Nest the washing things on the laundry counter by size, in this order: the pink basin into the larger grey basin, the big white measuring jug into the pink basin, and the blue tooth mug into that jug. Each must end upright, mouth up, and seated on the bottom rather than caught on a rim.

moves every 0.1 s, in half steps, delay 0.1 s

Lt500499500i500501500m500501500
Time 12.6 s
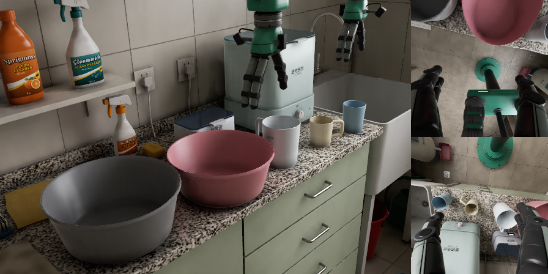C524 R607576568500600500439500421126t500425646i512574647m488574647e653503525 L533576482500600500561500579126t500575645i512426647m488426647e581505443

R492510499499516506500 L504512509500510503500t500494500i500506500m500506500
R479524498495538514500 L510534527499524508500t500488500i500512500m500512500
R472534499493554518500 L516556543498540514500t500488500i500512500m500512500
R470536497491558519500 L521570552496550515500t500490500i500511500m500511500
R469534498491560519500 L522576556496554518500t500493500i500511500m500511500
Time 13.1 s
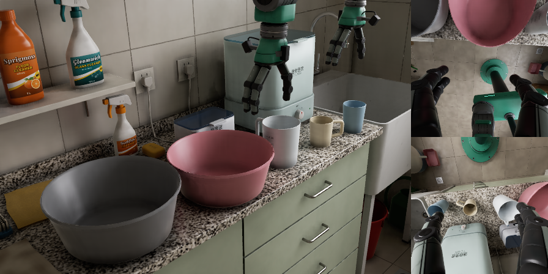C524 R602581568491600498419491442126t500425646i512574647m488574647e654504526 L535585489493600499576506564108t500563646i512438647m488438647e585507446

R470536497489560518500 L523578558496556518500t500495500i500511500m500511500
R470534497486558518500 L523576558496558518500t500495500i500511500m500511500
R469532498484558519500 L523576555496558518500t500494500i500511500m500511500
R472534496483558517500 L523574555496556518500t500493500i500511500m500511500
R470534497483558517500 L522574553495554516500t500492500i500511500m500511500
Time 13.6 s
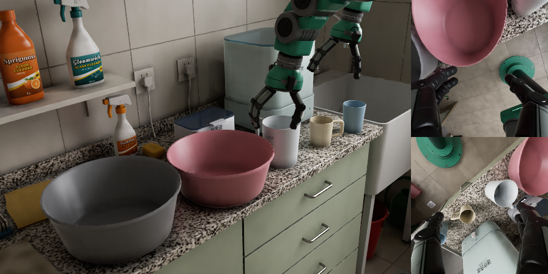C524 R594591567473596495404473494126t500425646i512574647m488574647e655508526 L540605504477597501596522518083t500554646i512454647m488454647e594514457

R470534497480558517500e498516494 L520566547495550514500t500491500i500512500m500512500
R472534496477556517500e498516497 L517554537496540511500t500491500i500512500m500512500
R470530497477556517500 L511538529499530508500t500491500i500512500m500512500
R472534496475554516500 L508528521500522507500t500491500i500505500m500505500
R472534499472554516500 L505520514501516504500t500489500i500505500m500505500
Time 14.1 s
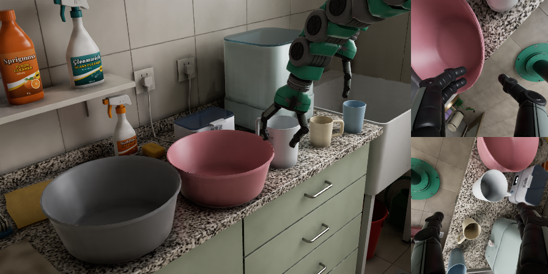C524 R585600566457590495420465548126t500425646i512574647m488574647e654512526 L544619515469595507593532481054t500542646i512471647m488471647e598521465

R470534497471554514500 L505514506500510503500t500488500
R470534497471552514500 L502508506500506503500t500497499i500504499m500504499
R472534496469550515500 Lt500491498i500509498m500509498
R472532496468550514500 Lt500496500i500501500m500501500
R472534496467550512500 L500500500t500493499i500503500m500503500
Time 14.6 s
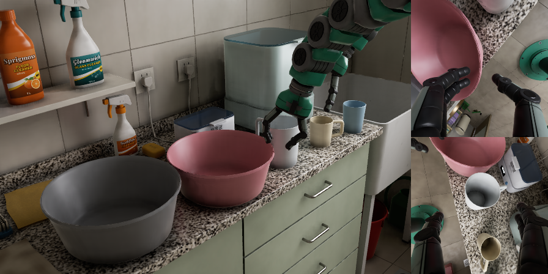C524 R577609566443582495458476587126t500425646i512574647m488574647e654517530 L545622516467594509590535475035t500529645i512477646m488477646e599523466

R475530496469546513500 Lt500499501i500496501m500496501
R478524497474538512500
R484518495479528508500
R487514499486520505500 Lt500501500
R492506499492512503500
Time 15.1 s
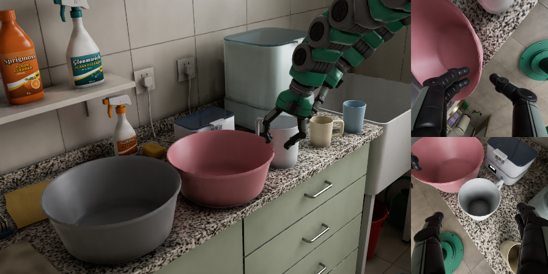C524 R571616565434575497494499600126t500425646i512574647m488574647e654523536 L545622516467594509590535475036t500527646i512474647m488474647e599523466

R497502500497506502500
hold
hold
L498504501
L492526503
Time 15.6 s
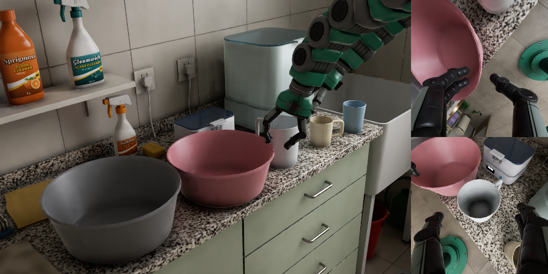C524 R570616565433574498497500600126t500425646i512574647m488574647e655523537 L545622516467594509590535475036t500527646i512474647m488474647e599523466

L485548506
L482556506
L485550506
L488540504
L491530502
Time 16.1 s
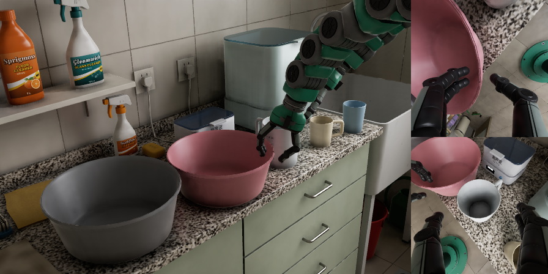C524 R570616565433574498496500600126t500425646i512574647m488574647e655523536 L541634518467594509590534475036t500527646i512474647m488474647e595528472

L497516500
L500506500
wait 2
Lt500497500i500503500m500503500
Lt500495500i500505500m500505500
Lt500495500i500505500m500505500
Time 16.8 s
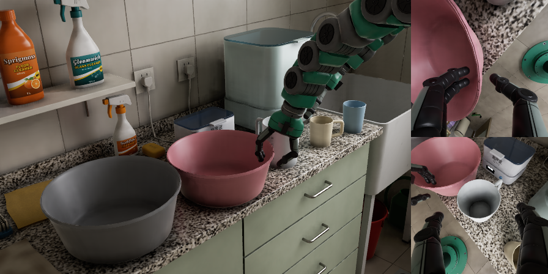C524 R570616565433574498496500600126t500425646i512574647m488574647e655523536 L540637518467594509590535475034t500526646i512475647m488475647e594531474

Lt500495500i500505500m500505500
Lt500495500i500505500m500505500
Lt500495500i500505500m500505500
Lt500495500i500505500m500505500
Lt500495500i500505500m500505500
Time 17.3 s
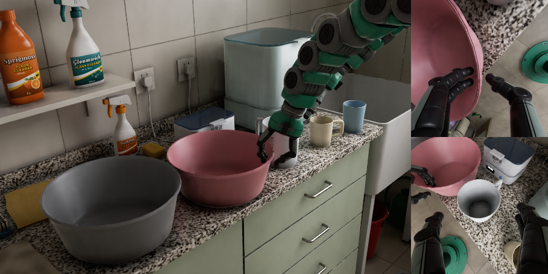C524 R570616565433574498496500600126t500425646i512574647m488574647e655523536 L540637518467594509590535475018t500518646i512483647m488483647e594531474

Lt500495500i500505500m500505500
Lt500495500i500505500m500505500
Lt500495500i500505500m500505500
Lt500495500i500505500m500505500
Lt500495500i500501500m500506500
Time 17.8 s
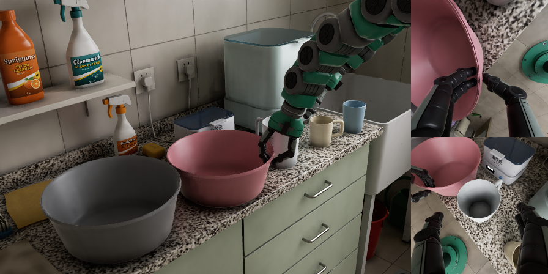C524 R570616565433574498496500600126t500425646i512574647m488574647e655523536 L540637518467594509590535475005t500511646i512489647m488490647e594531474

Lt500495500m500506500
Lt500498499i500504499m500502499
Lt500496497i500507497m500504497
Lt500494496i500508496m500505496
Li500507497m500505497
Lt500493497m500505498
L500498500501500502500t500491496i500508498m500506498
L502498499504500512500t500485493i500512495m500511496
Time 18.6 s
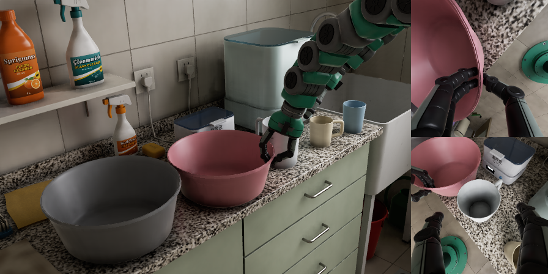C524 R570616565433574498496500600126t500425646i512574647m488574647e655523536 L540637518467594509590535475000t500508645i512491646m488493646e594531474

L502496499506500525500t500482491i500515494m500513494
L503494498508500531500i500515493m500513494
L504492502509500533500
L503494498508500531500
L503490500509500533500m500514493
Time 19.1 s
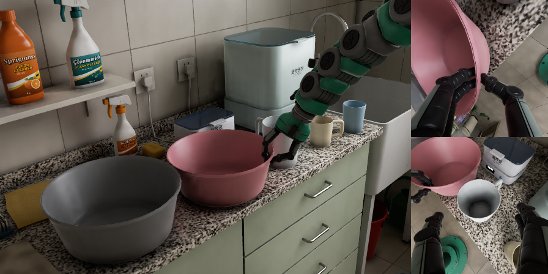C524 R570616565433574498496500600126t500425646i512574647m488574647e655523536 L540636518448584514581554478000t500507645i512491647m488493646e612535476

L504484499509500533500
L503476498508500531500t500484492i500517492
L503458500509502528500
L502448499505500524500
L502444499503500515500t500486493i500519491m500519491
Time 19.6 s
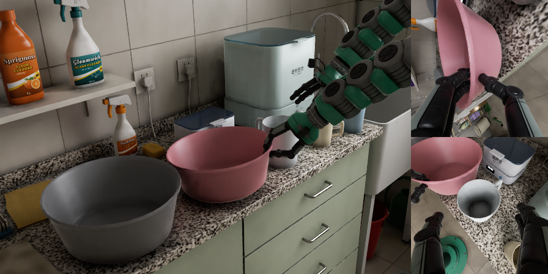C524 R570616565433574498496500600126t500425646i512574647m488574647e655523536 L540630518427565521563576483000t500506644i512490648m488490648e636548477

L500448500
L499466498
hold
hold
hold
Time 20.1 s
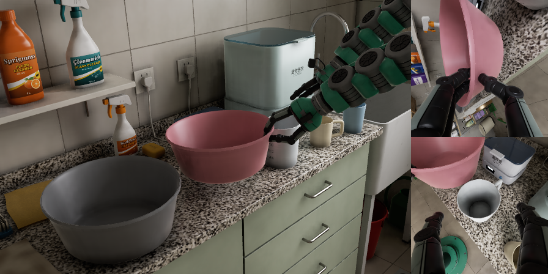C524 R570616565433574498496500600126t500425646i512574647m488574647e655523536 L540619518424561522559579484000t500506644i512490648m488490648e639545473

L499464498502500506500
L492428493503500508500m500520490
L483404487505500506500e490444456
L469402478505498506500e478440454
L444428457e463456460
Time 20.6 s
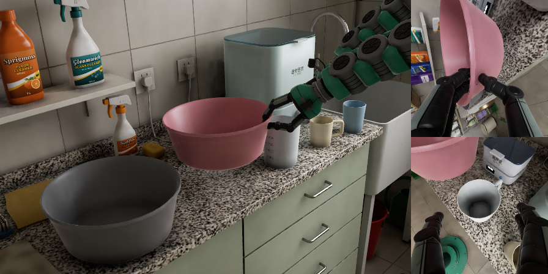C524 R570616565433574498496500600126t500425646i512574647m488574647e655523536 L538607516422559523557581485000t500506644i512490648m488490648e638538467

L418468436e447476472
L407494424e436486477
L406500423501498504500t500487494i500518490m500520489
L404500424
L404500424
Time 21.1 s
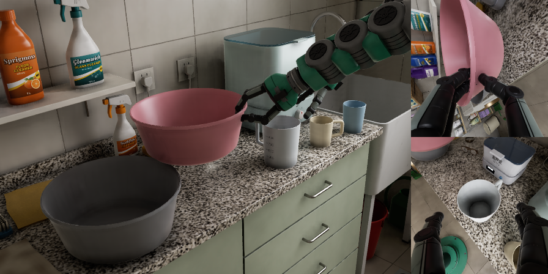C524 R570616565433574498496500600126t500425646i512574647m488574647e655524537 L515597498421558522556582486000t500506644i512491648m488491648e617527456

L407500424
L406500423
L404500424502498503500
L405500426
L405502426
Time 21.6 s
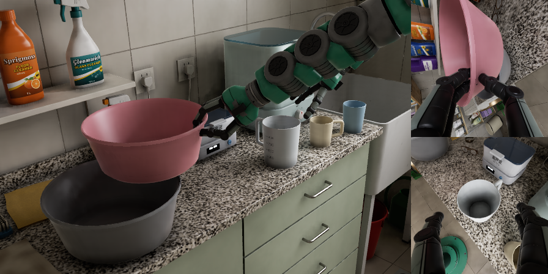C524 R570616565433574498496500600126t500425646i512574647m488574647e655524537 L492597480421558522556582487000t500506644i512490648m488491648e597523447

L409508428
L430538445
L455566466
L478580484498498501500t500488495i500519490m500520489
L492582496496500495500
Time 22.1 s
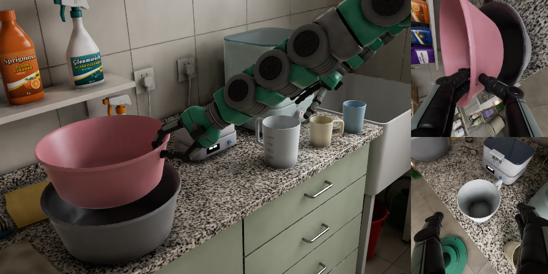C524 R570616565433574498496500600126t500425646i512574647m488574647e655523537 L472604464421557522556582487000t500506644i512490648m488491648e575526437

L497572502494500485500
L496558505491500474500
L495542504488500467500
L497528502488500464500
L495514504488500467500
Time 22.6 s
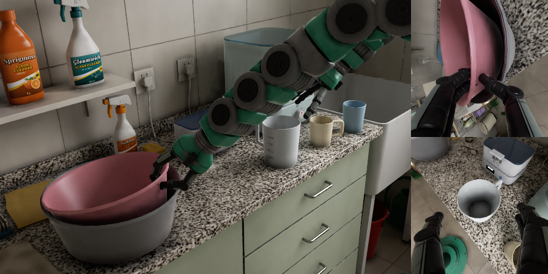C524 R570616565433574498496500600126t500425646i512574647m488574647e655523537 L470622464434573517570569482000t500506644i512491648m488491648e561530436

L494514502487500465500
L494516502486498463500
L495512504486498468500
L498508504490500480500i500516492e460514507
Le484508502
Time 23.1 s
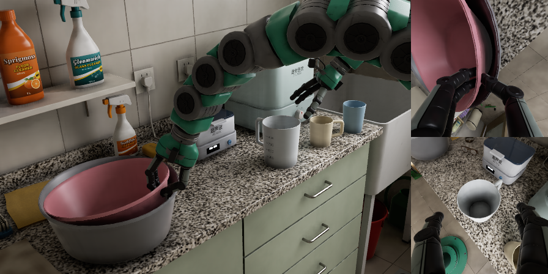C524 R570616565433574498496500600126t500425646i512574647m488574647e655523537 L469626464463593507589538475000t500507645i512493646m488493646e543532431

L501500502
hold
hold
hold
L497498502500500500500t500493497i500508497m500509496
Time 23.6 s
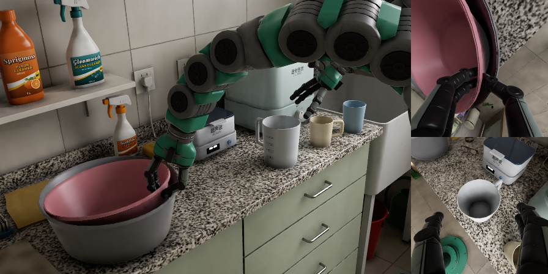C524 R570616565433574498496500600126t500425646i512574647m488574647e655523536 L469627464464593506590536475000t500508645i512493646m488493646e543533431

L494498502t500499500i500501500m500501500
L494494502t500501500i500499500m500499500
L494488502500500500500t500501500i500498500m500498500
L494482502t500502499i500498499m500498499
L496478501t500502499i500497499m500497499
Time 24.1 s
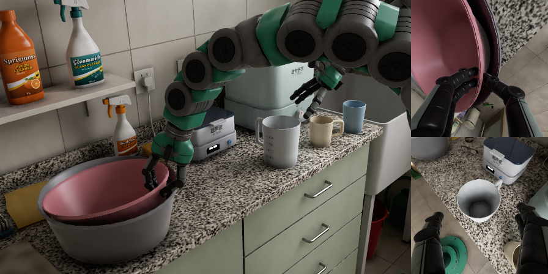C524 R570616565433574498496500600126t500425646i512574647m488574647e655523536 L468625464464593506590536475003t500511646i512491647m488491647e542533431

L500470500t500508499i500492500m500492500
L506460498t500514499i500487500m500487500
L526442488t500514499
L545428474500498500500t500507500
L546426444500494500500t500501500
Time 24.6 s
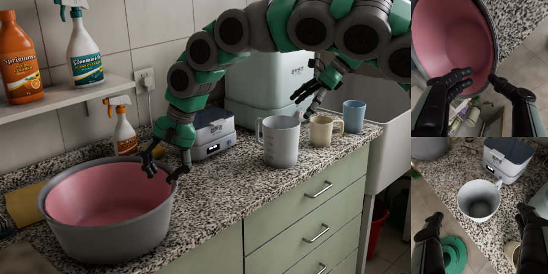C524 R570616565433574498496500600126t500425646i512574647m488574647e655523536 L471613463463593506590537475029t500525645i512480646m488480646e546528429

R497502500 L532434412501488502500t500498501
R483516497 L513444389501484502500
R468534497 L500456378503482500500
R458548496 L495460375504482502500
R451552494 L496462374502480503500
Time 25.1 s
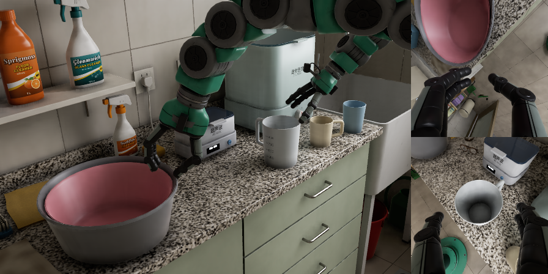C524 R565621564433574497496500600126t500425646i512574647m488574647e652526539 L477598437461592504591539487030t500524646i512478646m488478646e559519411

R458546496 L497462378500480503500
R466536495 L495464382500482503500
R476526498 L496468401501486502500
R482518499 L497476425501488502500
R490510500 L498488460
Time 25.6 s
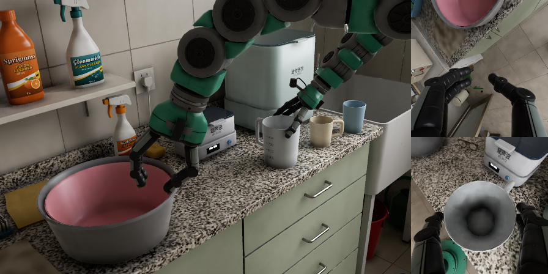C524 R556631564433574497496500600126t500425646i512574647m488574647e643533548 L476588407458591500591542502030t500524646i512478646m488478646e565516393

L501498487
hold
hold
Rt500503500i500497500m500497500
Rt500505500i500495500m500495500
hold
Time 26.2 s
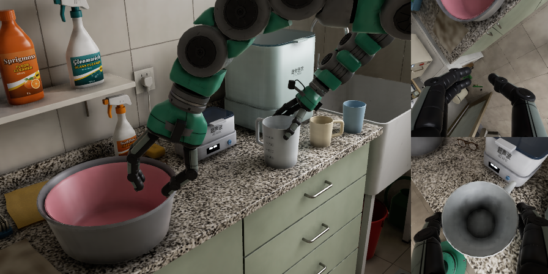C524 R555632564433574498496500600126t500426646i512573647m488573647e643534549 L476588404458591499591542503030t500524646i512478646m488478646e566516391

Rt500504500i500496500m500496500
Rt500504500i500496500m500496500
Ri500496500m500496500
Rt500503500i500496500m500496500
Rt500503500i500501500m500496500
Rt500498500m500496500
Rt500499500i500499500m500501500
Rt500504501i500495501m500498501
Rt500510502i500492501m500495501
Rt500512502i500491501m500492501
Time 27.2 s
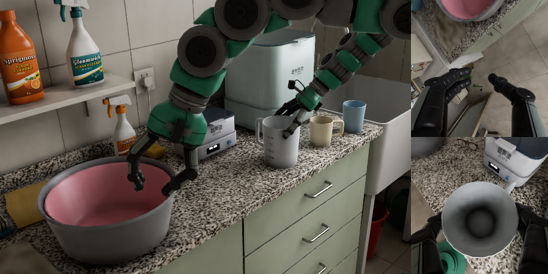C524 R555632564433574498496500600114t500433646i512565647m488564647e643534549 L476588404458591499591542503030t500524646i512478646m488478646e566516391

R500496500i500491502m500492501
R499482498i500490502m500491501
R497464500e490474463
R484450502e478468454
R474444505
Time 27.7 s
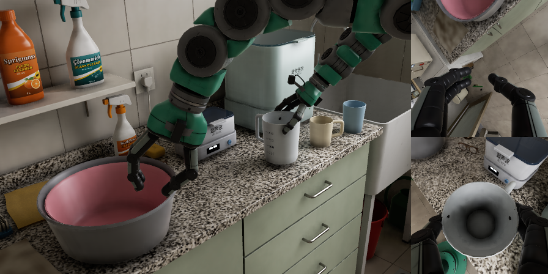C524 R555627564433574498497500600111t500436646i512565647m488563647e642531545 L476588404458591499591542503030t500524646i512478646m488478646e566516391

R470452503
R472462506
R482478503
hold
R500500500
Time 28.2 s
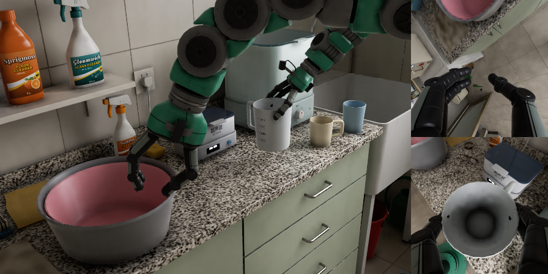C524 R548617565433574498496500600111t500436646i512565647m488563647e635526536 L476588404458591499591542503030t500524646i512478646m488478646e566516391

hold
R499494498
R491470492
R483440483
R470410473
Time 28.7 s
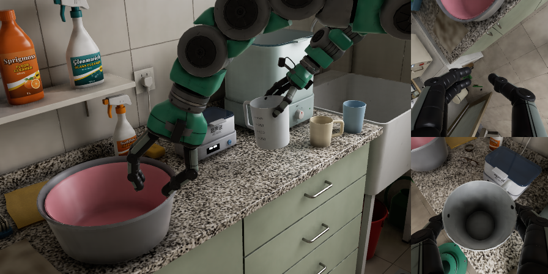C524 R547613563433574498497500600107t500437646i512563647m488559647e635525534 L476588404458591499591542503030t500524646i512478646m488478646e566516391

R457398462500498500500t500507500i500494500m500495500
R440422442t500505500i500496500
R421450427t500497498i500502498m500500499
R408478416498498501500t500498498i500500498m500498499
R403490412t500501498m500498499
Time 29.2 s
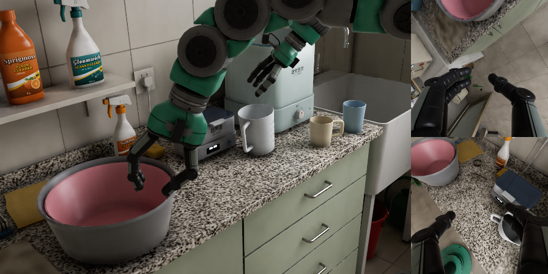C524 R532593549434575498496500600091t500445647i512554648m488553647e627519516 L476588404458591499591542503030t500524646i512478646m488478646e566516391

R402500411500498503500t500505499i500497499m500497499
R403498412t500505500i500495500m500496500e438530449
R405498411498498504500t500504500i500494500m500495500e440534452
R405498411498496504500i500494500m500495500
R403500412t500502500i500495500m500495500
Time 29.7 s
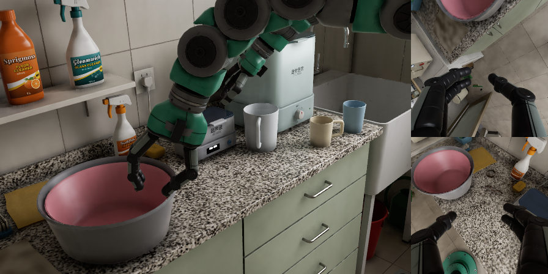C524 R503593523434575497494500600080t500450645i512548646m488546647e606529499 L476588404458591499591542503030t500524646i512478646m488478646e566516391

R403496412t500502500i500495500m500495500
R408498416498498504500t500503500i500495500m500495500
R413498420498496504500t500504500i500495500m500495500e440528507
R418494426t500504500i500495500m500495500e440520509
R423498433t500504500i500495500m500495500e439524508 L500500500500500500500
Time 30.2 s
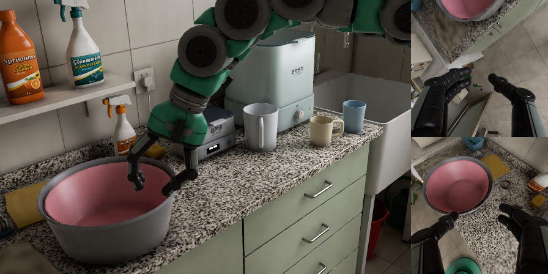C524 R482592503435576496493499600071t500454645i512542646m488540647e592537497 L476588404458591499591542503030t500524646i512478646m488478646e566516391

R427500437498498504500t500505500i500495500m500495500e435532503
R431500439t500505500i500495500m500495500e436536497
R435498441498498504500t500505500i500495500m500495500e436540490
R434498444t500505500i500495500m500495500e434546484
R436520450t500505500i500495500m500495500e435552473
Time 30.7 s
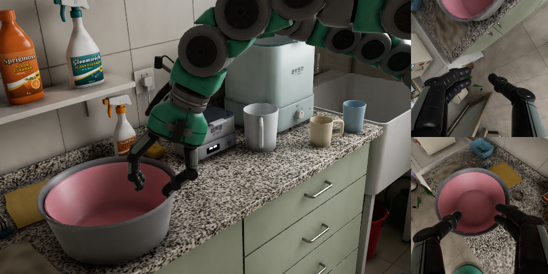C524 R464592486434575495492500600057t500460645i512535646m488534647e575546498 L476587404458591498591542503030t500524646i512478646m488478646e566516391

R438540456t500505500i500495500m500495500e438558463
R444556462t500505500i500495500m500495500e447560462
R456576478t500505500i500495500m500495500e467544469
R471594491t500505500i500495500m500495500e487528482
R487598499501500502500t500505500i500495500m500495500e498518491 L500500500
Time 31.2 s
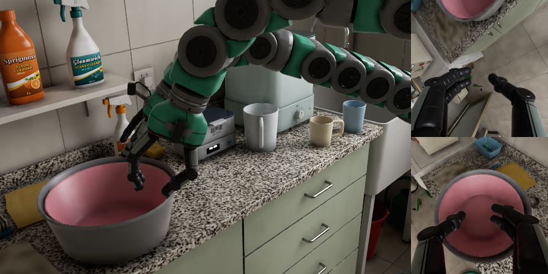C524 R450606477434575494491501600043t500467645i512528646m488527647e559562490 L476588404458591498591542503030t500524646i512478646m488478646e566516391

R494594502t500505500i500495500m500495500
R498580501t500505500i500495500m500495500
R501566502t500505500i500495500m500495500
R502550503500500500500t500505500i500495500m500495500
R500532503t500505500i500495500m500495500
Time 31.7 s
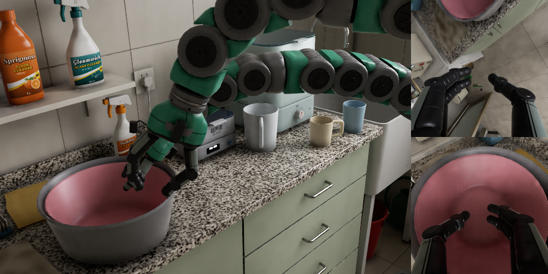C524 R449627476433574494491500600029t500475645i512521646m488520647e558567488 L476588404458591499591542503030t500524646i512478646m488478646e566516391

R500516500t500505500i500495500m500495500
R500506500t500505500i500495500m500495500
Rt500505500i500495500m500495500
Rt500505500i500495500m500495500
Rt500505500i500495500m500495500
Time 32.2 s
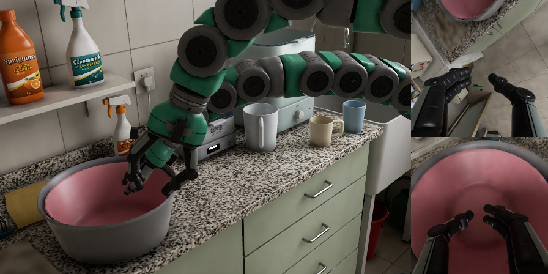C524 R449630477433574494491500600013t500483645i512514647m488512647e558568488 L476588404458591499591542503030t500524646i512478646m488478646e566516391

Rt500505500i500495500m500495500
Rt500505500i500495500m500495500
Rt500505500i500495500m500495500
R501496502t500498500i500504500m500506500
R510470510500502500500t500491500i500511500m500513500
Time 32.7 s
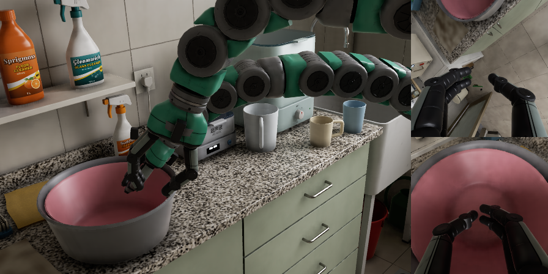C524 R449629477433574494491500600001t500489645i512508647m488507647e558568488 L476588404458591499591542503030t500524646i512478646m488478646e566516391

R520442520500504500500t500485500i500517500m500518500
R535418534500510500500t500482500i500519500m500520500
R548408549500514500500t500481500i500520500m500520500
R563432563500520500500t500481500i500520500m500520500
R576464573503524500500t500481500i500519500m500519500
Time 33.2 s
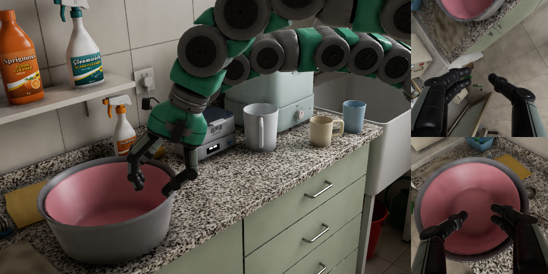C524 R457612486432573499499500600046t500467646i512531647m488531647e566555490 L476588404458591499591542503030t500524646i512478646m488478646e566516391

R583488583503528500500t500482500i500519500m500519500
R590496588502530499500t500482500i500519500m500519500
R591496590502530499500t500482500i500519500m500519500
R591498590502530499500t500481500i500516500m500519499
R590498592502532499500t500482500i500513500m500517499
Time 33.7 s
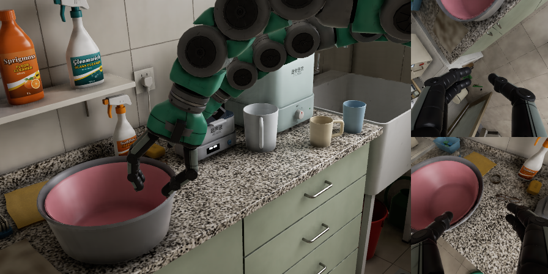C524 R481609508433572517524500597103t500440646i512559647m488559648e586539491 L476588404458591499591542503030t500524646i512478646m488478646e566516391

R592498591502532499500t500489500i500510500
R589500591502532499500i500508500
R590498592502532499500t500498499i500505499m500502500
R589498591502532499500t500499499
R591498590502532499500
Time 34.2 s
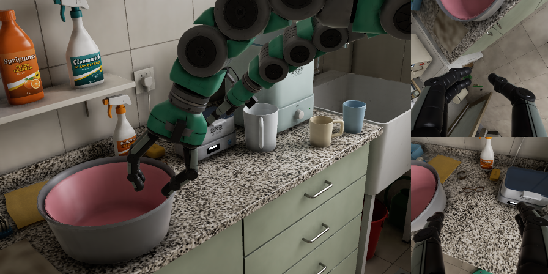C524 R506609533439571535550500587126t500425646i512574647m488574646e601533490 L476588404458591499591542503030t500524646i512478646m488478646e566516391

R589498591502532499500
R590500592502532499500
R590500592503532500500e530496507
R589508594503530500500e525500514
R584520594502524499500
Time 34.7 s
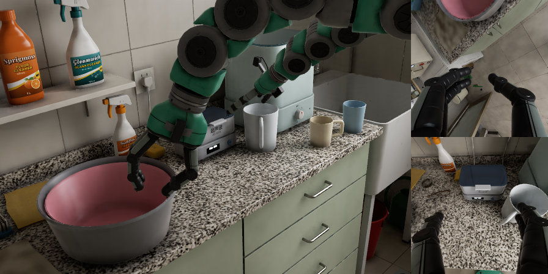C524 R530609557450570551572500570126t500425645i512574646m488574646e612531492 L476588404458591499591542503030t500524646i512478646m488478646e566516391

R578526592501518502500
R567530577500514500500
R552526561502510499500
R534518542502508499500
R526516528
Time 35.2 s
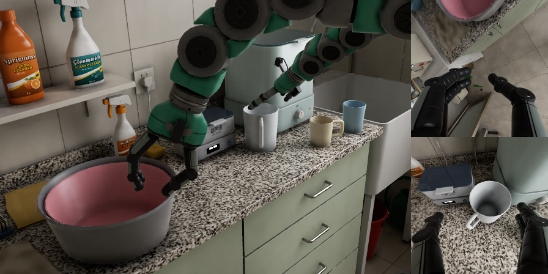C524 R548615578457570557580501560126t500425645i512574646m488574646e616532501 L476588404458591499591542503030t500524646i512478646m488478646e566516391

R517512520
R512508513502502499500
R506504508
hold
hold
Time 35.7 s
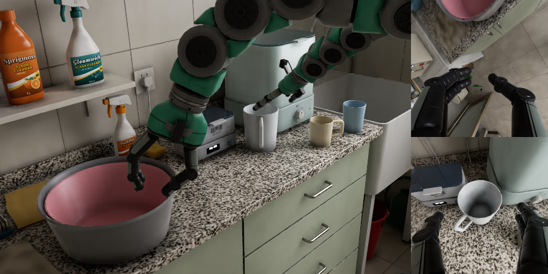C524 R551618582459570558581500558126t500425645i512574646m488574646e616533503 L476588404458591499591542503030t500524646i512478646m488478646e566516391

hold
R489516513
R479532528
R473544537
R472548540
R474544536
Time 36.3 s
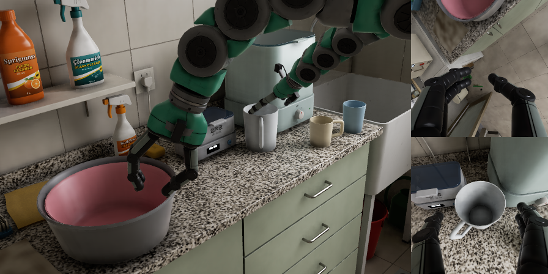C524 R547623587459570559581500558126t500425645i512574646m488574646e610537508 L476588404458591498591542503030t500524646i512478646m488478646e566516391

R480532530
R485522521
R489518516
R493510508
hold
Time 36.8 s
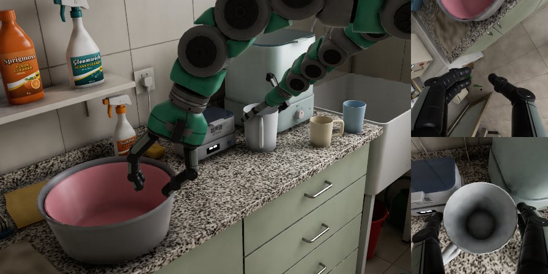C524 R542632594459570559581499558126t500425645i512574646m488574646e603543516 L476588404458591498591542503030t500524646i512478646m488478646e566516391

hold
Rt500504500i500496500m500497500
Rt500506500i500494500m500495500
Rt500506500i500494500m500495500
Rt500505500i500495500m500495500
Ri500495500m500495500
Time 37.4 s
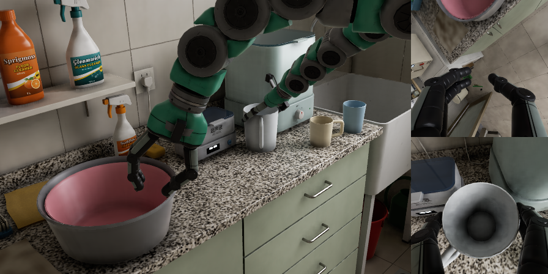C524 R542632594459570559581500558117t500432645i512566647m488567647e603544516 L476588404458591499591542503030t500524646i512478646m488478646e566516391

Rt500503500i500495500m500495500
Rt500503500i500495500m500496500
Rt500503500i500495500m500496500
Rt500501501i500498501m500499500
R500500500t500506502i500494501m500495501
Rt500512503i500490502m500491502
Rt500515503i500488502m500489502
Rt500515502i500487502m500488502
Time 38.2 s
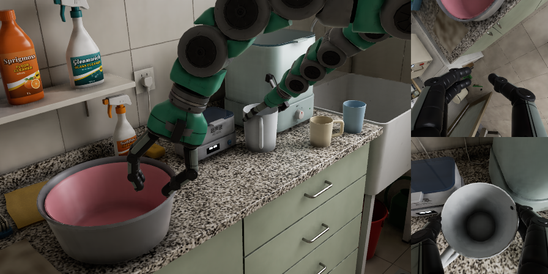C524 R542632594459570559581500558110t500436646i512563646m488563647e603544516 L476588404458591499591542503030t500524646i512478646m488478646e566516391

R500498500i500486502
R500482500
R500464497m500487502
R504450485
R507446472
R508450467
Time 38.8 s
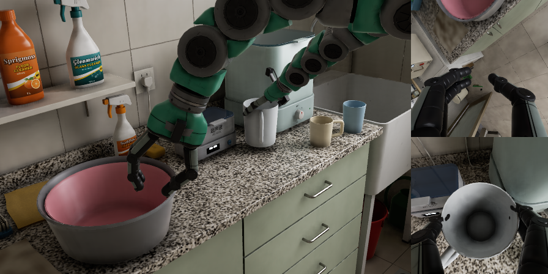C524 R542625593458569559581500558109t500436646i512563646m488563647e606540514 L476588404458591499591542503030t500524646i512478646m488478646e566516391

R505460469
R504478482
hold
hold
hold
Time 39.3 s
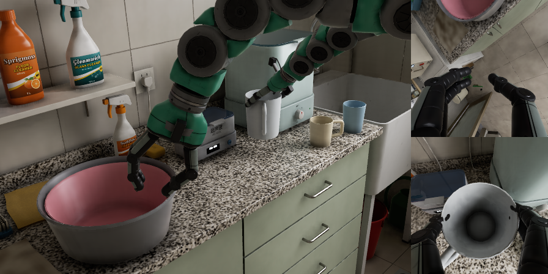C524 R544617587458570559581500558109t500436646i512563646m488563647e610535508 L476588404458591499591542503030t500524646i512478646m488478646e566516391

R494478489
R489452476500498500500
R483428463500494500500
R477416455498492501500e530456480
R467416445498492501500e523460478
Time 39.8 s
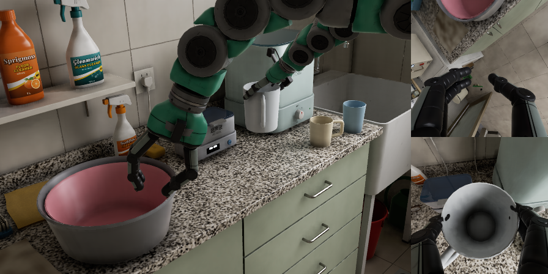C524 R541606581457570557580499560109t500436646i512563646m488563647e613531505 L476588404458591498591542503030t500524646i512478646m488478646e566516391

R457428438500490500500e513470473
R442454428501488502500e494488472
R430480422500486500500
R426496420500484500500
R423498420498482501500
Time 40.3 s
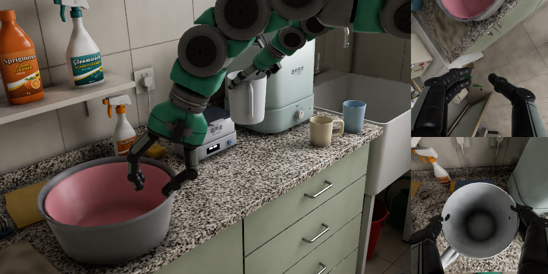C524 R526593563452570553573499568109t500436646i512563646m488563647e614525497 L476588404458591498591542503030t500524646i512478646m488478646e566516391

R426500420498482501500
R427502422500484500500
R425498421501484502500
R423498420500482503500
R425500421498482501500
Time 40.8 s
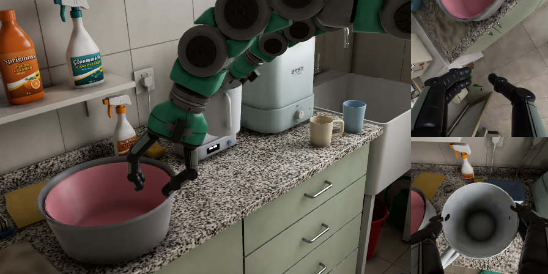C524 R506593541444569546562499578109t500436646i512563646m488563647e604529490 L476588404458591498591542503030t500524646i512478646m488478646e566516391

R425498421498482501500
R426500420498482501500
R423500420498482501500
R425500421500482503500
R426500423500482503500
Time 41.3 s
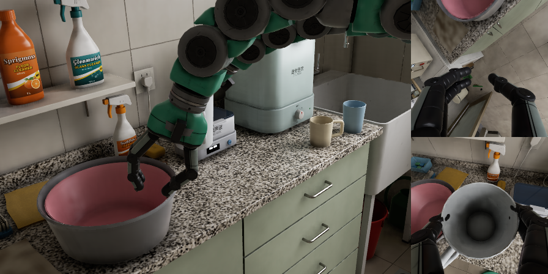C524 R484593517438570535549499587109t500436646i512563646m488563647e590537486 L476588404458591498591542503030t500524646i512478646m488478646e566516391

R423500423498482501500
R423500423498484501500
R422500421500482503500e437544502
R425500421500482503500e436540490
R431502427500484503500e437542482
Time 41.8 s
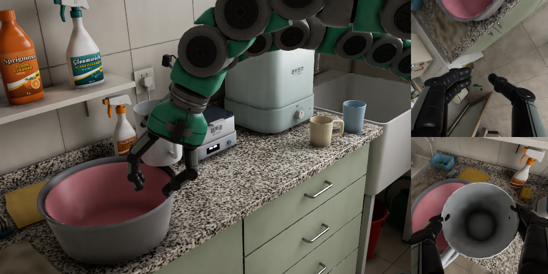C524 R466592498434570527536499593109t500436646i512563646m488563647e577546487 L476588404458591498591542503030t500524646i512478646m488478646e566516391

R435504436500486503500e441548477
R442520446500488503500e449550471
R452556458500490503500e459552475
R463580473500494503500e477544485
R477590489501496502500
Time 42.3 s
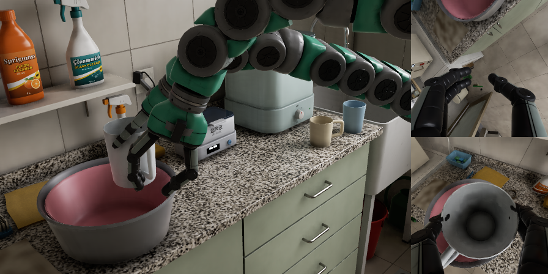C524 R451600483431570519527500596109t500436646i512563646m488563647e561560481 L476588404458591498591542503030t500524646i512478646m488478646e566516391

R492586499 L500500500
R498586504
R501580502
R501572502
R501558502
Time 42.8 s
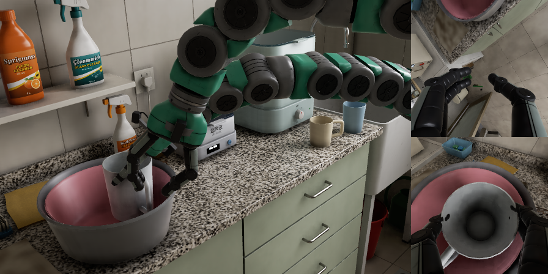C524 R448622482430569519525500597109t500436646i512563646m488563647e559567480 L476588404458591499591542503030t500524646i512478646m488478646e566516391

R500540500
R501524502
R501514502
hold
hold
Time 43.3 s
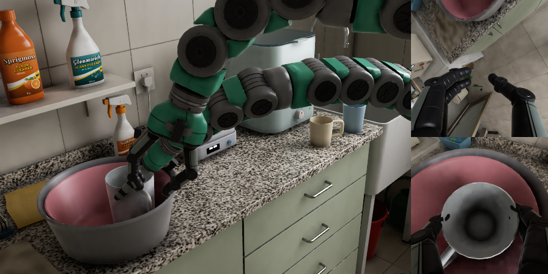C524 R448630482430569518525500597109t500436646i512563646m488563647e559571479 L476588404458591499591542503030t500524646i512478646m488478646e566516391

R501500502
hold
Rt500510502i500488502m500490502
Rt500504501i500496501m500496501
Rt500499500i500501500m500501500
Rt500499500i500501500m500501500
Rt500498500i500502500m500502500
Rt500498500i500502500m500502500
Rt500495500i500506500m500505500
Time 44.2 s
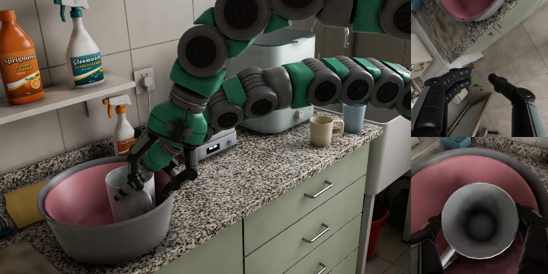C524 R449630482431570518525500597115t500433645i512565646m488566647e559571479 L476588404458591499591542503030t500524646i512478646m488478646e566516391

Rt500494501i500507501m500508500
Ri500507500
Rt500496500
hold
hold
hold
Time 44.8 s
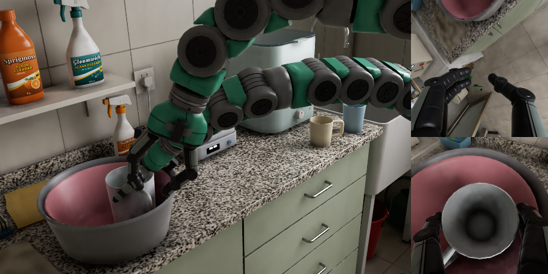C524 R449630482431570518525500597126t500425645i512574646m488574647e559571480 L476588404458591499591542503030t500524646i512478646m488478646e566516391

R502498499
R504494499
R512488496
R521480495
R531464492
R537448490
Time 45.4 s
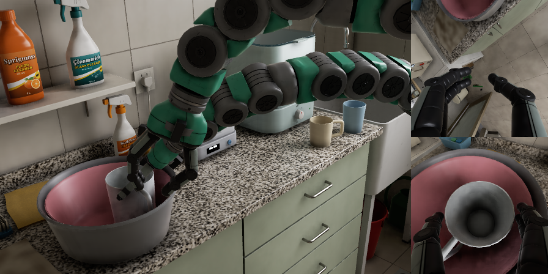C524 R452627482431569518525500597126t500425645i512574646m488574647e561568479 L476588404458591499591542503030t500524646i512478646m488478646e566516391

R537450490
R533456491
R524464489
R520478493
R510488497
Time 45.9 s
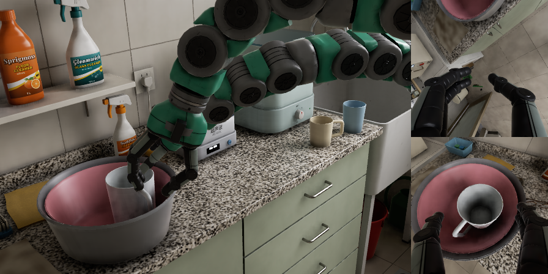C524 R461616479430569518525500597126t500425645i512574646m488574647e571555476 L476588404458591499591542503030t500524646i512478646m488478646e566516391

hold
hold
hold
R525496521500504500500t500505500i500494500m500495500
R552492544499506498500t500511500i500489500m500489500
R575484561498510497500t500512500i500488500m500488500
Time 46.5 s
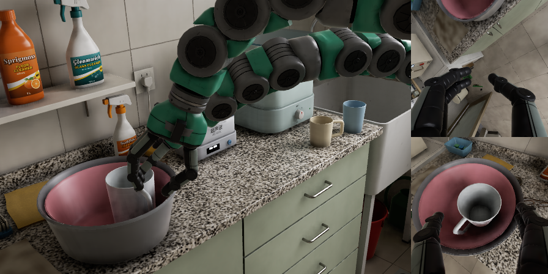C524 R465614482430569519527500596126t500428646i512570647m488571647e576549476 L476588404458591499591542503030t500524646i512478646m488478646e566516391

R589486574499512496500t500510500i500489500m500489500 L500500500
R597482580499512496500t500507500i500488500m500489500
R600484582500512493500t500506500i500488500m500489500
R599488581500514493500t500505500i500488500m500489500
R599490581500514493500t500506500i500488500m500489500
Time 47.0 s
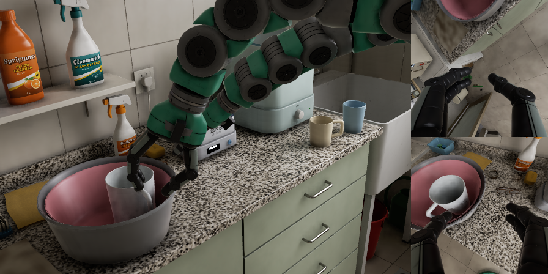C524 R487611500434571524535501594096t500441646i512553647m488555647e592538481 L476588404458591499591542503030t500524646i512478646m488478646e566516391

R600498582500514493500t500507500i500488500m500489500
R599500581498514494500t500508500i500488500m500489500e563466538
R599500581498514494500t500509500i500488500m500488500
R600506582500512493500t500509500i500488500m500488500
R599500584500514493500t500509500i500488500m500488500
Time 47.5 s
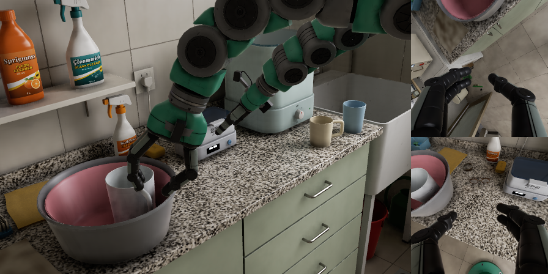C524 R514610522439573530545501589069t500451646i512536647m488539647e611528489 L476588404458591499591542503030t500524646i512478646m488478646e566516391

R599504584500514493500t500509500i500489500m500488500
R599502584499514496500t500511500i500495500m500494500
R600504582498514494500t500512500i500496500m500494500
R600502582500514493500t500513500
R600502582500514493500t500502499m500497499e562486547
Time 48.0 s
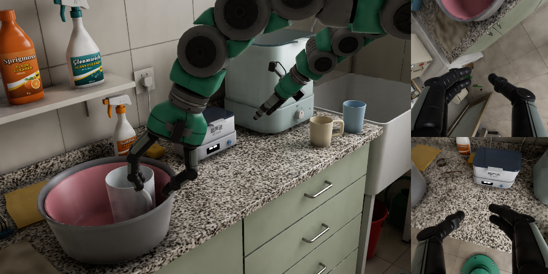C524 R541610544445575536555500584041t500466646i512524647m488525647e628523499 L476588404458591499591542503030t500524646i512478646m488478646e566516391

R599502584499514496500t500505498i500495498m500494498
R600502585499512496500t500505500i500499500m500499500
R602504584500512493500t500507499i500497499m500497499
R599502584500514493500t500509498i500495499m500495499
R599502584499514496500t500500501i500501500m500501500
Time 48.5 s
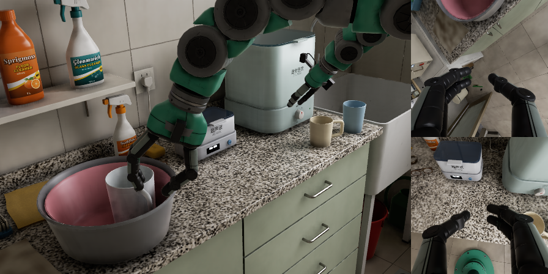C524 R568611566452578541564499577028t500476645i512521646m488521646e646520512 L476588404458591499591542503030t500524646i512478646m488478646e566516391

R599502584499514496500t500499501m500503501
R602502584501514494500i500504501
R602504584501514494500
R602506584498514494500e558504549
R599512584498514494500e558508552
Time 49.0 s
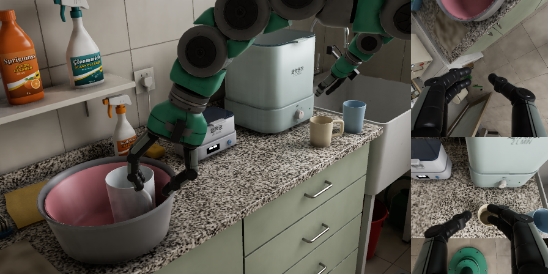C524 R594612588459579545572497569027t500477646i512521646m488522646e662519523 L476588404458591499591542503030t500524646i512478646m488478646e566516391

R597526580501512494500
R589538574501512494500
R573544558499510496500
R554540542500508497500
R535530531
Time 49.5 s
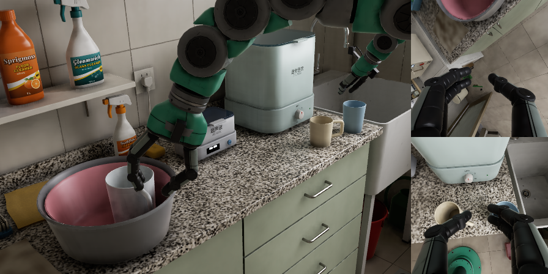C524 R618619607466581548578496562027t500477646i512522646m488522647e674523537 L476588404458591499591542503030t500524646i512478646m488478646e566516391

R524520522502504499500
R516514515
R512510509
R505506504
hold
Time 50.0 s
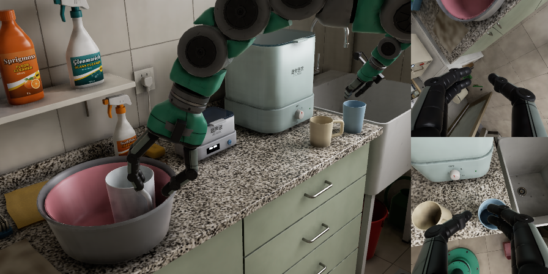C524 R625624612468581549580495560027t500477646i512522646m488522647e675525541 L476588404458591499591542503030t500524646i512478646m488478646e566516391

hold
hold
R495526504
R490550507
R490558507
R494552505
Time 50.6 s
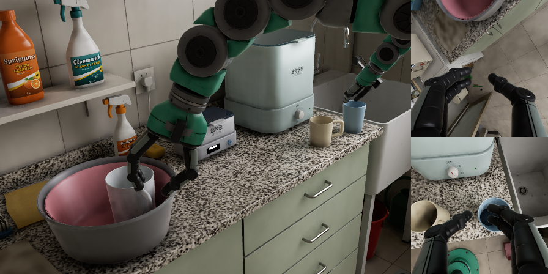C524 R624630613469581549580495560027t500477646i512522646m488522647e671528544 L476588404458591498591542503030t500524646i512478646m488478646e566516391

R497542502500500500500
R500532500
R500516500
R500504500
hold
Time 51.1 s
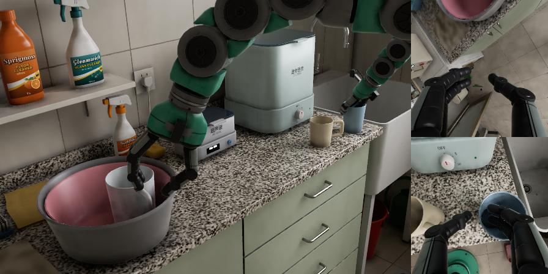C524 R623640614469581549580495560027t500477646i512522646m488522647e665532548 L476588404458591498591542503030t500524646i512478646m488478646e566516391

hold
Rt500505500i500496500m500495500
hold
Rt500505500i500496500m500495500
Rt500505500i500496500m500495500
Rt500505500i500496500m500495500
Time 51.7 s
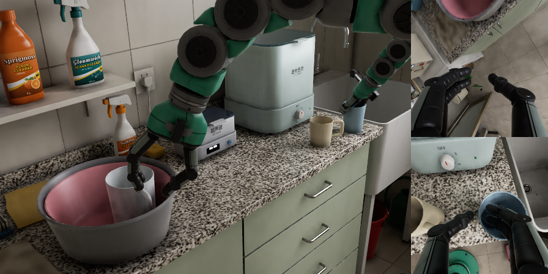C524 R623640614469581549580495560019t500482646i512518646m488518647e665532548 L476588404458591499591542503030t500524646i512478646m488478646e566516391

Rt500505500i500496500m500495500
Rt500505500i500496500m500495500
Rt500505500i500496500m500495500
Rt500505500i500496500m500495500
Rt500505500i500495500m500495500
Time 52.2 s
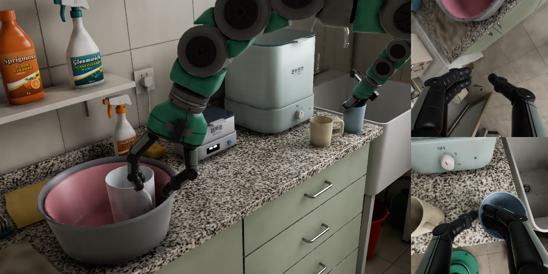C524 R623640614469581549580495560006t500489646i512513646m488511647e665532548 L476588404458591499591542503030t500524646i512478646m488478646e566516391

Rt500505500i500495500m500494500
Rt500501499i500499500m500498499
Rt500505498i500498499m500496498
Rt500508495i500495497m500494496
Rm500494497
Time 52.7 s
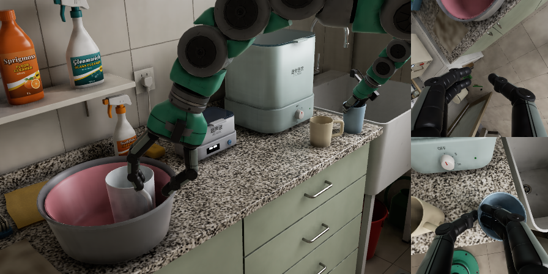C524 R623640614469581549580495560001t500491646i512511647m488508647e665532548 L476588404458591499591542503030t500524646i512478646m488478646e566516391

Rt500509496i500494497m500493497
Rt500508497i500494498
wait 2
R500484500t500512495i500492497m500490496
R499466498t500514493i500490496m500488495
R491450494
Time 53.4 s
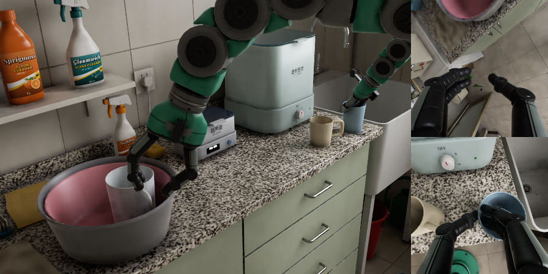C524 R623639614469581549580495560000t500493645i512510646m488508647e666531548 L476588404458591499591542503030t500524646i512478646m488478646e566516391

R487446489i500489495
R483450487
R484458489
R490476493
R496490498
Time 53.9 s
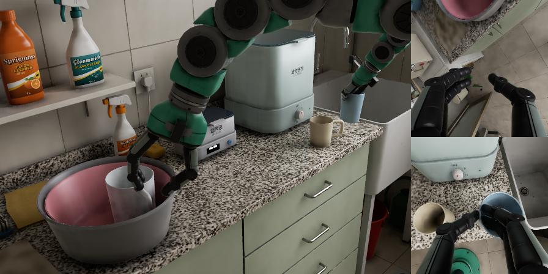C524 R620626611469581549580495560000t500493645i512510646m488508647e669525541 L476588404458591498591542503030t500524646i512478646m488478646e566516391

hold
hold
R490472493e513490491
R476440481500496500500e522478476
R461418467500494500500
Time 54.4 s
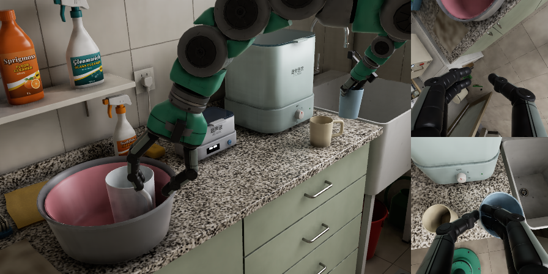C524 R617618609468581549579495560000t500493645i512510646m488508647e672523538 L476588404458591499591542503030t500524646i512478646m488478646e566516391

R445416456498490501500
R425436441500488503500
R409466428500484503500
R401486419498482504500
R400490418498482504500
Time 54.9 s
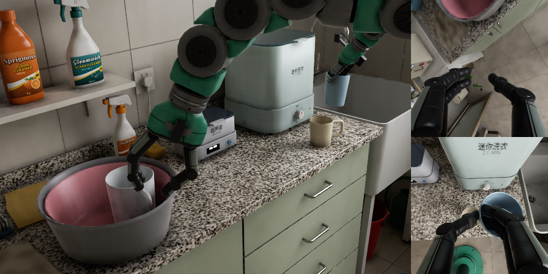C524 R599605595462581545573496568000t500493645i512510646m488508647e669517529 L476588404458591498591542503030t500524646i512478646m488478646e566516391

R401490419498482504500e456496480
R401490419498482504500e457498485
R401490419498482504500
R401488419498482504500
R401486419498482504500
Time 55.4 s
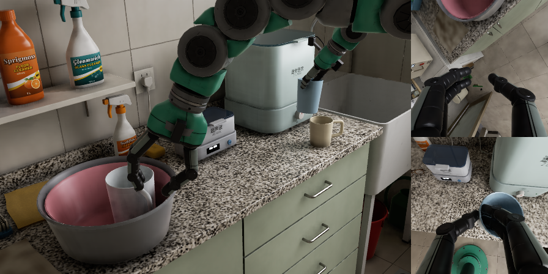C524 R572602573454580538562499579000t500493645i512510646m488508647e656516522 L476588404458591498591542503030t500524646i512478646m488478646e566516391

R399488420498482504500
R401490419498482504500
R401490419499482506500
R400486422499482506500e443506487
R399488420499482506500
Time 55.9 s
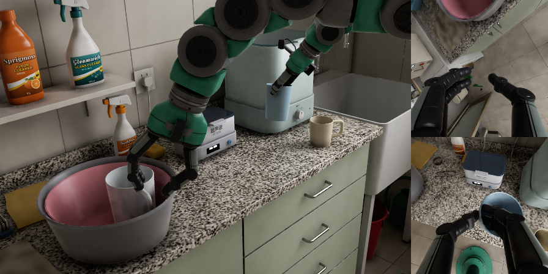C524 R543598550446579528547501588000t500493645i512510646m488508647e636516515 L476588404458591498591542503030t500524646i512478646m488478646e566516391

R399490420499482506500
R401488419499482506500
R401490419499480506500
R400488422498482507500
R402488421499482506500
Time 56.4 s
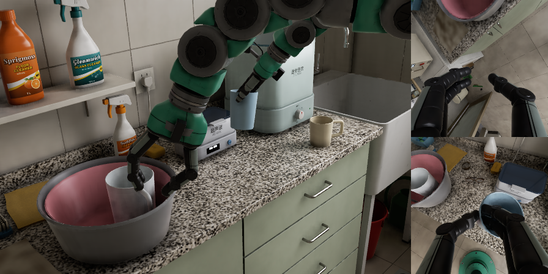C524 R519595530440578519533503594000t500493645i512510646m488508647e621519510 L476588404458591498591542503030t500524646i512478646m488478646e566516391

R400488422499482506500
R399490420499482506500
R399490423499482506500
R400488422499482506500
R399490420499484506500
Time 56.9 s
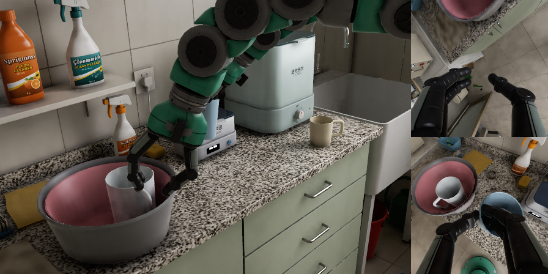C524 R492592508436577508518505598000t500493645i512510646m488508647e601525503 L476588404458591498591542503030t500524646i512478646m488478646e566516391

R399494420498484507500
R400502422499486506500
R408508429500488507500
R415510436500490507500
R424512444499492506500
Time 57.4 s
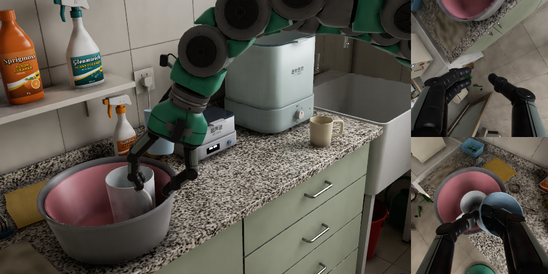C524 R466591487434575499505506600000t500493645i512510646m488508647e578538492 L476588404458591498591542503030t500524646i512478646m488478646e566516391

R432516451500494503500
R444526462500496503500
R459548475500498500500t500512494i500488495
R472566489499500496500
R480574497500500493500
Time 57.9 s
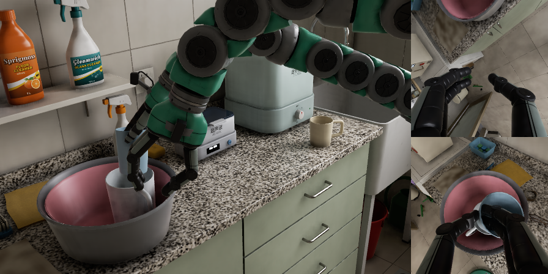C524 R452599477435576496501506600000t500493645i512510646m488508647e561558484 L476588404458591498591542503030t500524646i512478646m488478646e566516391

R488574501500500493500
R491570502499502496500
R493562500499502496500
R494546499
R496532501500500497500
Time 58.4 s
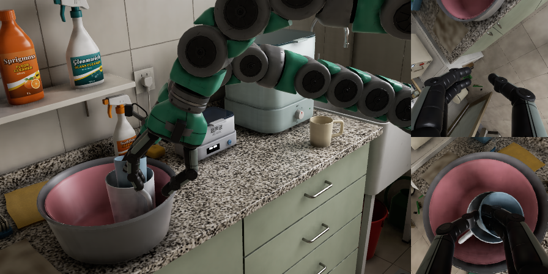C524 R449618477439580496502507600000t500493645i512510646m488508647e555569484 L476588404458591499591542503030t500524646i512478646m488478646e566516391

R498520501
R498512501
R500504500
hold
hold
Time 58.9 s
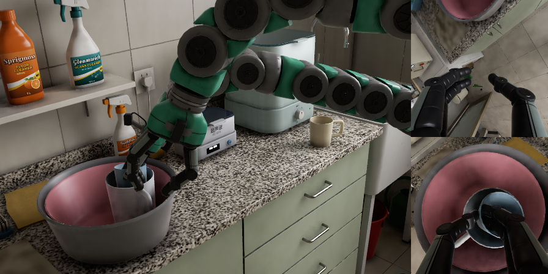C524 R449622477440580496503507600000t500493645i512510646m488508647e554571484 L476588404458591499591542503030t500524646i512478646m488478646e566516391

hold
R496514501495506496500
R490528500489514496500
R490536500490514497500
R491536502493512498500
R494528502
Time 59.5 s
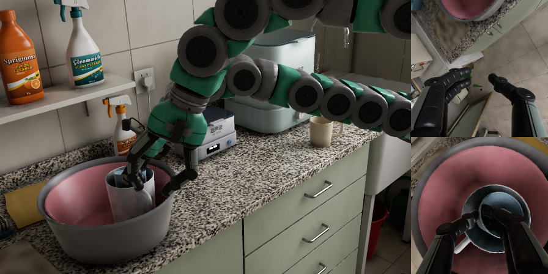C524 R448626477442581496510512599000t500493645i512510646m488508647e551577483 L476588404458591498591542503030t500524646i512478646m488478646e566516391

R497522500498502501500
R502510499
R503502500
hold
hold
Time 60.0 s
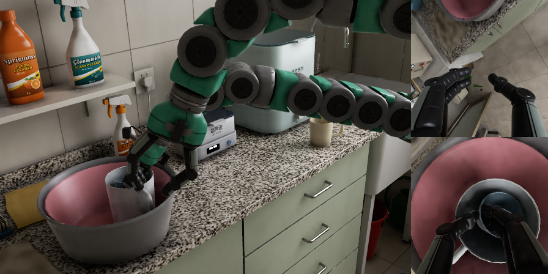C524 R447631477442581496513514598000t500493645i512510646m488508647e551578483 L476588404458591499591542503030t500524646i512478646m488478646e566516391

R498502501t500509496i500491496m500491496
R498500501t500503499i500497499m500497499
R500498500t500499500i500501500m500501500
R500496500t500499500i500501500
R500494500t500498500i500502500m500502500
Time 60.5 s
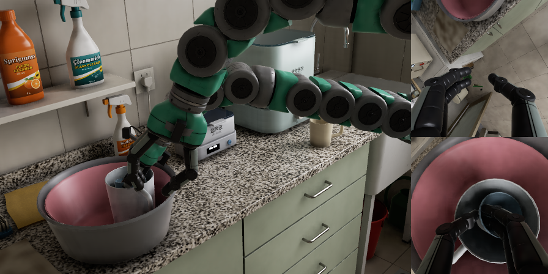C524 R447631477442581496513514598000t500492646i512511647m488508647e551579483 L476588404458591499591542503030t500524646i512478646m488478646e566516391

R500492500t500498500i500502500m500502500
R503482500t500494500i500505500m500505500
R508472501500500503500t500494500i500504500
R513458501499500506500i500501500
R518450501
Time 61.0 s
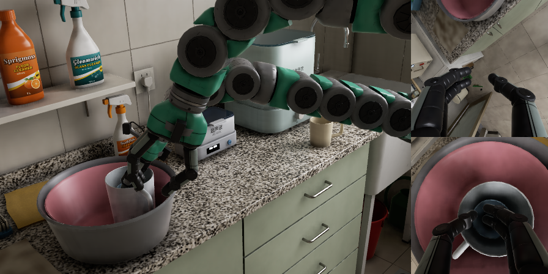C524 R448627477441581496513514598010t500487646i512515647m488513647e552576483 L476588404458591499591542503030t500524646i512478646m488478646e566516391

R524432502500500503500
R530432503500500500500
R528438501500500497500
R521450502
R512476499
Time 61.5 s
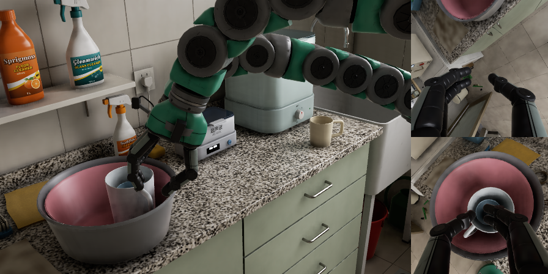C524 R454611477440580496512514598013t500485646i512515647m488515647e559561484 L476588404458591499591542503030t500524646i512478646m488478646e566516391

R504492499
hold
hold
R525492504t500498500i500502500m500502500
R552482506t500492500i500508500m500508500
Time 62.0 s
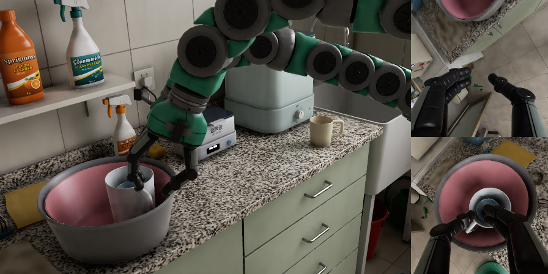C524 R456608477440580496513514598013t500485646i512515647m488515647e560559484 L476588404458591499591542503030t500524646i512478646m488478646e566516391

R572472507t500487500i500513500m500513500
R576474506t500483500i500517500m500517500
R579470506t500482500i500519500m500519500
R586468509t500481500i500519500m500519500
R586466509t500481500i500519500m500519500
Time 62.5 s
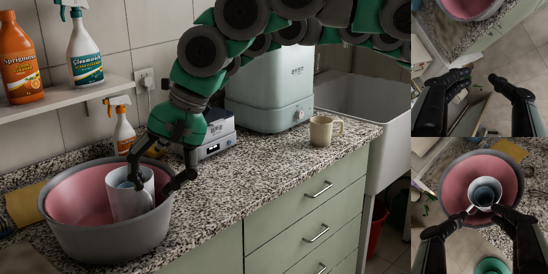C524 R473602479439579496512514598046t500468646i512531647m488531647e579540488 L476588404458591499591542503030t500524646i512478646m488478646e566516391

R580470508t500481500i500519500m500519500
R558476505t500482499i500519499m500519499e549466516
R528488504t500482499i500518499m500519499
R506496501t500481500i500517500m500515500
Rt500485500i500510501m500514500
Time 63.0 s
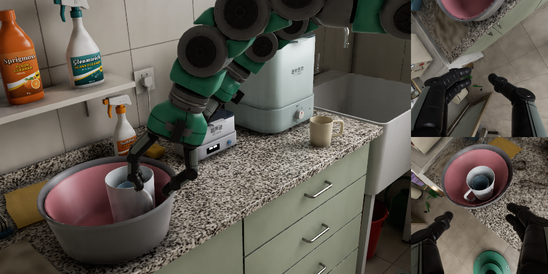C524 R491595481440580496512514598102t500440646i512559647m488559647e595528492 L476588404458591499591542503030t500524646i512478646m488478646e566516391

Rt500493500i500508500
Rt500497500i500505500m500505500
Rt500499500
R497500500
hold
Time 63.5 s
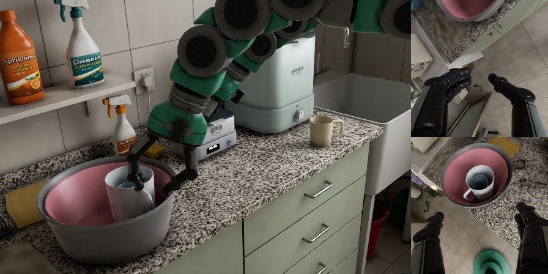C524 R491595481440580496513514598126t500425646i512574647m488574647e594528492 L476588404458591499591542503030t500524646i512478646m488478646e566516391

hold
R500498500
hold
hold
hold
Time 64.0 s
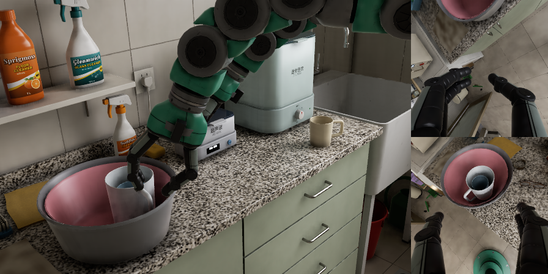C524 R490595481440580496513514598126t500425646i512574647m488574647e594528491 L476588404458591499591542503030t500524646i512478646m488478646e566516391

hold
hold
hold
hold
hold
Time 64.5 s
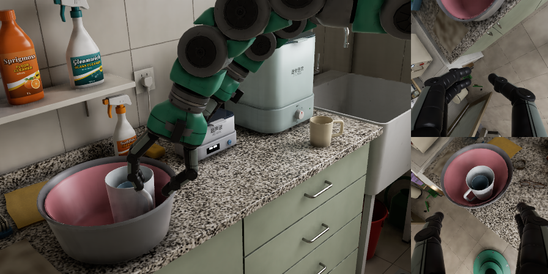C524 R490595481440580496513514598126t500425646i512574647m488574647e594528491 L476588404458591499591542503030t500524646i512478646m488478646e566516391

done
